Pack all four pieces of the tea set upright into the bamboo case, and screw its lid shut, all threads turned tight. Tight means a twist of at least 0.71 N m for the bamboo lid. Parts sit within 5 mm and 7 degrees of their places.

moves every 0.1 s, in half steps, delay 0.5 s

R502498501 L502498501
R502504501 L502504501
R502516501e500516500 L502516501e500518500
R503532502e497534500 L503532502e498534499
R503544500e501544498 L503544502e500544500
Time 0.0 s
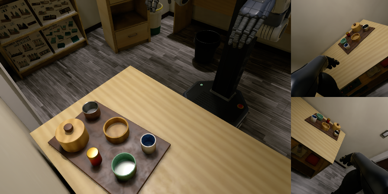C548 R515601489500600500429500429096t515488623i521606624m504606625r487607622l472604602e547613550 L575589398500600500571500571096t515512623i521394624m504394625r487393622l472396602e623606436

R503552500e514548501 L502552501e505548506
R502546501e509544501 L503546500e505544504
R502540501e502540501 L503540500e502540501
R502536501e497538500 L502536501e498538499
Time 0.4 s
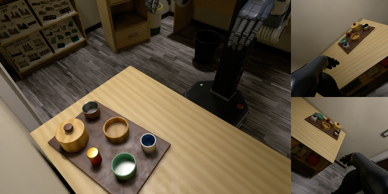C548 R515605490500600500429500429096t515488623i521606624m504606625r487607622l472604602e547616550 L576594398500600500571500571096t515512623i521394624m504394625r487393622l472396602e623609436

R502538501e498538499 L500538503e498538499
R502536501e496538499 L502536501e498538499
R502532501e491536499 L502532501e496536495
R503522502e480530498 L502522501e491530491
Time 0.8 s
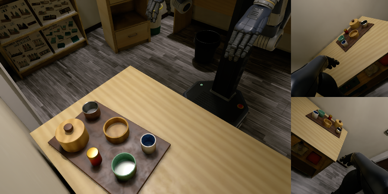C548 R515614489500600500429500429096t515488623i521606624m504606625r487607622l472604602e549624550 L576603398500600500571500571096t515512623i521394624m504394625r487393622l472396602e624617437

hold
R502500501
hold
L503502502
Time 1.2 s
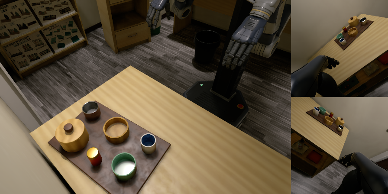C548 R515624489500600500429500429096t515488623i521606624m504606625r487607622l472604602e548635550 L575612398500600500571500571096t515512623i521394624m504394625r487393622l472396602e623628437

hold
B501500501
B506498504
B514496511
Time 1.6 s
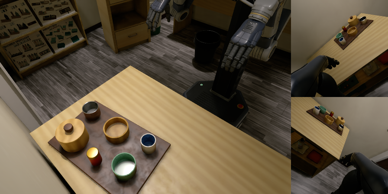C548 R515625489500600500429500429096t515488623i521606624m504606625r487607622l472604602e546636550 L575613398500600500571500571096t515512623i521394624m504394625r487393622l472396602e622629436

B524493519
B533491525
B541489531
B548487536
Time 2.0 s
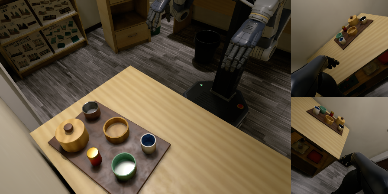C548 R515625489500600500429500429096t515488623i521606624m504606625r487607622l472604602e546637549 L576613398500600500571500571096t515512623i521394624m504394625r487393622l472396602e622630436

B552486539
B554486541
B556486542
B555485542
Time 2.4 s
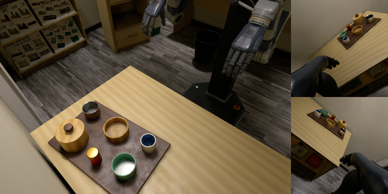C548 R507625476500600500434500425096t515488623i521606624m504606625r487607622l472604602e536637540 L573613389500600500566500575096t515512623i521394624m504394625r487393622l472396602e618630431

B552486540
B548487537
B543489533
B536491527
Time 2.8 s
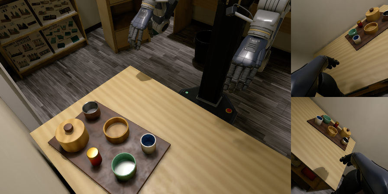C548 R492625449500600500444500417096t515488623i521606624m504606625r487607622l472604602e515637517 L568613370500600500556500583096t515512623i521394624m504394625r487393622l472396602e609630418

B527493520
B517495514
B507497507
hold
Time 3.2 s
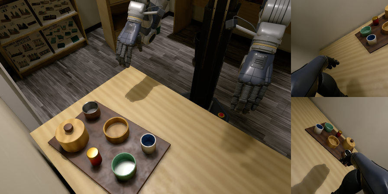C548 R482625420501600500454500411096t515488623i521606624m504606625r487607622l472604602e495637491 L566614352500600500546499589096t515512623i521394624m504394625r487393622l472396602e601630404

hold
hold
hold
hold
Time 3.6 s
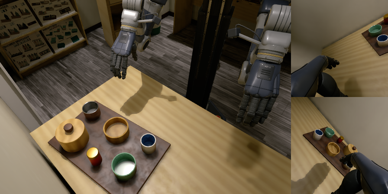C548 R478625407500600500459500409096t515488623i521606624m504606625r487607622l472604602e486637474 L567614343500600501541499591096t515512623i521394624m504394625r487393622l472396602e598630395

hold
hold
R502498503 L502498503
hold
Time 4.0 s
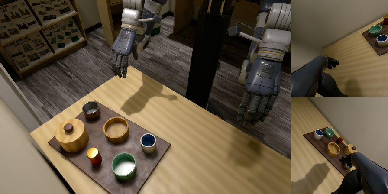C548 R479625408500600500459500409096t515488623i521606624m504606625r487607622l472604602e486637475 L567613344500600500541500591096t515512623i521394624m504394625r487393622l472396602e598630396

Li501500500r500516501l500505502
Li502500500m501500500r500543492l502529507
Lm502500500r502562465l506558491
Li502500500r503548448l507559463
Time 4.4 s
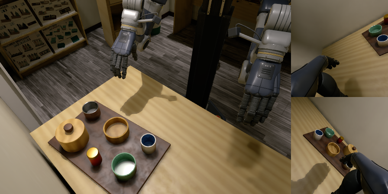C548 R478625407500600500459500409096t515488623i521606624m504606625r487607622l472604602e486637475 L567613344500600500541500591096t515512623i521394624m504394625r487393622l472396602e598630396

Ll505533455
Ll501507466
Ll500500489
Lr500500495l500500495
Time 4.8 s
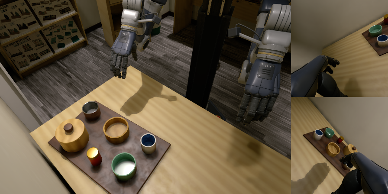C548 R478625407500600500459500409096t515488623i521606624m504606625r487607622l472604602e486637475 L567614343500600500541500591096t515512623i522395624m505394625r487424619l473414608e598630396

hold
Ri501500500m501500500r500484501l500495502
Ri502500500r500456492l502471507
Rm502500500r502438465l506442491
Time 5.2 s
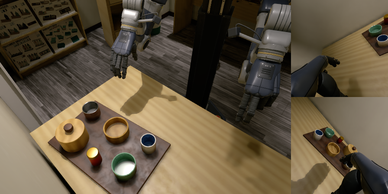C548 R478625407500600500459500409096t515488623i521606624m504606625r487607622l472604602e486637475 L567614344500600500541500591096t515512623i524395624m506394625r490460570l478461563e598630396

Ri502500500r503452448l507441463
Rr502478457l505467455
Rl501493466
Rr500500495l500500489
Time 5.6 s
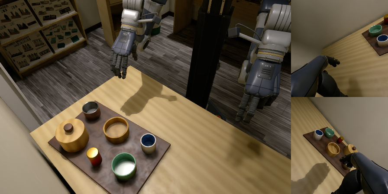C548 R478625407500600500459500409096t515488623i522605624m504606625r487597623l472601604e486637475 L567614343500600500541500591096t515512623i524395624m506394625r490460566l478461560e598630396

Rt500502501i500498501m500498500r500501496l500500495 L501500502
R502504484t500504501i500496501 L485506503500504500500
R501508466t500501501i500498501 L463514502500510500500
R500514438t500501500m500499500r500500499 L438524504500516500500
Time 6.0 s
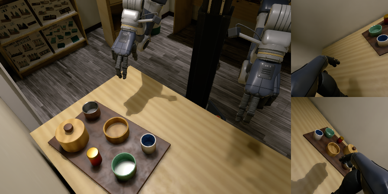C548 R478625407500600500459500409096t515488623i524605624m506606625r490540570l478539565e486637475 L567614343500600500541500591096t515512623i524395624m506394625r490460566l478461560e598630396

R499520415 L418534506500520500500
R498524406l501500500 L406538509498524501500
R499524403 L401538510498526501500
R499522400498502501500 L406538509499524503500
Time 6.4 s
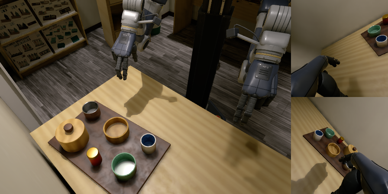C548 R479626403500600500459500409096t515491624i524602625m506604625r490541566l478539560e485636473 L563615344500600500544499590096t515512623i524395624m506394625r490460566l478461560e597630396

R499522400e479470447 L411538510499522503500
R497524400e483468444 L430530510498518501500
R494524399e491466442 L452518507498514501500
R494524396e496464438 L474508505499508503500
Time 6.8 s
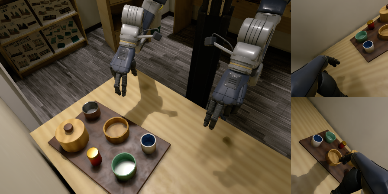C548 R478630386500600501459501409096t515490624i524603625m506604625r490540566l479539560e482633466 L546622345501600500557499582096t515512623i524395624m506394625r490460566l478461560e594631399

R495524393e501460435
R496524395e507458431
R497524397496502501500e515454431 L503498501500500500500
R496522402
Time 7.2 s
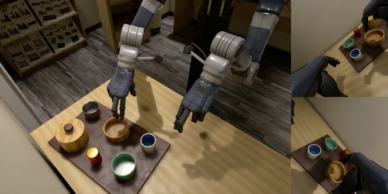C548 R477637361500600501459501409096t515491624i524603625m506604625r490540566l479539560e477625450 L527630346501600500570499571096t515512623i524395624m506394625r490460566l478461560e590630400

R496518410
R497514430
R500508452
R501504476
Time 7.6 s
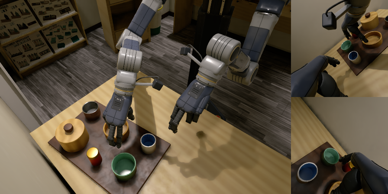C548 R476643337500600501458501409096t515491624i524603625m506604625r490540566l479539560e478615435 L526631346500600500571500570096t515512623i524395624m506394625r490460566l478461560e590630400

hold
hold
hold
R501498502
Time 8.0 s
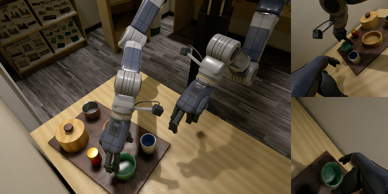C548 R475646321500600500458500409096t515491624i524603625m506604625r490540566l479539560e484605423 L526631346500600500571500570096t515512623i524395624m506394625r490460566l478461560e590630400

hold
L504498502
hold
hold
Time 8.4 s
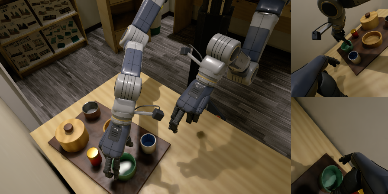C548 R475646320500600500458500409096t515491624i524603625m506604625r490540566l479539560e485604422 L526630346500600500571500570096t515512623i524395624m506394625r490460566l478461560e590630400

hold
R502512503
R503524505
R504528502
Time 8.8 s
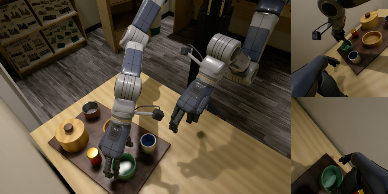C548 R475646320500600499458500409096t515491624i524603625m506604625r490540566l479539560e485604422 L526630346500600500571500570096t515512623i524395624m506394625r490460566l478461560e590630400

R504524502
R502520503
R501512502
R501504502
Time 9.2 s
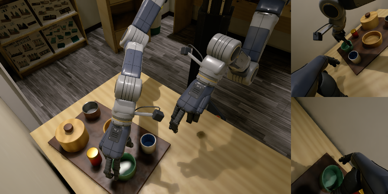C548 R475648320500600500458500409096t515491624i524603625m506604625r490540566l479539560e485605422 L526630346500600500571500570096t515512623i524395624m506394625r490460566l478461560e590630400

Rt501499500
Rt500499500
hold
hold
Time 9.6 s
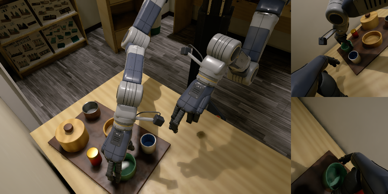C548 R476654320500600500458500409096t515491624i524603625m506604625r490540566l479539560e486606423 L526630346500600500571500570096t515512623i524395624m506394625r490460566l478461560e590630400

hold
R502498503
R503496505
hold
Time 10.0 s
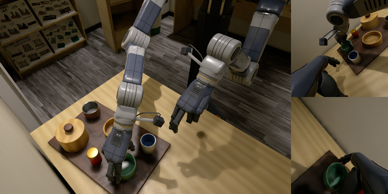C548 R476654320500600499458500409096t515490624i524603625m506604625r490540566l479539560e486606423 L526630346500600500571500570096t515512623i524395624m506394625r490460566l478461560e590630400

hold
hold
Rt500508501i500492500m500492500
Rt500512501i500489500m500488500
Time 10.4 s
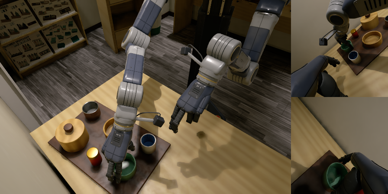C548 R476654320500600499458500409096t515490624i524603625m506604625r490540566l479539560e486607423 L526630346500600500571500570096t515512623i524395624m506394625r490460566l478461560e590630400

Rt500512500i500489500m500488500
Rt500509500i500503500m500488500
Rt500506500m500489500
Rt500505501i500496500m500498500r500500499l500500499
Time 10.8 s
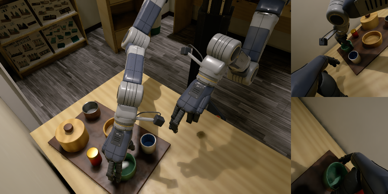C548 R476654320500600499458500409096t515490624i524603625m506604625r490540566l479539560e486607423 L526630346500600500571500570096t515512623i524395624m506394625r490460566l478461560e590630400

Rt500513500i499488500m500496499r500500497l500500497
Rt500520500i499486500m500493499l501500497
Rm500491499r500500497
Rt500519499i499490500m500489499r500500497l501501497
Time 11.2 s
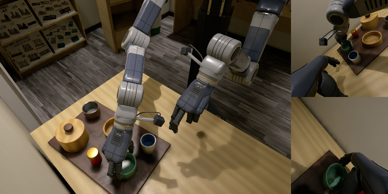C548 R476654320500600499458500409077t516502625i524595626m506591625r490540566l479539560e486607423 L526630346500600500571500570096t515512623i524395624m506394625r490460566l478461560e590630400

R501488504
R499474506r500500497
R497458517r500500497l500500498
R494448535
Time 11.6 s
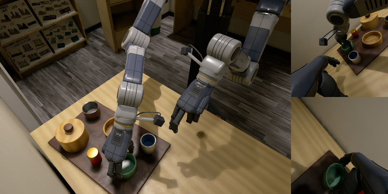C548 R476654320500600499458500409073t516503625i524591626m506591625r490540563l479539557e486607423 L526630346500600500571500570096t515512623i524395624m506394625r490460566l478461560e590630400

R487452556t500519500r500501497l500500498
R479464578502500499500e463528550
R477478589e466536561
R476490592r500501499l500501499e475540564
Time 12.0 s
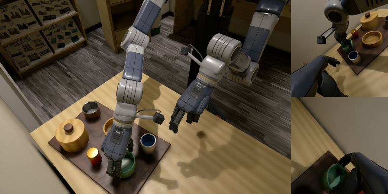C548 R476650321500600499458500409072t515503624i524589625m506591625r490540560l479540554e485607423 L526630346500600500571500570096t515512623i524395624m506394625r490460566l478461560e590630400

R479496588 L501498502
R481498581
R484500568r499501499l500501499
R488500548
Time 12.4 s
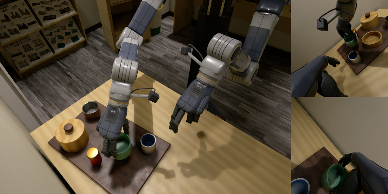C548 R471641337500600499458499409072t515503625i524589625m506591625r490541557l479540552e477614436 L526630346500600500571500570096t515512623i524395624m506394625r490460566l478461560e590630400

R494500528
R500500512
R502498503
hold
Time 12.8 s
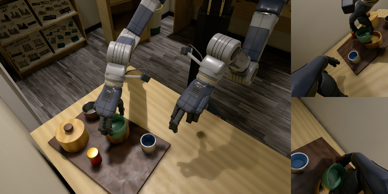C548 R467640354500600499458499409072t515503625i524589625m506591625r490542556l478541551e475622449 L526630347500600500571500570096t515512623i524395624m506394625r490460566l478461560e590630400

hold
R503506498
R503514493
R503520493
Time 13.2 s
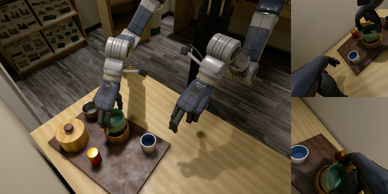C548 R466641357501600500458500409072t515503625i524589625m506591625r490542556l478542551e475624451 L526630346500600500571500570096t515512623i524395624m506394625r490460566l478461560e590630400

R502524499
R503530501
R503534501
R503528501
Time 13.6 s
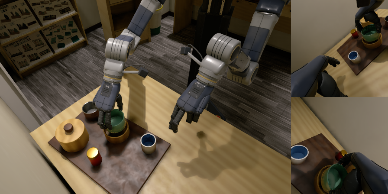C548 R466642357501600500458500409072t515503625i524589625m506591625r490542556l478542551e475624451 L526630347500600500571500570096t515512623i524395624m506394625r490460566l478461560e590630400

R501516502
hold
R501500502
R501500502
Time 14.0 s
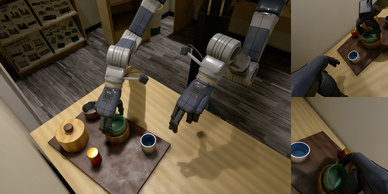C548 R466649356501600500458500409072t515503625i524589625m506591625r490542556l478542551e478626453 L526630346500600500571500570096t515512623i524395624m506394625r490460566l478461560e590630400

hold
R501500502t500515500i500494500m501492499r500501500
Rt500505500i500498500m500497500r500501500
Rt500499500i500501500m500501500r500499500
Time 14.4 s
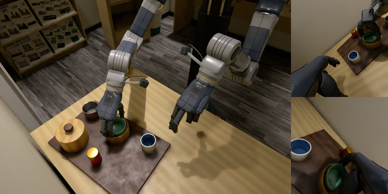C548 R466651356500600500458500409072t515503625i524589625m506591625r490542556l478542551e478627453 L526630346500600500571500570096t515512623i524395624m506394625r490460566l478461560e590630400

Rt500498500i499502500m500502500r500499500
Rt500497500i500504500m500503500
Rt500497500i500505500m500504500
Rt500494500i500507500m500506500r500500503l501498502
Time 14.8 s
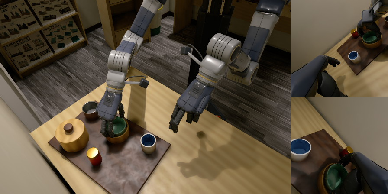C548 R466652356500600500458500409073t515503625i524589625m506591625r490543556l478542551e478627453 L526630346500600500571500570096t515512623i524395624m506394625r490460566l478461560e590630400

Ri500506500r500499503l501498505
Rr500499507l500499504
Rl499501504
Rl500499504
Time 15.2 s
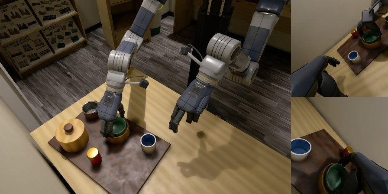C548 R466652356500600500458500409080t515499624i524594625m506594625r490542556l478542550e478627453 L526630346500600500571500570096t515512623i524395624m506394625r490460566l478461560e590630400

Rr500500502l501499504
R501494502r500500502
R501476502r500500502
R498458504e483484492
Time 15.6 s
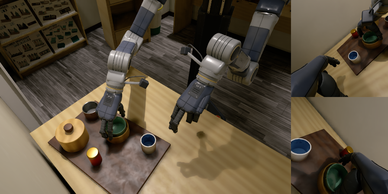C548 R466652356501600500458500409090t515494624i524600625m506599625r490541561l478540555e478627453 L526630346500600500571500570096t515512623i524395624m506394625r490460566l478461560e590630400

R475458524e478488507
R449472546e481498526
R431488562
R423500569
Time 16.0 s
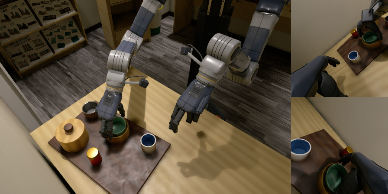C548 R466651356501600500458500409090t515494624i524600625m506599625r490541565l479539559e478627453 L526630346500600500571500570096t515512623i524395624m506394625r490460566l478461560e590630400

R423504569
R428502566501500502500
R445502550
R464502533
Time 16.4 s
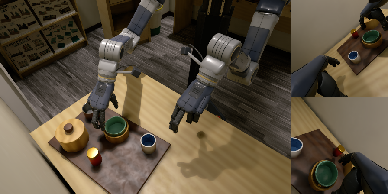C548 R455644364500600500458500409090t515494624i524600625m506599625r490541565l479539559e474626458 L526630346500600500571500570096t515512623i524395624m506394625r490460566l478461560e590630400

R482500516
hold
hold
hold
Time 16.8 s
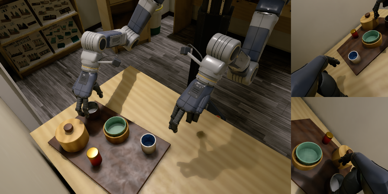C548 R440645378500600500458500409090t515494624i524600625m506599625r490541565l479539559e474628467 L526630347500600500571500570096t515512623i524395624m506394625r490460566l478461560e590630400

hold
hold
hold
R504498499
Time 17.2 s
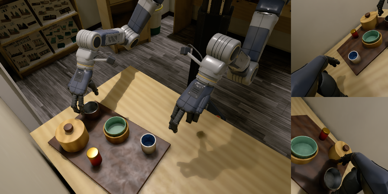C548 R437645380500600500458500409090t515494624i524600625m506599625r490541565l479539559e473628468 L526630346500600500571500570096t515512623i524395624m506394625r490460566l478461560e590630400

hold
R503498501
hold
R501500502t500503500i500497500m500498500
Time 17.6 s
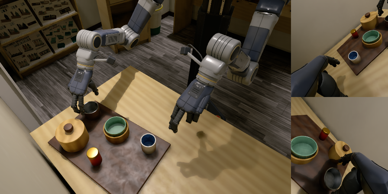C548 R437645380500600500458500409090t515494624i524600625m506599625r490541565l479539559e473628468 L526630347500600500571500570096t515512623i524395624m506394625r490460566l478461560e590630400

R501510502t500505501m500497500
R501520502t500502500m500498500
R500524500t500506501i500498501m500496501e503504508
R502524499t500499500i500501500m500500501
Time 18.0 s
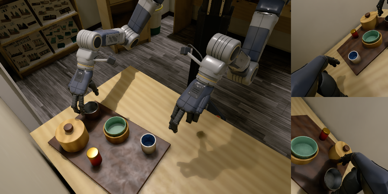C548 R438645379500600500458500409090t515494624i524600625m506599625r490541565l479539559e473628468 L526630347500600500571500570096t515512623i524395624m506394625r490460566l478461560e590630400

R503518501i500500499m500501500
R503510501t500497499i500501499
hold
hold
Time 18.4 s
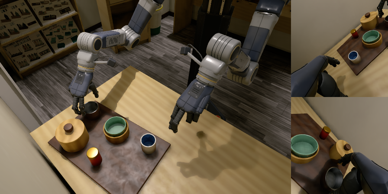C548 R437649379500600500458500409083t515498625i524596626m506596625r490541565l479539559e474629469 L526630347500600500571500570096t515512623i524395624m506394625r490460566l478461560e590630400

hold
Rt500504500i500494500m500496500
Rt500513500i500486500m500488500
Ri500487500m500488500
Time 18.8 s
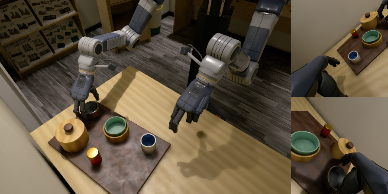C548 R437652379500600500458500409085t515497625i524597625m506597625r490541565l479539559e475630469 L526630347500600500571500570096t515512623i524395624m506394625r490460566l478461560e590630400

Rt500512500i500487500m500488500
Rt500506500i500494500m500489500
Rt500506500i500497500m500498500
Rt500514499i499495500m500497499r500500497l500500498
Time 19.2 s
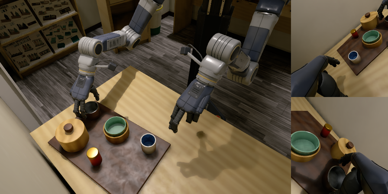C548 R437652379500600500458500409080t515499624i524594625m506595625r490541565l479539559e475630469 L526630347500600500571500570096t515512623i524395624m506394625r490460566l478461560e590630400

Rt501522498i499492499m500495498l501500497
Rt501520499m500493499r500500497
Rt501521498i499489499m500490498r500500497l501501497
R503496501t501520498i499488499
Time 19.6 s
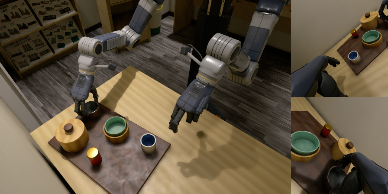C548 R437652379500600500458500409061t515506624i524582625m506583626r490541565l479539559e475630469 L526630347500600500571500570096t515512623i524395624m506394625r490460566l478461560e590630400

R504482502r500500497l500500498
R507464500r500501497l500500498
R517444489
R532434476r500501497l500501498
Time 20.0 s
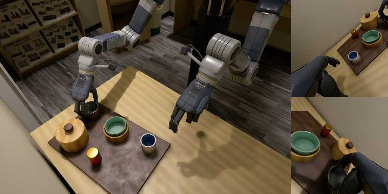C548 R437652379500600500458500409060t515509624i524583625m506585625r490541562l479539556e475630469 L526630347500600500571500570096t515512623i524395624m506394625r490460566l478461560e590630400

R548442464
R561456455
R569474448499500498500r500501499l500501499
R568488444e500484457
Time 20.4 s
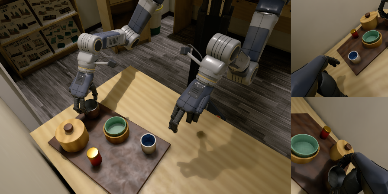C548 R438647379500600500458500409060t515509624i524583625m506585625r490541559l479540554e474629468 L526630347500600500571500570096t515512623i524395624m506394625r490460566l478461560e590630400

R565496446e503484457
R559498452e507486460
R547500462
R532500476
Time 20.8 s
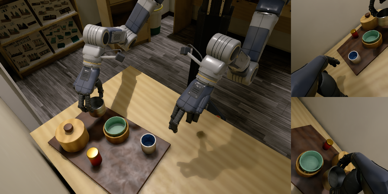C548 R451635368500600500458500409060t515509624i524583625m506585625r490542557l478541552e471624458 L526630346500600500571500570096t515512623i524395624m506394625r490460566l478461560e590630400

R518498491
hold
R501498502
hold
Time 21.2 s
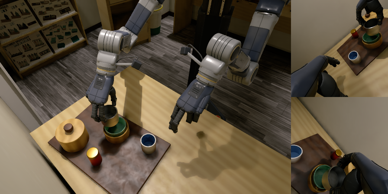C548 R462635358501600500458500409060t515509624i524583625m506585625r490542556l478542551e472621452 L526630346500600500571500570096t515512623i524395624m506394625r490460566l478461560e590630400

hold
hold
R503504501
R503512501
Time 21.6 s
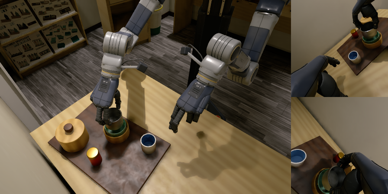C548 R465635356500600500458500409060t515509624i524583625m506585625r490542556l478542551e473621449 L526630347500600500571500570096t515512623i524395624m506394625r490460566l478461560e590630400

R501520502
R500526500
R503538501
R503546501
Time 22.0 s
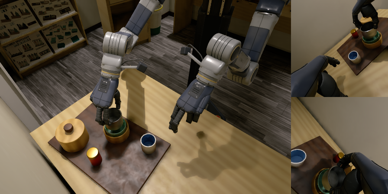C548 R465636356501600500458500409060t515509624i524583625m506585625r490542556l478542551e473621449 L526630346500600500571500570096t515512623i524395624m506394625r490460566l478461560e590630400

R501538502
R502524503
hold
hold
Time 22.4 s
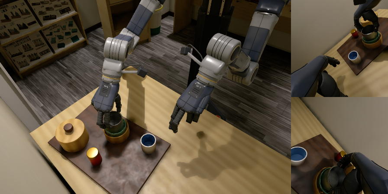C548 R465643356501600500458500409060t515509624i524583625m506585625r490542556l478542551e475623451 L526630346500600500571500570096t515512623i524395624m506394625r490460566l478461560e590630400

hold
hold
Rt502520498m501490499r499501499
R501500502t501510500i499494500m500495500 Lt500492501i500511501m500508500
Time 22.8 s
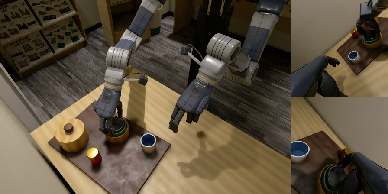C548 R465649356501600500458500409060t515509624i524583625m506585625r490542556l478542551e477626453 L526630346500600500571500570096t515512623i524395624m506394625r490460566l478461560e590630400

Rt499500500i500499500m499500500r500499500 Lt500488501i500515501m500512500
Rt500499500i500501500m500501500r501499500 Lt500488501m500512500
Rt500498500i500503500m500503500 Lt500495500i500504500m500505500
Rt500497500i500504500m500504500 Lt500496500i500501500m500505500
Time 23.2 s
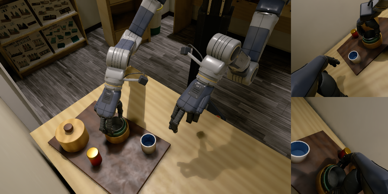C548 R465649356501600500458500409060t515509624i524583625m506585625r490542556l478542551e477626453 L526630346500600500571500570096t515512623i524395624m506394625r490460566l478461560e590630400

Rt500493500i500509500m500508500r500499502l500499501 Lt500492501i500504500l501500499
Rt500494500i500507500m500505500r500499503l501497503 Lt500497500i500501500l501500500
Rm501503500r499499507l501498505 Lt500493500i500503500m500503500l500500499
Rt500499500i499501500l500499503 Lt500502500i500498500m501500500l500500501
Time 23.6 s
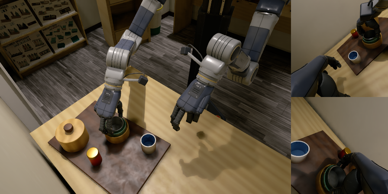C548 R465649356501600500458500409063t515507624i524584625m506586625r490542556l478542551e477626453 L526630346500600500571500570078t515500624i524409625m506406625r490460566l478461560e590630400

Rl500500502
Rr500499503l500500503 L494502499t500504500m500499500
Rr500500502l500501503 L481508496
R501488502r500500502l500500503 L462516494
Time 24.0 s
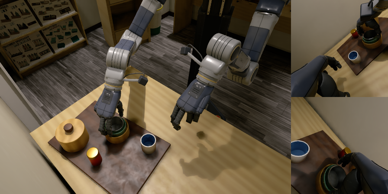C548 R465649356501600500458500409077t515501625i524593625m506593625r491541558l478540553e477626453 L526630346500600500571500570069t515495625i524411625m506409625r490460566l479461559e590630400

R501472502 L446522490
R488458500r500500501 L434528486
R466450499l501500501 L425532484
R444456498e467464486 L425532484
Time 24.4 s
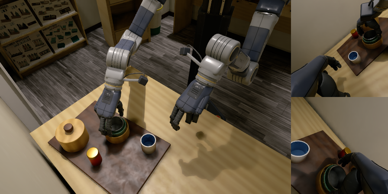C548 R465649356501600500458500409078t515500625i523593625m506593625r490540564l478539557e477626453 L525631346500600500571500570072t515497625i524410625m506410625r490460566l479461560e590630400

R425470499 L430530484
R412480497 L442522488
R410480497 L460514493
R411478496 L478508495
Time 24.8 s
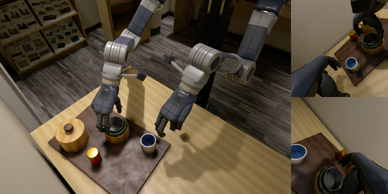C548 R462641356500600500458500409078t515500625i523593625m506593625r490540566l478539559e474622450 L510637343500600501571499570072t515497625i524410625m506410625r490460566l479461560e583626398

R413478495
R417478497
R423480500
R438482500
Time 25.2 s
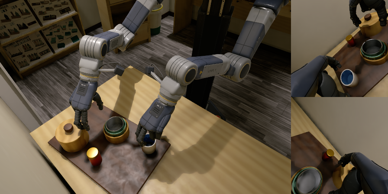C548 R443636355501600500458500409078t515500625i523593625m506593625r490540566l479539560e467615449 L497643340501600501571499570072t515497625i524410625m506410625r490460566l479461560e577620396

R457488500
R476492499
hold
hold
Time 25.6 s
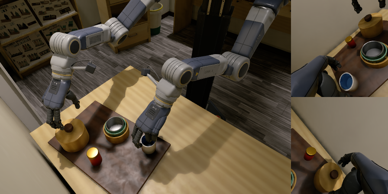C548 R424632354501600500458501409078t515500625i523593625m506593625r490540566l479539560e462605445 L495643339500600500571500570072t515497625i524410625m506410625r490460566l479461560e576620396

R504498502
hold
hold
L503514501
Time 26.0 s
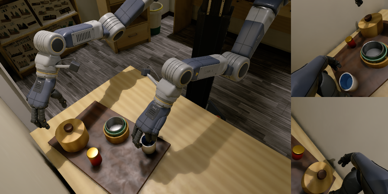C548 R417630353501600500458500409078t515500625i523593625m506593625r490540566l479539560e461601443 L495643339500600500571500570072t515497625i524410625m506410625r490460566l479461560e576620396

L503526501
L504530502
L503526501
L503520501
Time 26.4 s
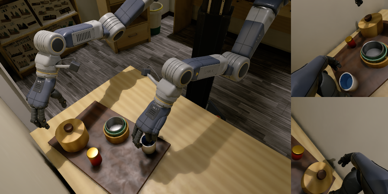C548 R417630353501600500458500409078t515500625i523593625m506593625r490540566l479539560e461601443 L495643339500600500571500570072t515497625i524410625m506410625r490460566l479461560e576620396

L503512501
hold
hold
hold
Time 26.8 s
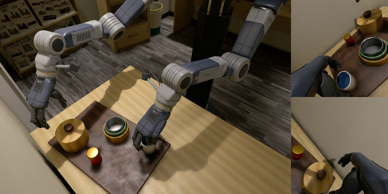C548 R417630353501600500458500409078t515500625i523593625m506593625r490540566l479539560e461601443 L495649339500600500571500570072t515497625i524410625m506410625r490460566l479461560e577621397

hold
hold
L504498502
hold
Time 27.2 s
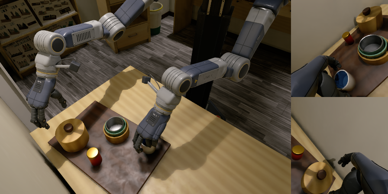C548 R417630353501600500458500409078t515500625i523593625m506593625r490540566l479539560e461601443 L495651339500600500571500570072t515497625i524410625m506410625r490460566l479461560e578622398

hold
hold
L503498501t500493500i500508500m500508500
Lt500489500i500512500m500512500
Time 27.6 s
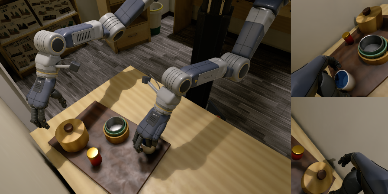C548 R417630353501600500458500409078t515500625i523593625m506593625r490540566l479539560e461601443 L495651339500600500571500570072t515497625i524410625m506410625r490460566l479461560e578622398

Lt500489500i500512500m500512500
Lt500490500i500512500m500512500
Lt500491500i500510500m500510500
Lt500499500i500501500m500501500l500500499
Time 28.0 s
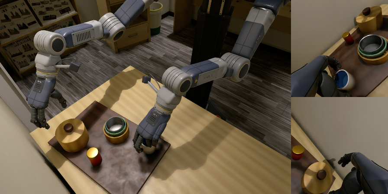C548 R417630353501600500458500409078t515500625i523593625m506593625r490540566l479539560e461601443 L496651339500600500571500570070t515496625i524411625m506411625r490460566l479461560e578622398

Lt501490498i499502499m500502498r500499498l500500498
Lt501482497i499505498m500505497r500500497l501500497
Lt501481497i499508499m500507498r500500497
Lt501481497i499512499m500511498r500500497l501499497
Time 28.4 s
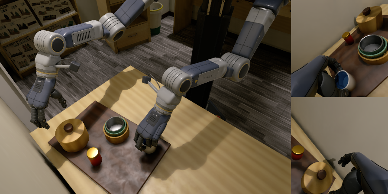C548 R417630353501600500458500409078t515500625i523593625m506593625r490540566l479539560e461601443 L496651339500600500571500570049t515487625i524423626m506423626r490460566l479461560e578622398

L501488502r500500497
L501472504r500500497l500500498
L493454507r500500497l500500498
L482438512
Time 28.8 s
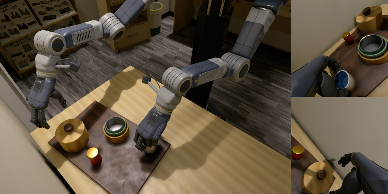C548 R417630353501600500458500409078t515500625i523593625m506593625r490540566l479539560e461601443 L496651339500600500571500570047t515485624i524423625m506423625r490460564l479461558e578622398

L464434521i498510498r500499497l500499498
L446444531
L432458539
L427468545r499499499l500499498
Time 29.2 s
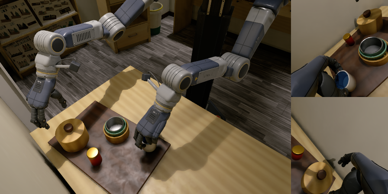C548 R417630353501600500458500409078t515500625i523593625m506593625r490540566l479539560e461601443 L495648339500600500571500570046t515485624i524424626m506424625r490460560l479461555e577622397

L428478547
L435486543
L448492534r500499499
L465500523
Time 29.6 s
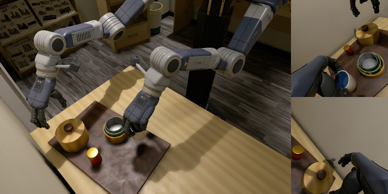C548 R417630353501600500458500409078t515500625i523593625m506593625r490540566l479539560e461601443 L483634346500600500571500570046t515485624i524424626m506424625r491459557l479460553e567612396

L483504514
hold
hold
hold
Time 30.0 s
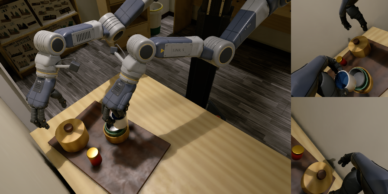C548 R417630353501600500458500409078t515500625i523593625m506593625r490540566l479539560e461601443 L469631354500600500571499570046t515485624i524424626m506424625r490458557l478459551e559604399

hold
L500504500
L497512499
L500520500
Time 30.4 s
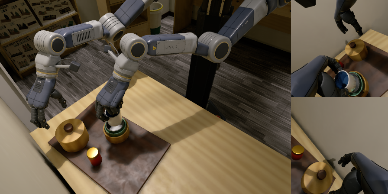C548 R417630353501600500458500409078t515500625i523593625m506593625r490540566l479539560e461601443 L465632356500600500571500570046t515485624i524424626m506424625r490458556l478459551e556601401

L503526501
L506536501
L506540501
L506536501
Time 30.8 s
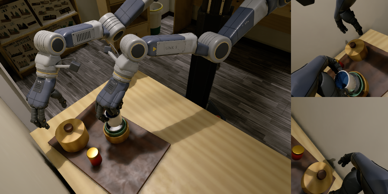C548 R417630353501600500458500409078t515500625i523593625m506593625r490540566l479539560e461601443 L465634356500600500571500570046t515485624i524424626m506424625r490458556l478459551e556601401

L504528502
L502518503
L502510503
L504504502
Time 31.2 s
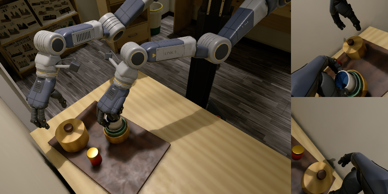C548 R417630353501600500458500409078t515500625i523593625m506593625r490540566l479539560e461601443 L465640356500600500571500570046t515485624i524424626m506424625r490458556l478459551e556602401

hold
hold
hold
hold
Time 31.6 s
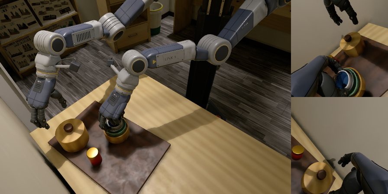C548 R417630353501600500458500409078t515500625i523593625m506593625r490540566l479539560e461601443 L465646356500600500571500570046t515485624i524424626m506424625r490458556l478459551e557604402

L504500502
hold
hold
Rt500502500i500497500m500497500 Lt501484498i499509499m500508498r500499500
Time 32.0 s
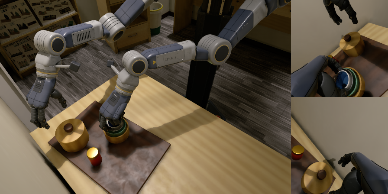C548 R417630353501600500458500409078t515500625i523593625m506593625r490540566l479539560e461601443 L465647356500600500571500570046t515485624i524424626m506424625r490458556l478459551e557605402

Rt500510500i500494500m500495500 Lt500493499i500504499m500504499
Rt500510500m500495500 Lt500501500i500499500m500499500r500501500
Rt500504500i500494500m500495500 Lt500502500i500498500m500498500r500501500
Rt500503500i500495500m500495500 Lt500502500i500496500m500496500
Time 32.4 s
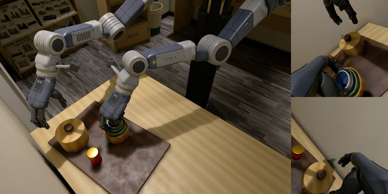C548 R417630353501600500458500409078t515500625i523593625m506593625r490540566l479539560e461601443 L465647356500600500571500570046t515485624i524424626m506424625r490458556l478459551e557605402

Rt500501500i500499500m500499500 Lt500503500i500495500m500495500
Rt500507500i500497500m500497500r500500499l500500499 Lt500507500i500490500m500490500r500500503l500500502
Rt499500500i500499500m500499500r501500500 Lt500504500m500489500r500501504l500501503
Rt500507500i500495500m500495500r500500499 Li500496500m500490500r500503505l501502506
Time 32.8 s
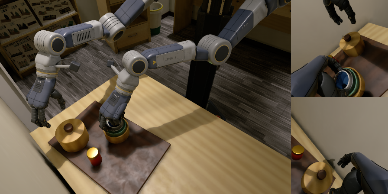C548 R417630353501600500458500409064t515509625i523588625m506588625r490540566l479539560e461601443 L465647356500600500571500570049t515488624i524423626m506423625r490458556l478459551e557605402

Rt500498500i500499500m500499500r500500501 Lm500498500r500501506l500501504
Rl500500501 Lm500502500
Ri500502500 Lr500499503l500500502
Lr500500502
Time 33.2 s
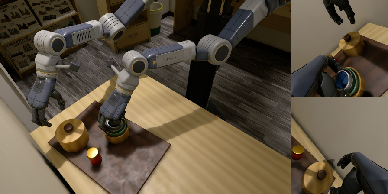C548 R417630353501600500458500409057t515512625i523584625m506584625r490540566l479539559e461601443 L465647356500600500571500570061t515492624i524415626m506417625r490458558l478459552e557605402

L504484502
L506466501500498500500l500500502
R516502492 L527454501500494500500
R533508481 L555454504500488500500
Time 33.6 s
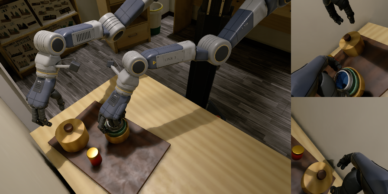C548 R417630353501600500458500409056t515511625i523582625m506583625r490540566l478539560e461601443 L465647356500600500571500570065t515493624i524413626m506413625r490460564l478460557e557605402

R554516465 L580466505500482500500
R567524452e521504474 L594478505500478500500
R577526443501500502500e524500468 L601486508502476499500
R580524440e530498461 L601488508501476497500
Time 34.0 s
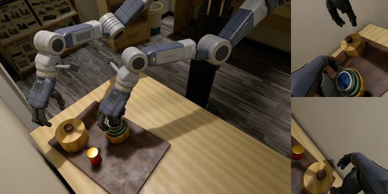C548 R417630353501600500458500409057t515511625i523583625m506583625r490540567l478539560e461601443 L465642356500600500570500571065t515493624i524413626m506413625r490460566l478461559e557604402

R577524443 L599488509501476497500
R573524448 L599486509501476497500
R561520458 L596484509501476497500
R544512472 L594484508502478499500
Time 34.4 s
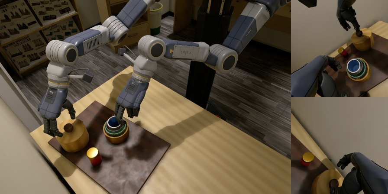C548 R431636342500600500458500409057t515511625i523583625m506583625r490540567l478539560e466603438 L485635357499600500558500582065t515493624i524413626m506413625r490460566l478460559e568618402

R525506486 L574490507502482499500
L551494505501488497500
L527496504501494497500
L511498502
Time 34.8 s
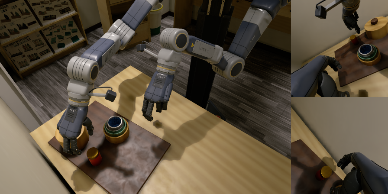C548 R445641331500600501458501409057t515511625i523583625m506583625r490540567l478539560e471603431 L504633359500600500544500590065t515493624i524413626m506413625r490460566l478460559e575625405

hold
hold
hold
hold
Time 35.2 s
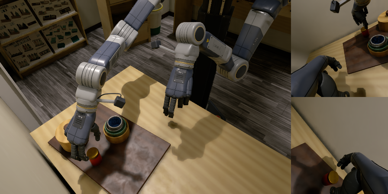C548 R450642329500600500458500409057t515511625i523583625m506583625r490540567l478539560e474602428 L518631360500600501533499594065t515493624i524413626m506413625r490460566l478460559e582630407

hold
L500498500
hold
hold
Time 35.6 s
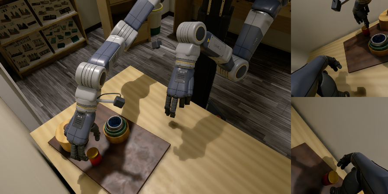C548 R449642328500600500458500409057t515511625i523583625m506583625r490540567l478539560e474602429 L518631360500600501533499594065t515493624i524413626m506413625r490460566l478460559e582630407

hold
R503510501
R503522498
R504526499
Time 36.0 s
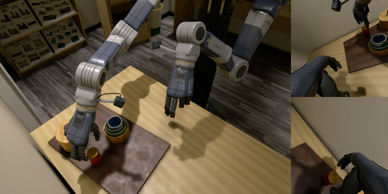C548 R449642329500600500458500409057t515511625i523583625m506583625r490540567l478539560e474603429 L518631360501600501533499594065t515493624i524413626m506413625r490460566l478460559e582630407

R504522502
R502516503
R501510502
hold
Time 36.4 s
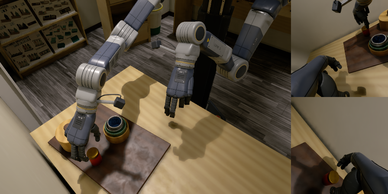C548 R449644328500600500458500409057t515511625i523583625m506583625r490540567l478539560e474603428 L518631360500600501533499594065t515493624i524413626m506413625r490460566l478460559e582630407

hold
hold
hold
Rt500504500i500496500m500496500
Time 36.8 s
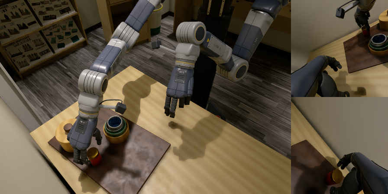C548 R449649328500600500458500409057t515511625i523583625m506583625r490540567l478539560e476604428 L518631360500600501533499594065t515493624i524413626m506413625r490460566l478460559e582630407

Rt500512500i500488500m500488500
Ri500488500m500488500
Rt500511500i500488500m500488500
Rt500511500i500489500m500489500
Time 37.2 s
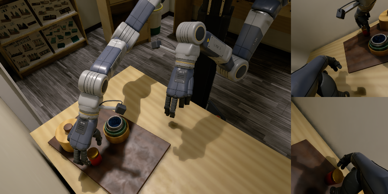C548 R450649328500600500458500409057t515511625i523583625m506583625r490540567l478539560e476604428 L518631360500600501533499594065t515493624i524413626m506413625r490460566l478460559e582630407

Rt500502499i500499500m500499499r500500499
Rt501510497i499498499m500497498r500500498l501500498
Rt502518495i499496498m499494497r500500497l501500497
Rt502519495i499493498m499492497r500500497
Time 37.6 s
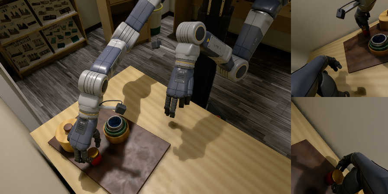C548 R449649328500600500458500409036t515521625i523572625m506572625r490540567l478539560e476604428 L518631360500600501533499594065t515493624i524413626m506413625r490460566l478460559e582630407

Rt501519496i499490498m500489497r500500497l501500497
R502494503t501518496r500500497
R503476505r500500497l500500498
R505454508r500500497l500500498
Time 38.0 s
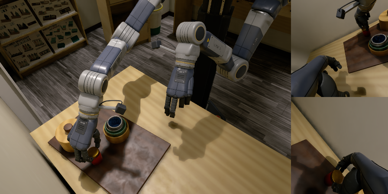C548 R449649328500600500458500409033t515522624i523570626m506570625r490540565l479539559e476604428 L518631360500600501533499594065t515493624i524413626m506413625r490460566l478460559e582630407

R514430522
R523418540t501519495r500501497l500501498
R533430562500500500500e477520539
R542450580e480532549
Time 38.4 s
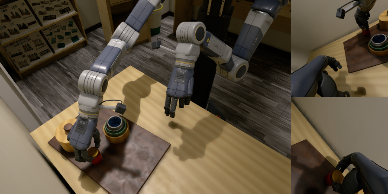C548 R450647328500600500458500409032t515523624i524569625m507570626r490540561l479539555e475604429 L518631360500600501533499594065t515493624i524413626m506413625r490460566l478460559e582630407

R550470587r499501498l500501498e491542551
R548482585e498542549
R541492566
R529494545502500499500r500502499l500501499
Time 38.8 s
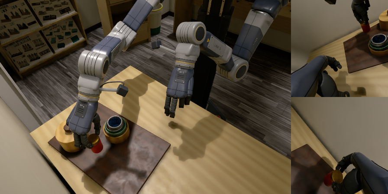C548 R453633334500600499458499409031t515523624i524569625m507570626r490540558l479540553e473605432 L518631360500600501533499594065t515493624i524413626m506413625r490460566l478460559e582630407

R515496523
hold
hold
hold
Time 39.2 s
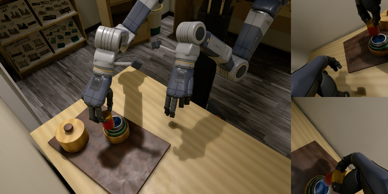C548 R462627352500600499458499409031t515523624i524569625m507570626r490541556l478541551e470614443 L518631360500600501533499594065t515493624i524413626m506413625r490460566l478460559e582630407

R506506501
R507514503
R507520503
R502528503
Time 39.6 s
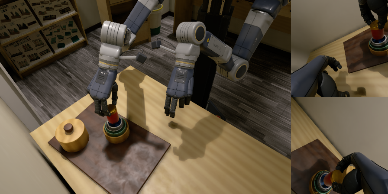C548 R465627356500600500457500410031t515523624i524569625m507570626r490543556l478542550e470617447 L518631360501600501533499594065t515493624i524413626m506413625r490460566l478460559e582630407

R501540502
R501548502
R504544502
R504536502
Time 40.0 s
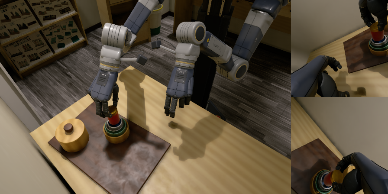C548 R465630357500600500458500409031t515523624i524569625m507570626r490543556l478542550e471618447 L518631360500600501533499594065t515493624i524413626m506413625r490460566l478460559e582630407

R504524502
R503514501
hold
hold
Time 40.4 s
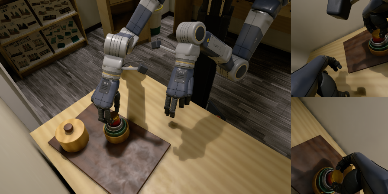C548 R465639357500600500458500409031t515523624i524569625m507570626r490543556l478542550e474622450 L518631360501600501533499594065t515493624i524413626m506413625r490460566l478460559e582630407

L501500502
hold
Rt501514497i499493498m499492497 L504498502
Rt500505499i500498499m500497499 L519498504
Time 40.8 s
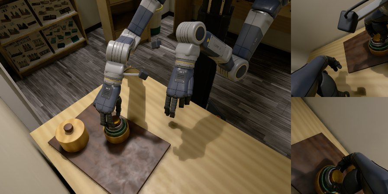C548 R466643357500600499458500409031t515523624i524569625m507570626r490543556l478542550e475624452 L518631360500600501533499594065t515493624i524413626m506413625r490460566l478460559e582630407

R502502503t500499500i500501500m500501500 L540498507
Rt500498500i500502500m501503500 L561498513498500501500
R503498501t500497500i500504500m500504500 L572496515
R503482501t500496500i500504500m500504500 L564498513
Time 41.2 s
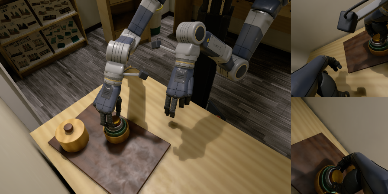C548 R466643357500600499458500409031t515523624i524569625m507570626r490543556l478542550e476624452 L518631360500600501533499594065t515493624i524413626m506413625r490460566l478460559e582630407

R498464501500498500500t500492500i500509500m500509500r500498504l500498504e483482489 L544498509
R477458498500494500500t500494500m500507500l500499503e475472490 L524498504
R451460494500488500500r500498507l501498506
R427476490500482500500r500500504l501499502
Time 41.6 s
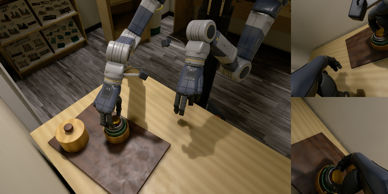C548 R466644357500600500457500409036t515520624i524571625m507572625r490543556l478542550e476624452 L528630362500600500533500594065t515493624i524413626m506413625r490460566l478460559e586633409

R413494487500478500500r500500503l500500502
R407502486500476500500r500500502l500500502 L501500502
R410500487498476501500r500500502
R416500488498478501500r500500502
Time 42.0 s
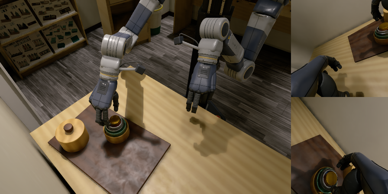C548 R460636356500600500462500408052t515513624i524580625m507580626r490541560l478540554e471619450 L536630364500600500533500594065t515493624i524413626m506413625r490460566l478460559e592636412

R425502487498480501500r500500502l501500502
R444502491498484501500
R465500494498490501500r500499501
R484498498
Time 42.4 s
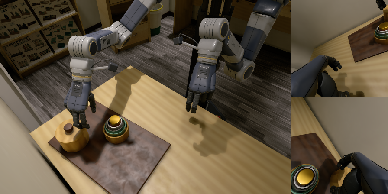C548 R443636353500600501477501403053t515513624i524580625m507581626r490541563l478540557e466613448 L535630364500600500533500594065t515493624i524413626m506413625r490460566l478460559e592636412

Rl500499500
R502498503
hold
hold
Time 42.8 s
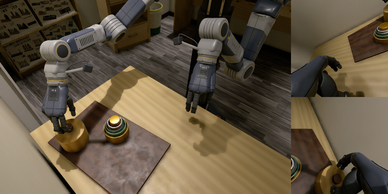C548 R427637350501600500491500400053t515513624i524580625m507581626r490541566l479540559e462602443 L535630364500600500533500594065t515493624i524413626m506413625r490460566l478460559e592636412

hold
Li499499500m500501500
Lt500504501i497494501m500512498
Lt500511500i495487500m499533481
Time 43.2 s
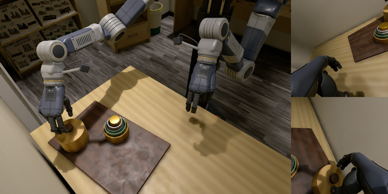C548 R426636350500600500491500400053t515513624i524580625m507581626r490540566l479539559e462602443 L536630364500600500533500594065t515493624i524413626m506413625r490460566l478460559e592636412

R503498501 Lt500516499i493484498m500539462
Lt500515498i494488497m501529458
Lm501512472
hold
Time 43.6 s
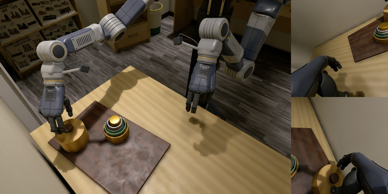C548 R426636350500600500491500400053t515513624i524580625m507581626r490540566l479539559e462602443 L535630364500600500533500594065t515494625i523411626m506416625r490460566l478460559e592636412

Lm500501494
Lm500500495
hold
R501506502
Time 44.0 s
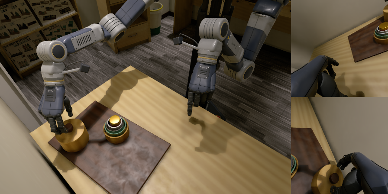C548 R426636350500600500491500400053t515513624i524580625m507581626r490540566l479539559e462602442 L535630364500600500533500594071t515512623i516395624m506456581r490460566l478460559e592636412

R497518502
R498526501
R501526502
R504520502
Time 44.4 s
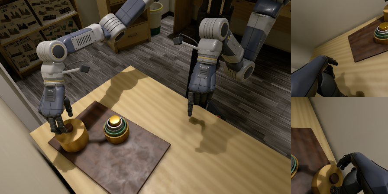C548 R426636350500600500491500400053t515513624i524580625m507581626r490540566l479539559e462602442 L535630364500600500533500594072t515513623i515395623m506457574r490460566l478460559e592636412

R504512502
R504506502
hold
hold
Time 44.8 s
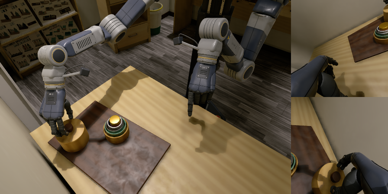C548 R425641350500600500491500400053t515513624i524580625m507581626r490540566l479539559e462603442 L535630364500600500533500594072t515513623i515395623m506457574r490460566l478460559e592636412

hold
hold
Rt500504500i500496500m500495500
Rt500512500i500488500m500488500
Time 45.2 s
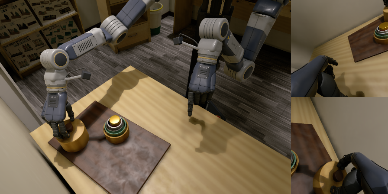C548 R425644350500600500491500400053t515513624i524580625m507581626r490540566l479539559e463604443 L535630364500600500533500594072t515513623i515395623m506457574r490460566l478460559e592636412

Rt500512500i500488500m500488500
Rt500511500i500488500m500487500
Rt500510500i500488500m500489500
Rt500510500i500495500m500501499
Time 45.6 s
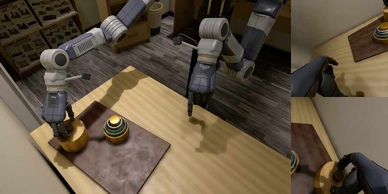C548 R425644350500600500491500400051t515514624i524580625m507580626r490540566l479539559e463604443 L535630364500600500533500594072t515512623i515395623m506457574r490460566l478460559e592636412

Rt500501499i500499499m500497498
Rt501510497i499497498m499493497r500500499l500501499
Rt502518494i498490497m499487496r500500497l501500498
Rt503525491i498488496m499486495l501500497
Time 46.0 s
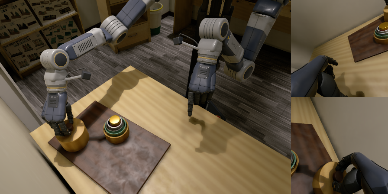C548 R425644350500600500491500400027t515525625i524567625m507567626r490540566l479539559e463604443 L535630364500600500533500594072t515512623i515395623m506457574r490460566l478460559e592636412

R501496502500498500500i498489497r500500497l501501497
R501486502500492500500t502525492i498489497m500486495r500500497l501500497
R504474502500484500500r500500497l500500498
R508460502500476500500t502524492i498488496r500500497l500500498
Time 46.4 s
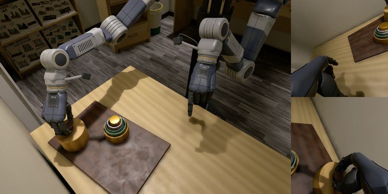C548 R425644350500600500491500400025t515526625i524565625m506566625r490540565l479539559e463604443 L535630364500600500533500594072t515512623i515395623m506457574r490460566l478460559e592636412

R511450502500468500500
R517448503500464500500r500501497l500501498
R518452505500464500500
R520456506500462500500
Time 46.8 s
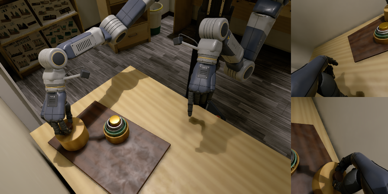C548 R425642350500600500495500400023t515527624i524564625m506565626r490540561l479539555e463603442 L535630364500600500533500594072t515513623i515395623m506457574r490460566l478460559e592636412

R525460505500462500500r499501499l500501499
R530464506500464500500
R534470509500464500500
R540474510500462500500r500501499l500501499
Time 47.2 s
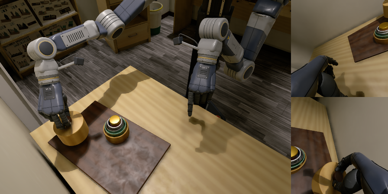C548 R427633351500600500520500402023t515527624i524563625m507565626r490540558l479540553e461596439 L535630364500600500533500594072t515513623i515395623m506457574r490460566l478460559e592636412

R546476508500462500500
R549482509500464500500
R553488511500464500500
R555492512500462500500
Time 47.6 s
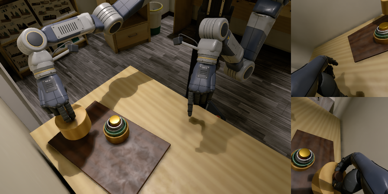C548 R433624352500600500550500413023t515527624i524563625m507565626r490541557l478541552e461587434 L535630364500600500533500594072t515512623i515395623m506457574r490460566l478460559e592636412

R555494512502462499500
R557494511502462499500e511492488
R560494511500464500500
R557494511500464500500
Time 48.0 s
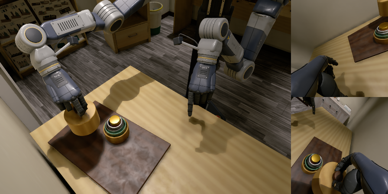C548 R441621353500600500570500428023t515527624i524563625m507565626r490542556l478542551e462584431 L535630364500600500533500594072t515512623i515395623m506457574r490460566l478460559e592636412

R554494510502466499500
R544494509502476499500
R532496508500484500500
hold
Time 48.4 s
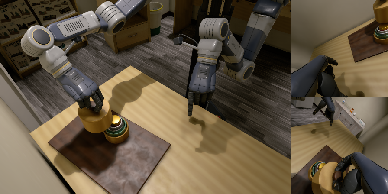C548 R455620355500600500589500455023t515527624i524563625m507565626r490542556l478542551e465586429 L536630364500600500533500594072t515512623i515395623m506457574r490460566l478460559e591636412

R505498504500498500500
hold
hold
hold
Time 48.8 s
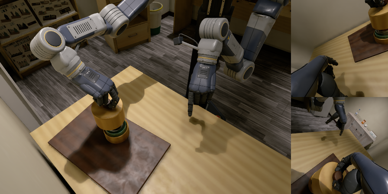C548 R463619357500600500596500472023t515527624i524563625m507565626r490542556l478542551e467586427 L536630364500600500533500594072t515512623i515395623m506457574r490460566l478460559e591636411

R509504499
R512512497t501525492m499487495r500501499
R511520498
R504524499
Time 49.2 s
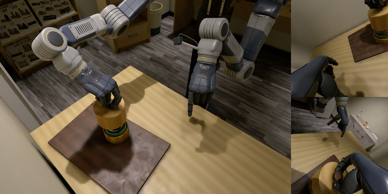C548 R464619357500600500597500474023t515527624i524563625m507565626r490542556l478542551e467587427 L535630364500600500533500594072t515512623i515395623m506457574r490460566l478460559e591636412

R503536501
R503546501
R504544502
R504534502
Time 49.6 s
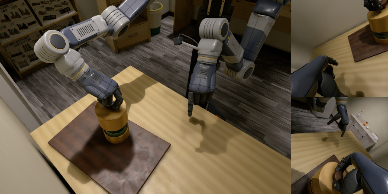C548 R465621356500600500597500474023t515527624i524563625m506565626r490542556l478542551e468588427 L536630364500600500533500594072t515512623i515395623m506457574r490460566l478460559e591636412

R503524501
R501512502500504500500
R501506504500526500500
R501506504500552500500
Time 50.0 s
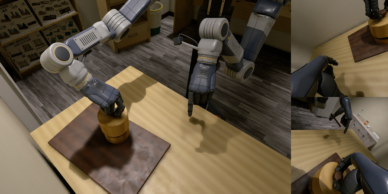C548 R465630356500600501597500474023t515527624i524563625m506565626r490543556l478542551e469591427 L536630364500600500533500594072t515512623i515395623m506457574r490460566l478460559e591636412

R499506506500564500500
R499504506500562500500t506524493i498490497m499485494e497556550
R502504503500538500500
R503502501499514498500
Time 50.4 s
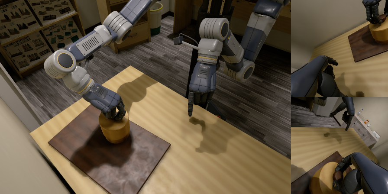C548 R465634355500600500596500471023t514527624i524563625m506566626r490543555l478542551e470593427 L536630364500600500533500594072t515512623i515395623m506457574r490460566l478460559e591636412

hold
hold
hold
R501500502
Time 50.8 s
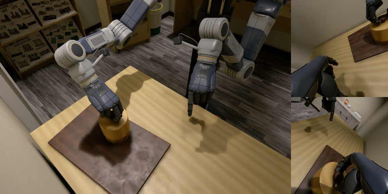C548 R465635356500600500574500433023t513526624i523563625m506565626r490543555l478542551e468608439 L535630364500600500533500594072t515512623i515395623m506457574r490460566l478460559e592636412

L501498502
hold
hold
hold
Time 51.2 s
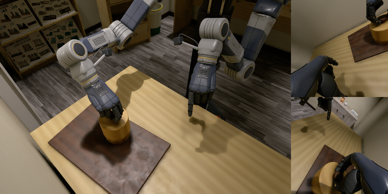C548 R466635356501600500573499432023t514526624i523563625m506565626r490543555l478542551e468608439 L536630364500600500533500594072t515512623i515395623m506457574r490460566l478460559e592636412

hold
hold
R501502502t505530489i498487496m500484494
R501506502501504502500t507541480i497481492m499478489r500500501
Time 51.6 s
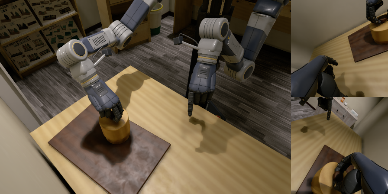C548 R466635356501600500573499432023t514526624i523563625m506565626r490543555l478542551e468608439 L536630364500600500533500594072t515512623i515395623m506457574r490460566l478460559e592636412

R501506502501524502500t507543479i497480492
R501506502500548500500t507544479i497478492m500476489r500501500
R500506500500574500500i497478491
R502506499502592499500
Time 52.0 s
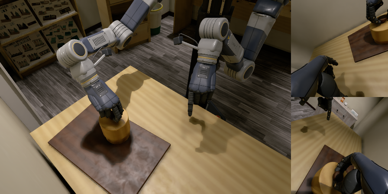C548 R466635356501600500573499432023t514527624i523563625m506565626r490543555l478542551e468608439 L536630364500600500533500594072t515512623i515395623m506457574r490460566l478460559e592636412

R501508502502600499500t506542479
R499508503500602500500t506541481i498479492m503479490
R499508503501604502500t506539482
R499508503503604501500
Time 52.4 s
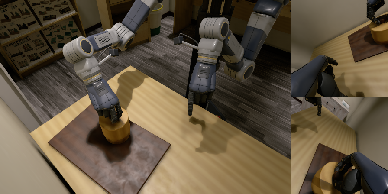C548 R466635356500600500554500416020t514528624i524563625m502564625r490543556l478542551e469612443 L536630364500600500533500594072t515512623i515395623m506457574r490460566l478460559e592636412

R499506503502602499500t506538483i496480492m504480491e526500466
R499506503502602499500t505537484
R499506503503604501500t505536484i495481492m503481491
R502508503503604501500t506535485i494482493m501481491
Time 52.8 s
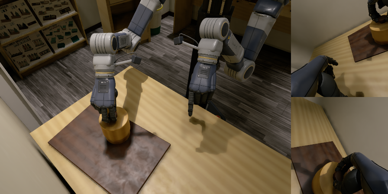C548 R466635356500600499483499401020t514528624i524563625m501564625r490543556l478542551e476622448 L536630364500600500533500594072t515512623i515395623m506457574r490460566l478460559e592636412

R501508504500604500500t507534486m500481492
R502506506500604500500e533448430
R502506506502602499500t508534486
R502506506502600499500
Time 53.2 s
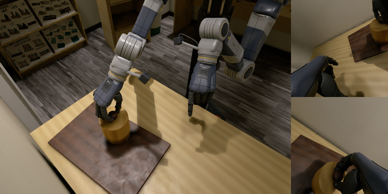C548 R466635355501600499419500441020t513528624i527562625m505565626r490543556l478542551e482623442 L536630364500600500533500594072t515512623i515395623m506457574r490460566l478460559e591636411

R502506506502584499500t508534486e546434439
R503504505502562499500
R506498506502534499500e534464471
R504494507e533488485
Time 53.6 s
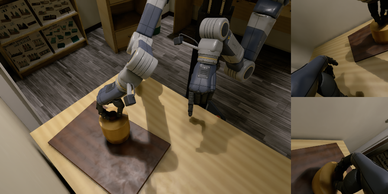C548 R465635355499600499401500514021t512528624i525563625m505565626r490543556l478542551e489614427 L536630363500600500533500594072t515512623i515395623m506457574r490460566l478460559e591636412

Re522498493
hold
hold
hold
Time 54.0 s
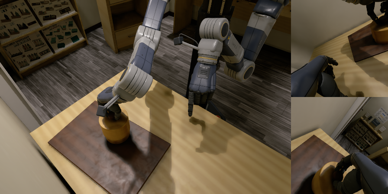C548 R465635355499600500424499565021t513528624i525563625m504565626r490543556l478542551e499599414 L536630363500600500533500594072t515512623i515395623m506457574r490460566l478460559e591636412

Rt506533487m501482492
Rt506531488i497489496m501486494
Rt503511499i499505500m501496498r499500503l501499501
Rt502480502i499535497m501527499r499500530l502495513
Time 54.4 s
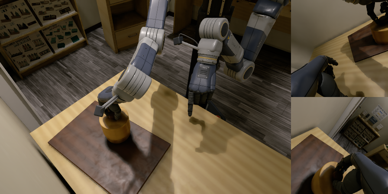C548 R465635356500600500424500565021t514528624i524563625m504564626r490543556l478542551e502600413 L536630364500600500533500594072t515512623i515395623m506457574r490460566l478460559e591636412

R501496504500502500500t502450493i498557486m501547493r497532556l500507542
Rt499440484i499555482m499561483r495577548l495547552
Ri497533484r497588518l488585521
Rt496479485r501560492l491576492
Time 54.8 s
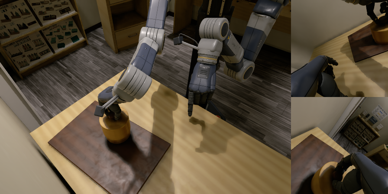C548 R466635355500600500424500565022t516528624i524565626m504564626r490543556l478542551e502600413 L536630364500600500533500594072t515512623i515395623m506457574r490460566l478460559e591636412

Rt498492493i499504497m500507495l497538482
Rt499496496m500502498l501509491
Rr500501499l500504495
hold
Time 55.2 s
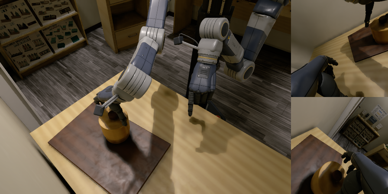C548 R465635356500600500425500566096t517472614i522625610m504624613r485608615l474583606e502599413 L536630364500600500533500594072t515512623i515395623m506457574r490460566l478460559e591636412

Rl499503496
Rl499502497
hold
hold
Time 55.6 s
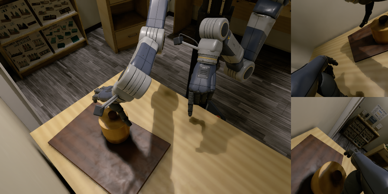C548 R465635356500600500425500566096t515464607i521629607m504630608r488631604l471621588e502599413 L536630364500600500533500594072t515512623i515395623m506457574r490460566l478460559e591636412

hold
hold
R501498502500476500500t500504504i500495504m500495504r500495505l502494506
R501498502500450500500t500510509i500492507m500492507r500492507l501497504
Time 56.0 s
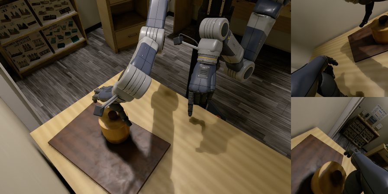C548 R465635356500600500425500566096t515464606i521629607m504630608r488631604l470622586e502599413 L536630364500600500533500594072t515512623i515395623m506457574r490460566l478460559e591636412

R501500504499426498500t500508506i500497502m500498501r500495505l500499501
R501500504499408498500t500499500i500498502m500498502r500498502l500500501
R499500503500400500500t500500501i500496503m500496503r500496503
R503498501500398500500i500496503m500496504
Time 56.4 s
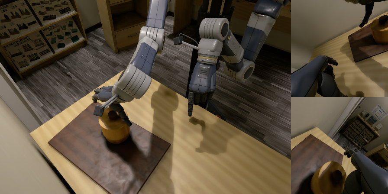C548 R465635355500600500420500560096t515464607i521628608m504629609r487630605l471621588e502602414 L536630363500600500533500594072t515512623i515395623m506457574r490460566l478460559e591636412

R503498501498398501500t500504502i500496503m500496503
R501498502498398501500t500504502i500499500m500499500
R502498503500398500500t500514506i499493503m500496501
R501498502500398500500t499500500i500500501m500499501
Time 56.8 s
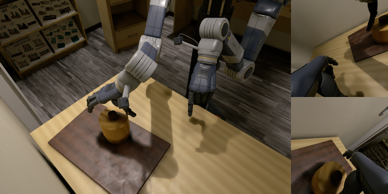C548 R465635356501600500400501508096t515470612i521624612m504625612r488625610l471617592e499615423 L536630364500600500533500594072t515512623i515395623m506457574r490460566l478460559e591636412

R499500503500400500500t500502501i500498501m500498501
R499500503499400498500t500512504i500492503m500495502
R500498500499398498500t500497499i500501499m500501500
R500496500499398498500
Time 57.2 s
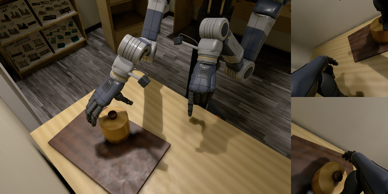C548 R466635356500600500423500436096t515474615i521619615m504621616r488620613l472616593e495626437 L536630364500600500533500594072t515512623i515395623m506457574r490460566l478460559e591636412

R501498502501398497500
R501498502502398499500t500496498
R501498502500398500500i500501500
R501496502499402498500
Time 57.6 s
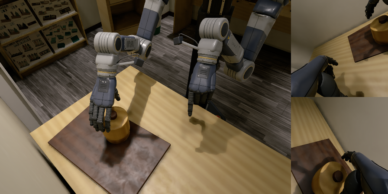C548 R465635356500600500490500400096t515483619i521613618m504616618r488620613l472616593e488627442 L536630364500600500533500594072t515512623i515395623m506457574r490460566l478460559e591636412

R503496501499418498500
R504498502500440500500
R504512502500468500500
R502524503500490500500
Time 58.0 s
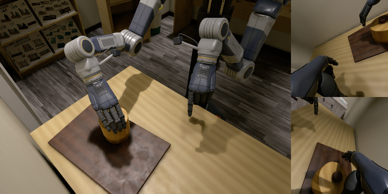C548 R465635356499600501563501423096t515474615i521619615m504620617r488620613l472616593e478617437 L535630364500600500533500594072t515512623i515395623m506457574r490460566l478460559e591636412

R502524503
R502516503
R501508502
hold
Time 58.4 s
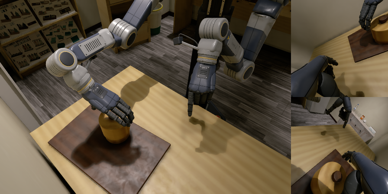C548 R465636356500600500595500468096t515474615i521619616m504620617r488620613l472616593e474598426 L536630364500600500533500594072t515512623i515395623m506457574r490460566l478460559e591636412

hold
hold
hold
hold
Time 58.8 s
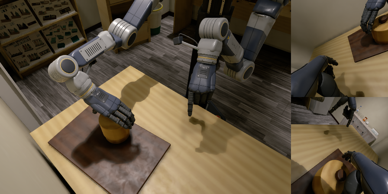C548 R465640356500600500595500469096t515474615i521619616m504620617r488620613l472616593e474599427 L535630364500600500533500594072t515512623i515395623m506457574r490460566l478460559e591636412

hold
hold
hold
hold
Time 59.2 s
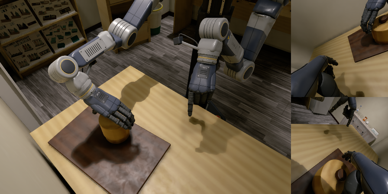C548 R465640356500600500595500469096t515474615i521619616m504620617r488620613l472616593e474599427 L536630364500600500533500594072t515512623i515395623m506457574r490460566l478460559e591636412

hold
Rt500501500m500499500
Rt500508505i500491506m500491506r500491506l500493506
Rt500512507i500488508m500488508r500488508l500490508
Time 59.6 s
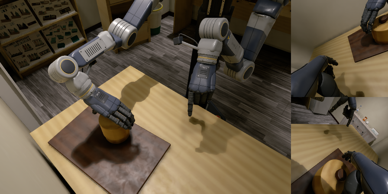C548 R465640356500600500595500469096t515474615i521619616m504620617r488620613l472616593e474599427 L535630364500600500533500594072t515512623i515395623m506457574r490460566l478460559e591636412

Ri500487507m500489507r500488507l500490508
Ri500485505m500488503r500488504l501490507
Rt500510503i500487502m500487501r500488501l501490506
Rt500513502i500503499m500489500r500488500l501491505
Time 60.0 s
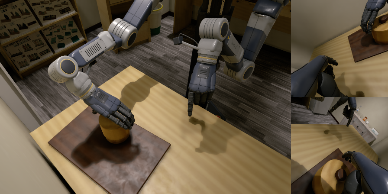C548 R465640356500600500595500469096t515475615i521619616m504619617r488620613l472616593e474599427 L535630364500600500533500594072t515512623i515395623m506457574r490460566l478460559e591636412

Rt500502500i500496501m500500501r500493500
Rt500519504i499485503m500495501
Rt501537504i499475504m500488501r500494501
Rt502550502i499471503m500484501r500493501
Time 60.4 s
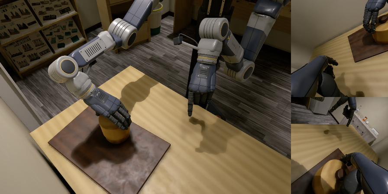C548 R465640356500600500595500469096t515486622i521603624m504604625r488604622l472603603e474599427 L536630364500600500533500594072t515512623i515395623m506457574r490460566l478460559e591636412

R501502504m500485500
R498510508t501553501i499469501m500482500l500497501
R499512510500514500500
R500512507502538499500
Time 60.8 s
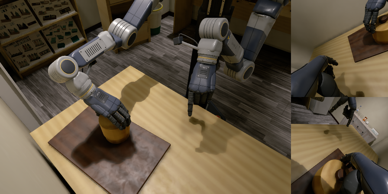C548 R465640356500600500595500469096t515488623i521602625m504602625r487596621l473596607e474599427 L536630364500600500533500594072t515512623i515395623m506457574r490460566l478460559e591636412

R499514506501564497500
R499514506501586497500t505553501
R499514506502598499500e530584561
R501514504501602497500
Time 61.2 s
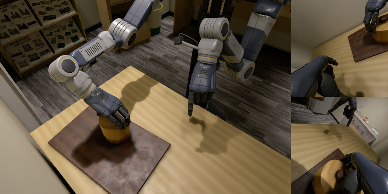C548 R465640356499600500594501465096t513489623i522601625m503601625r487596622l473593607e474601428 L536630364500600500533500594072t515512623i515395623m506457574r490460566l478460559e591636412

R502516506501602497500
R503516505501602497500t506553501i498470501
R503516505501602497500
R503516505499602498500
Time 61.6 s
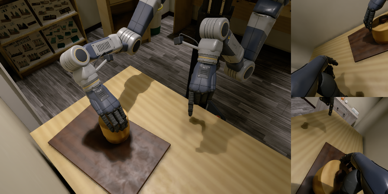C548 R465640356499600500566500425096t512489623i522601625m504601625r487596622l473593608e477614435 L536630364500600500533500594072t515512623i515395623m506457574r490460566l478460559e591636412

R505518504500602500500
R504518502502602499500
R504518502502602499500
R504518502500602500500
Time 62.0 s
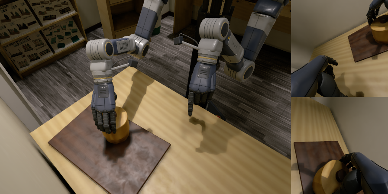C548 R465640356500600500495500400096t513489623i522601625m503601625r487596622l473593608e485626444 L536630364500600500533500594072t515512623i515395623m506457574r490460566l478460559e591636412

R504520502500602500500
R504520502501602502500
R504520502501602502500
R502520503503602501500t503553501i499468501
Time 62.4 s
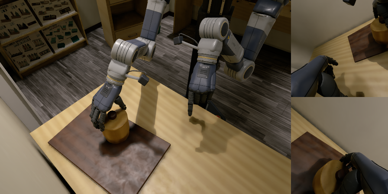C548 R464641356501600500421501439096t514489623i521601624m503601625r487596622l473593608e495628439 L536630364500600500533500594072t515512623i515395623m506457574r490460566l478460559e591636412

R502520503503590501500
R504520502503570501500
R504520502501544502500
R504520502500520500500
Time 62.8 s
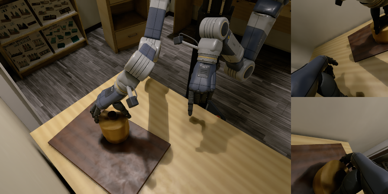C548 R464641356500600499400500501096t514488623i521601624m503601625r487595622l473593608e499621430 L536630364500600500533500594072t515512623i515395623m506457574r490460566l478460559e591636412

hold
hold
R506520501
hold
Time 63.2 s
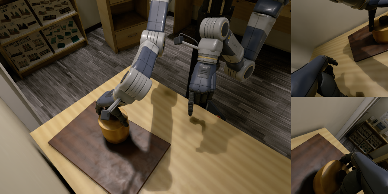C548 R464641356499600499419500559096t511488623i522600625m503601625r487596622l473593608e502604415 L536630364500600500533500594072t515512623i515395623m506457574r490460566l478460559e591636412

Rt504546503i499473501m501485500r501495500
R504516502503494501500t501519504i499489502m500494500r500498500
R504512502503486501500t500499500i500501500m500501500r500501500
R504508502502484499500t499498499i500502500m500502500r500502500l500501500
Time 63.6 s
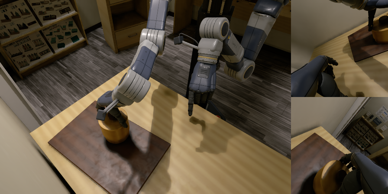C548 R464641356500600499421500561096t511488623i522600625m503601625r487596622l473593608e502603415 L536630364500600500533500594072t515512623i515395623m506457574r490460566l478460559e591636412

R504502502502486499500t499497498i500503500m500503500r500503500l500502499
R504496502500476500500t499496498m500504501r500504500l500504498
R505496504498458501500t501491495i500513494m500512495r501517496l500511494
R503498505500434500500t505487493i500519489m501515492r501521492l500520488
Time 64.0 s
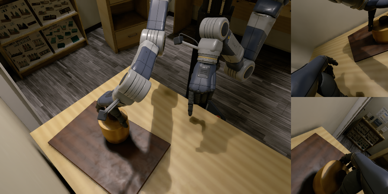C548 R464641356499600499419500559096t512487623i521601624m503601625r486596621l473593608e502603415 L536630364500600500533500594072t515512623i515395623m506457574r490460566l478460559e591636412

R502498503500414500500t503492495i500515491m501512492l499522485e477564560
R501500502500406500500t502498498i500505496
R501500502500404500500t500501500
R502498503500404500500i500498501l499503497
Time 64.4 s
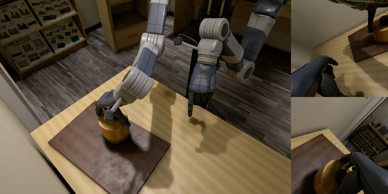C548 R464641355500600500410500544096t511483620i521606624m503606625r486600621l473594607e502608418 L536630363500600500533500594072t515512623i515395623m506457574r490460566l478460559e591636411

R502500503500404500500t503500499
R502500503500404500500t498500499
R502498503499404498500t500500499
R501498502499404498500
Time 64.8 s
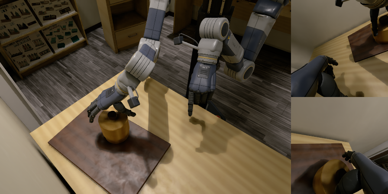C548 R465641356500600500404500472096t515474616i522621615m504620617r487620614l473614595e497625434 L536630364500600500533500594072t515512623i515395623m506457574r490460566l478460559e591636411

R500500500499404498500
R501500502499404498500
R502498503500404500500
R503498501500404500500
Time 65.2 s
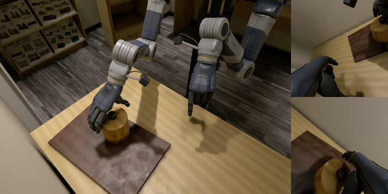C548 R465641357500600501441501420096t515474615i521620616m504620617r487620614l473614595e494629442 L536630364500600500533500594072t515512623i515395623m506457574r490460566l478460559e591636411

R503498501499404498500
R501498502499404498500
R502498503500404500500
R504496502500418500500
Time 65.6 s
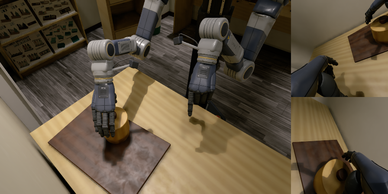C548 R465641357500600501510501400096t515474615i521620616m504620617r487620614l473614595e487627444 L535630364500600500533500594072t515512623i515395623m506457574r490460566l478460559e591636411

R502496503500438500500
R502496503500464500500
hold
hold
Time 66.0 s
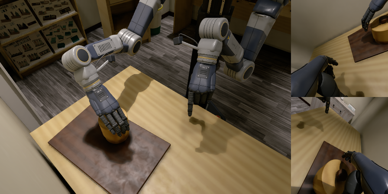C548 R465641356500600500574500433096t515474615i521620616m504620617r487620614l473614595e477616437 L535630364500600500533500594072t515512623i515395623m506457574r490460566l478460559e591636412

R504498502500500500500
hold
R503500501
hold
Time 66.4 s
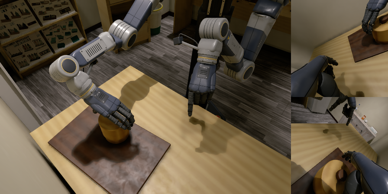C548 R465641357500600500594500466096t515474615i521620616m504620617r487620614l473614595e474601428 L536630364500600500533500594072t515512623i515395623m506457574r490460566l478460559e591636412

hold
hold
hold
hold
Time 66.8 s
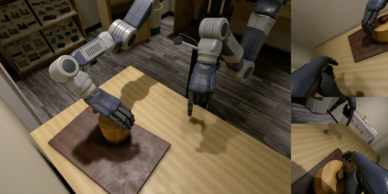C548 R465641356500600500594500467096t515474615i521620616m504620617r487620614l473614595e474601428 L535630364500600500533500594072t515512623i515395623m506457574r490460566l478460559e591636412

hold
hold
hold
Rt500504503i500492505m500492505r500492505l499493506
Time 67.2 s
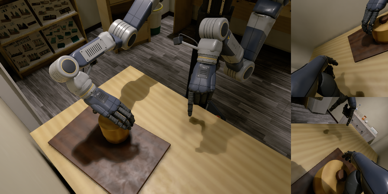C548 R465641356500600500594500467096t515474615i521620616m504620617r487620614l472614595e474601428 L535630364500600500533500594072t515512623i515395623m506457574r490460566l478460559e591636412

Rt500511508i500488508m500488508r500487508l500489508
Rt500511507i500488507m500488507r500487507l500489508
Rt500509504i500487505m500488504r500488504l500488507
Rt500509504i500486503m500488502r500488501l500491505
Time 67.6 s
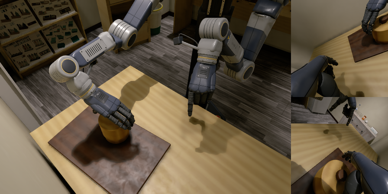C548 R465641356500600500594500467096t515474615i521620616m504620617r487620614l472614595e474601428 L535630364500600500533500594072t515512623i515395623m506457574r490460566l478460559e591636412

Rt500512503i500491502m500489501r500487500l500491504
Rt500503501m500498501r500494500l500499500
Rt500522504i499486503m500495501
Rt501540503i499477503m500490501r500496501
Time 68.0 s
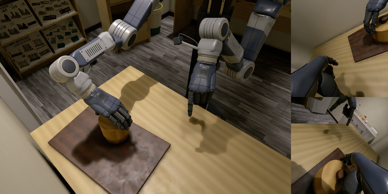C548 R465641356500600500594500466096t515485622i521606624m504607625r487606621l472601604e474601428 L535630364500600500533500594072t515512623i515395623m506457574r490460566l478460559e591636412

Rt502548500i499472502m500487500r501494501
R499502503t502547500m500487500 L497502499501498504500
R499510503t502552501i498467500m500481499l499500500 L485510495502498511500
R501514504500510500500 L473520491505498518500
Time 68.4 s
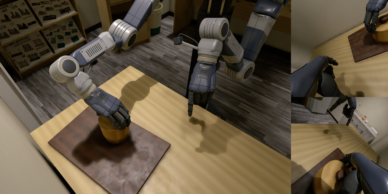C548 R465641356500600500594500467096t515487622i522601625m504602626r487597621l473592608e474601428 L536630364500600500533500594072t515512623i515395623m506457574r490460566l478460559e591636412

R499514506500530500500 L458530487508496526500
R498516504501554497500 L447534484509494532500
R497518502501578497500 L440536484509492535500
R498518504501592497500i498470501m501484500l500502499 L440536484510492537500
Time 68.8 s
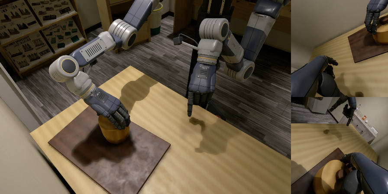C548 R464641356500600500594500467096t515490623i522602625m504602626r487597622l473593608e474600428 L535631363498600500532500595072t515513623i515395623m506457574r490460566l478460559e592636412

R498518504501594497500 L440538484508494538500
R498520504501594497500i498469500m500483499 L441540483508492538500
R499522506501596497500e542554542 L440540484508492538500
R499522506499596498500 L440540484508492538500
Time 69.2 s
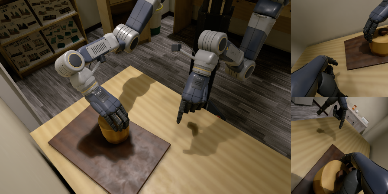C548 R465641356499600500576501435096t514487623i522600625m504600625r487596622l472590609e476612435 L522638360474596506528501596072t515512623i515395623m506457574r490460566l478460559e594638416

R501524504499594498500 L441538486510494537500
R501526504499594498500 L442538488510494537500
R501526504499594498500 L442534488509492535500
R502526503499594498500 L442530492507494529500
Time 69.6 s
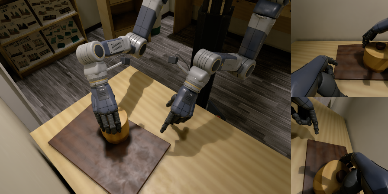C548 R465641356499600500515501401096t514488623i522600624m504600625r487596622l473589609e484625444 L508646356448585511522501597072t515512623i515395623m506457574r490460566l478460559e596640419

R503528505500596500500 L440524499
R503528505500596500500 L437522503499498506500
R502530506500594500500 L438522507
R503530505501586502500 L443520508
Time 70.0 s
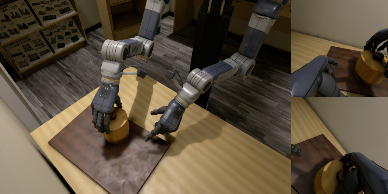C548 R465642355500600500447500415096t513487623i522599624m504600625r487596622l473589609e492629443 L494654353427567513517500598072t515512623i515395623m506457574r490460566l478460559e596640420

R503530505503570501500 L451514506
R505530504503548501500 L466508503
R506530506503524501500 L485502503
L497500499500500500500
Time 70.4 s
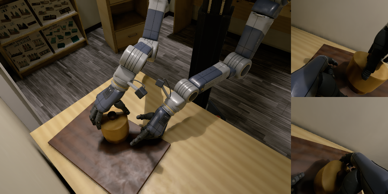C548 R464642355501600499405500470096t513487622i522599624m503600625r487596622l473589609e497625434 L480659354422561513516500599072t515512623i515395623m506457574r490460566l478460559e589637418

Rt507553502m500483500
L500500500
hold
hold
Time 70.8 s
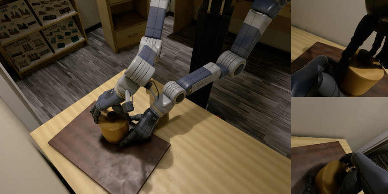C548 R464642355500600498400500506096t509487622i523599624m504600624r488597622l473589609e500619427 L473661355422561513516500599072t515512623i515395623m506457574r490460566l478460559e583634416

L499502498
hold
hold
hold
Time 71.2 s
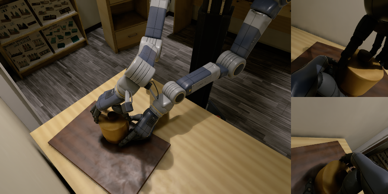C548 R464642355500600498400500506096t509487622i523599624m504600624r488597622l473589609e500619427 L473661355422561513516500599072t515512623i515395623m506457574r490460566l478460559e583634416

hold
hold
hold
hold
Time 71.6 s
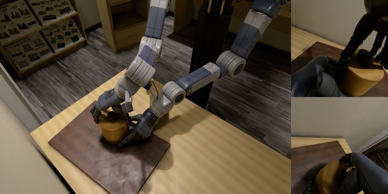C548 R464642355500600498400500506096t509487622i523599624m504600624r488597622l473589609e500619427 L472661355422561513516500599072t515512623i515395623m506457574r490460566l478460559e583634416

hold
hold
hold
hold
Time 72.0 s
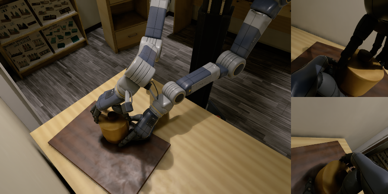C548 R464642355500600498400500506096t509487622i523599624m504600624r488597622l473589609e500619427 L472661355422561513516500599072t515512623i515395623m506457574r490460566l478460559e583634416

hold
hold
Lt501499500i500502501
Lt500491502i499516502
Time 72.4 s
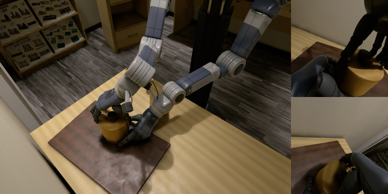C548 R464642355500600498400500506096t509487622i523599624m504600624r488597622l473590609e500619427 L472661355422561513516500599072t515512623i515395623m506457574r490460566l478460559e583634416

Lt500488502i500518502
Lt500485501
Lt500488500i500499500
Lt500491499
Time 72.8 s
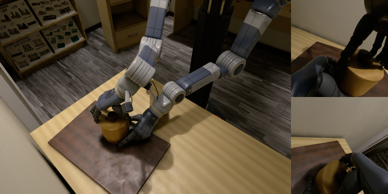C548 R464642355500600498400500506096t509487622i523599624m504600624r488597622l473590609e500619427 L472661355422561513516500599071t515512623i515395624m506457574r490460566l478460559e583634416

Lt500498500i500507500
Lt501497501i501511500m500500498r500500499l501500499
Lt501495501i501511500r500499498l501500498
Lt501492500m500500497
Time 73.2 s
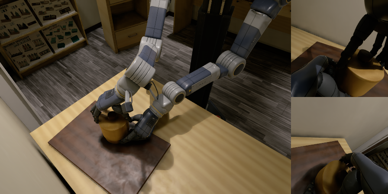C548 R464642355500600498400500507096t509487622i523599624m504600624r488597622l473590609e500619427 L472661354422561513516500599050t515499625i515410625m506457574r490460566l478460559e583634416

R506530506 L496500501r500499498l500500498
R506532506503508501500
R506532506503520501500 L494500502t501493501m500500499
R506532506504534499500 Lr500500499
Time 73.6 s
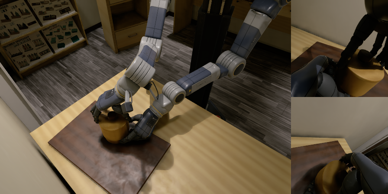C548 R464642355500600498400500507096t509487622i523599624m504600624r488597622l473590609e500619427 L473661354422561513516500599049t515498625i515411625m506457573r490460565l479460559e583634416

R504532507504548499500 L494500502
R504532507504554499500
R506532506502556499500t511553503r500493501
R506532506502550499500 Lt505492501i500507500
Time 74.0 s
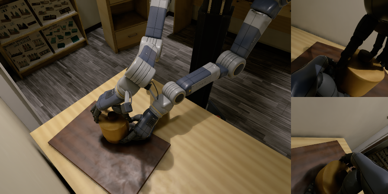C548 R464642355500600498401500513096t507487622i523599624m504601624r488598622l473590609e500618426 L472661354422561513516500599048t514497624i515411625m506457571r490459563l479460557e583634416

R506530506503542498500
R509530506503528498500t517552504r500493501 Lt508492501
R509530503502516499500
hold
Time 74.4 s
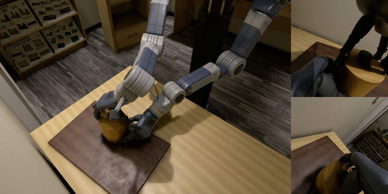C548 R463642355499600499409500541096t500488621i524598624m505602624r488600621l473591609e502611420 L472661354422561513516500599048t511498624i515412625m506457570r490459562l479460557e583634416

hold
R508526505501502497500t513536506i496479501m499486501r500495501l500501500 Lt507494501i500503500
R508520505501498497500t504510503i499494501m500496500r500498500 L493500500t502498500i500501500
R508514505503496498500t500499499i500501500m500501500r500501500 L511496498t500501500i500499500
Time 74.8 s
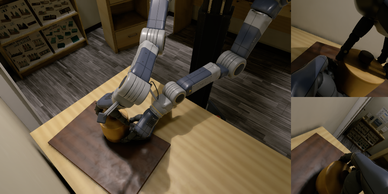C548 R463643355499600499420500560096t495490620i525598624m506603624r487601621l473591609e502602414 L473661355423562514517500599047t510498624i515414625m506457570r490459562l479460557e583634416

R506506506502492499500t499497498i500501500m500502500r500502500l500502499 L534492494t500502500i500497500
R506498506500492500500t499497498i500502500m500503500r500503500l500503499 L563482490t500504500i500496500
R506488506500492500500t500496498i500504500m500504500r500505500l500503499 L583468491t502511500i500486500m500500502r500500502l500500501
R505478504500490500500t507490497i498518493m499512495r500514494l500517491 L587458491t504512499i501483498m500500503l500500502
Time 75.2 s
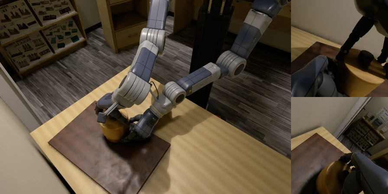C548 R463643355499600499420500559096t495490620i525599624m506603624r487601621l473591608e502602414 L473661355423562514517500599048t510498624i514414625m506457570r490459562l479460557e583634416

R502470503498486501500t512485495i497522489m499513493r501514493l500521486 L578454492m500500503
R501460504498480501500t513490497i496513492m499510494r501512493 L557462492t503503499m500500502r500500502
R501450504500474500500t513497500i497503497 L536474493t502501500i500498500l500500501
R495446508500470500500t513500501l499506495 L519486497
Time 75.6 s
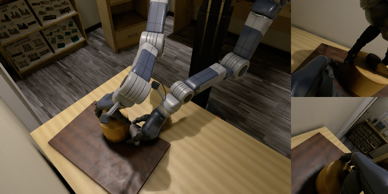C548 R464643355500600500416500554096t495486618i526603624m506606624r487604621l472594607e502606416 L482659353422562513516500599053t510501624i514411625m506457570r490459562l479460557e589637417

R493452514500468500500t505501501i499498501l499504497 Lr500501501
R491462520500468500500t503500499l499504497
R491470523501468502500t498501499e475520524 Lm500500501
R488478529500468500500t500500499
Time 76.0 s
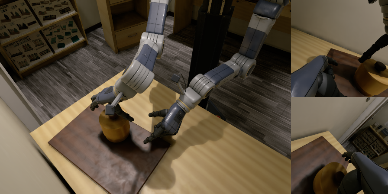C548 R464634356500600499408500540096t509473614i522621615m505620617r488620614l473612596e501609418 L497650350422561513516500599071t514512623i515394623m506457574r490459565l478460559e598640421

R484480534500468500500t499500500
R484482534500468500500
R486486530500472500500
R489488524500480500500
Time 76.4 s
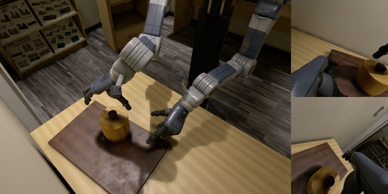C548 R462625359500600500401500516096t516474615i521619616m505620617r488621613l472616593e497613423 L498649350422561513516500599072t515512623i515395624m506457574r491460566l478461559e599641421

R494490516502486499500
hold
R502498503
hold
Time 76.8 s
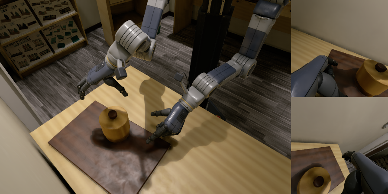C548 R459622365500600499400500495096t515474615i521619616m505620617r488621613l472616593e493617428 L498649350422561513516500599072t515512623i515395624m506457574r491460566l478461559e599641421

hold
hold
hold
R501500502
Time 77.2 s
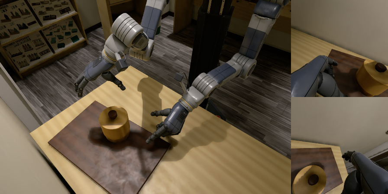C548 R458620368500600500401500486096t515474615i521619616m505620617r488621613l472616593e491619431 L498649350422561513516500599072t515512623i515395624m506457574r491460566l478461559e599641421

R499500503 L504498502
hold
hold
hold
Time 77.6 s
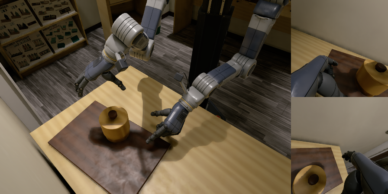C548 R458620368500600500401500486096t515474615i521619616m505620617r488621613l472616593e491619431 L498649350422561513516500599072t515512623i515395624m506457574r491460566l478461559e599641421

hold
hold
hold
hold
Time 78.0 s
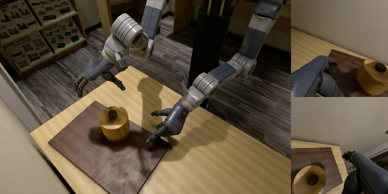C548 R457620368500600500401500486096t515474615i521619616m505620617r488621613l472616593e491619431 L498649350422561513516500599072t515512623i515395624m506457574r491460566l478461559e599641421

hold
hold
L501498502
hold
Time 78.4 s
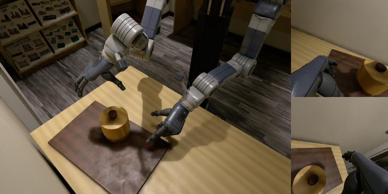C548 R457620368500600500401500486096t515474615i521619616m505620617r488621613l472616593e491619431 L498649350422561513516500599072t515512623i515395624m506457574r491460566l478461559e599641421

hold
hold
hold
hold
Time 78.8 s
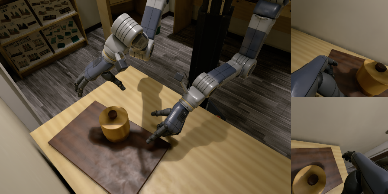C548 R457620368500600500401500486096t515474615i521619616m505620617r488621613l472616593e491619431 L498649350422561513516500599072t515512623i515395624m506457574r491460566l478461559e599641421

hold
hold
hold
hold
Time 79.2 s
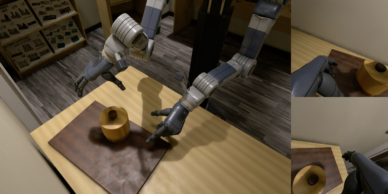C548 R457620368500600500401500486096t515474615i521619616m505620617r488621613l472616593e491619431 L498649350422561513516500599072t515512623i515395624m506457574r491460566l478461559e599641421

done
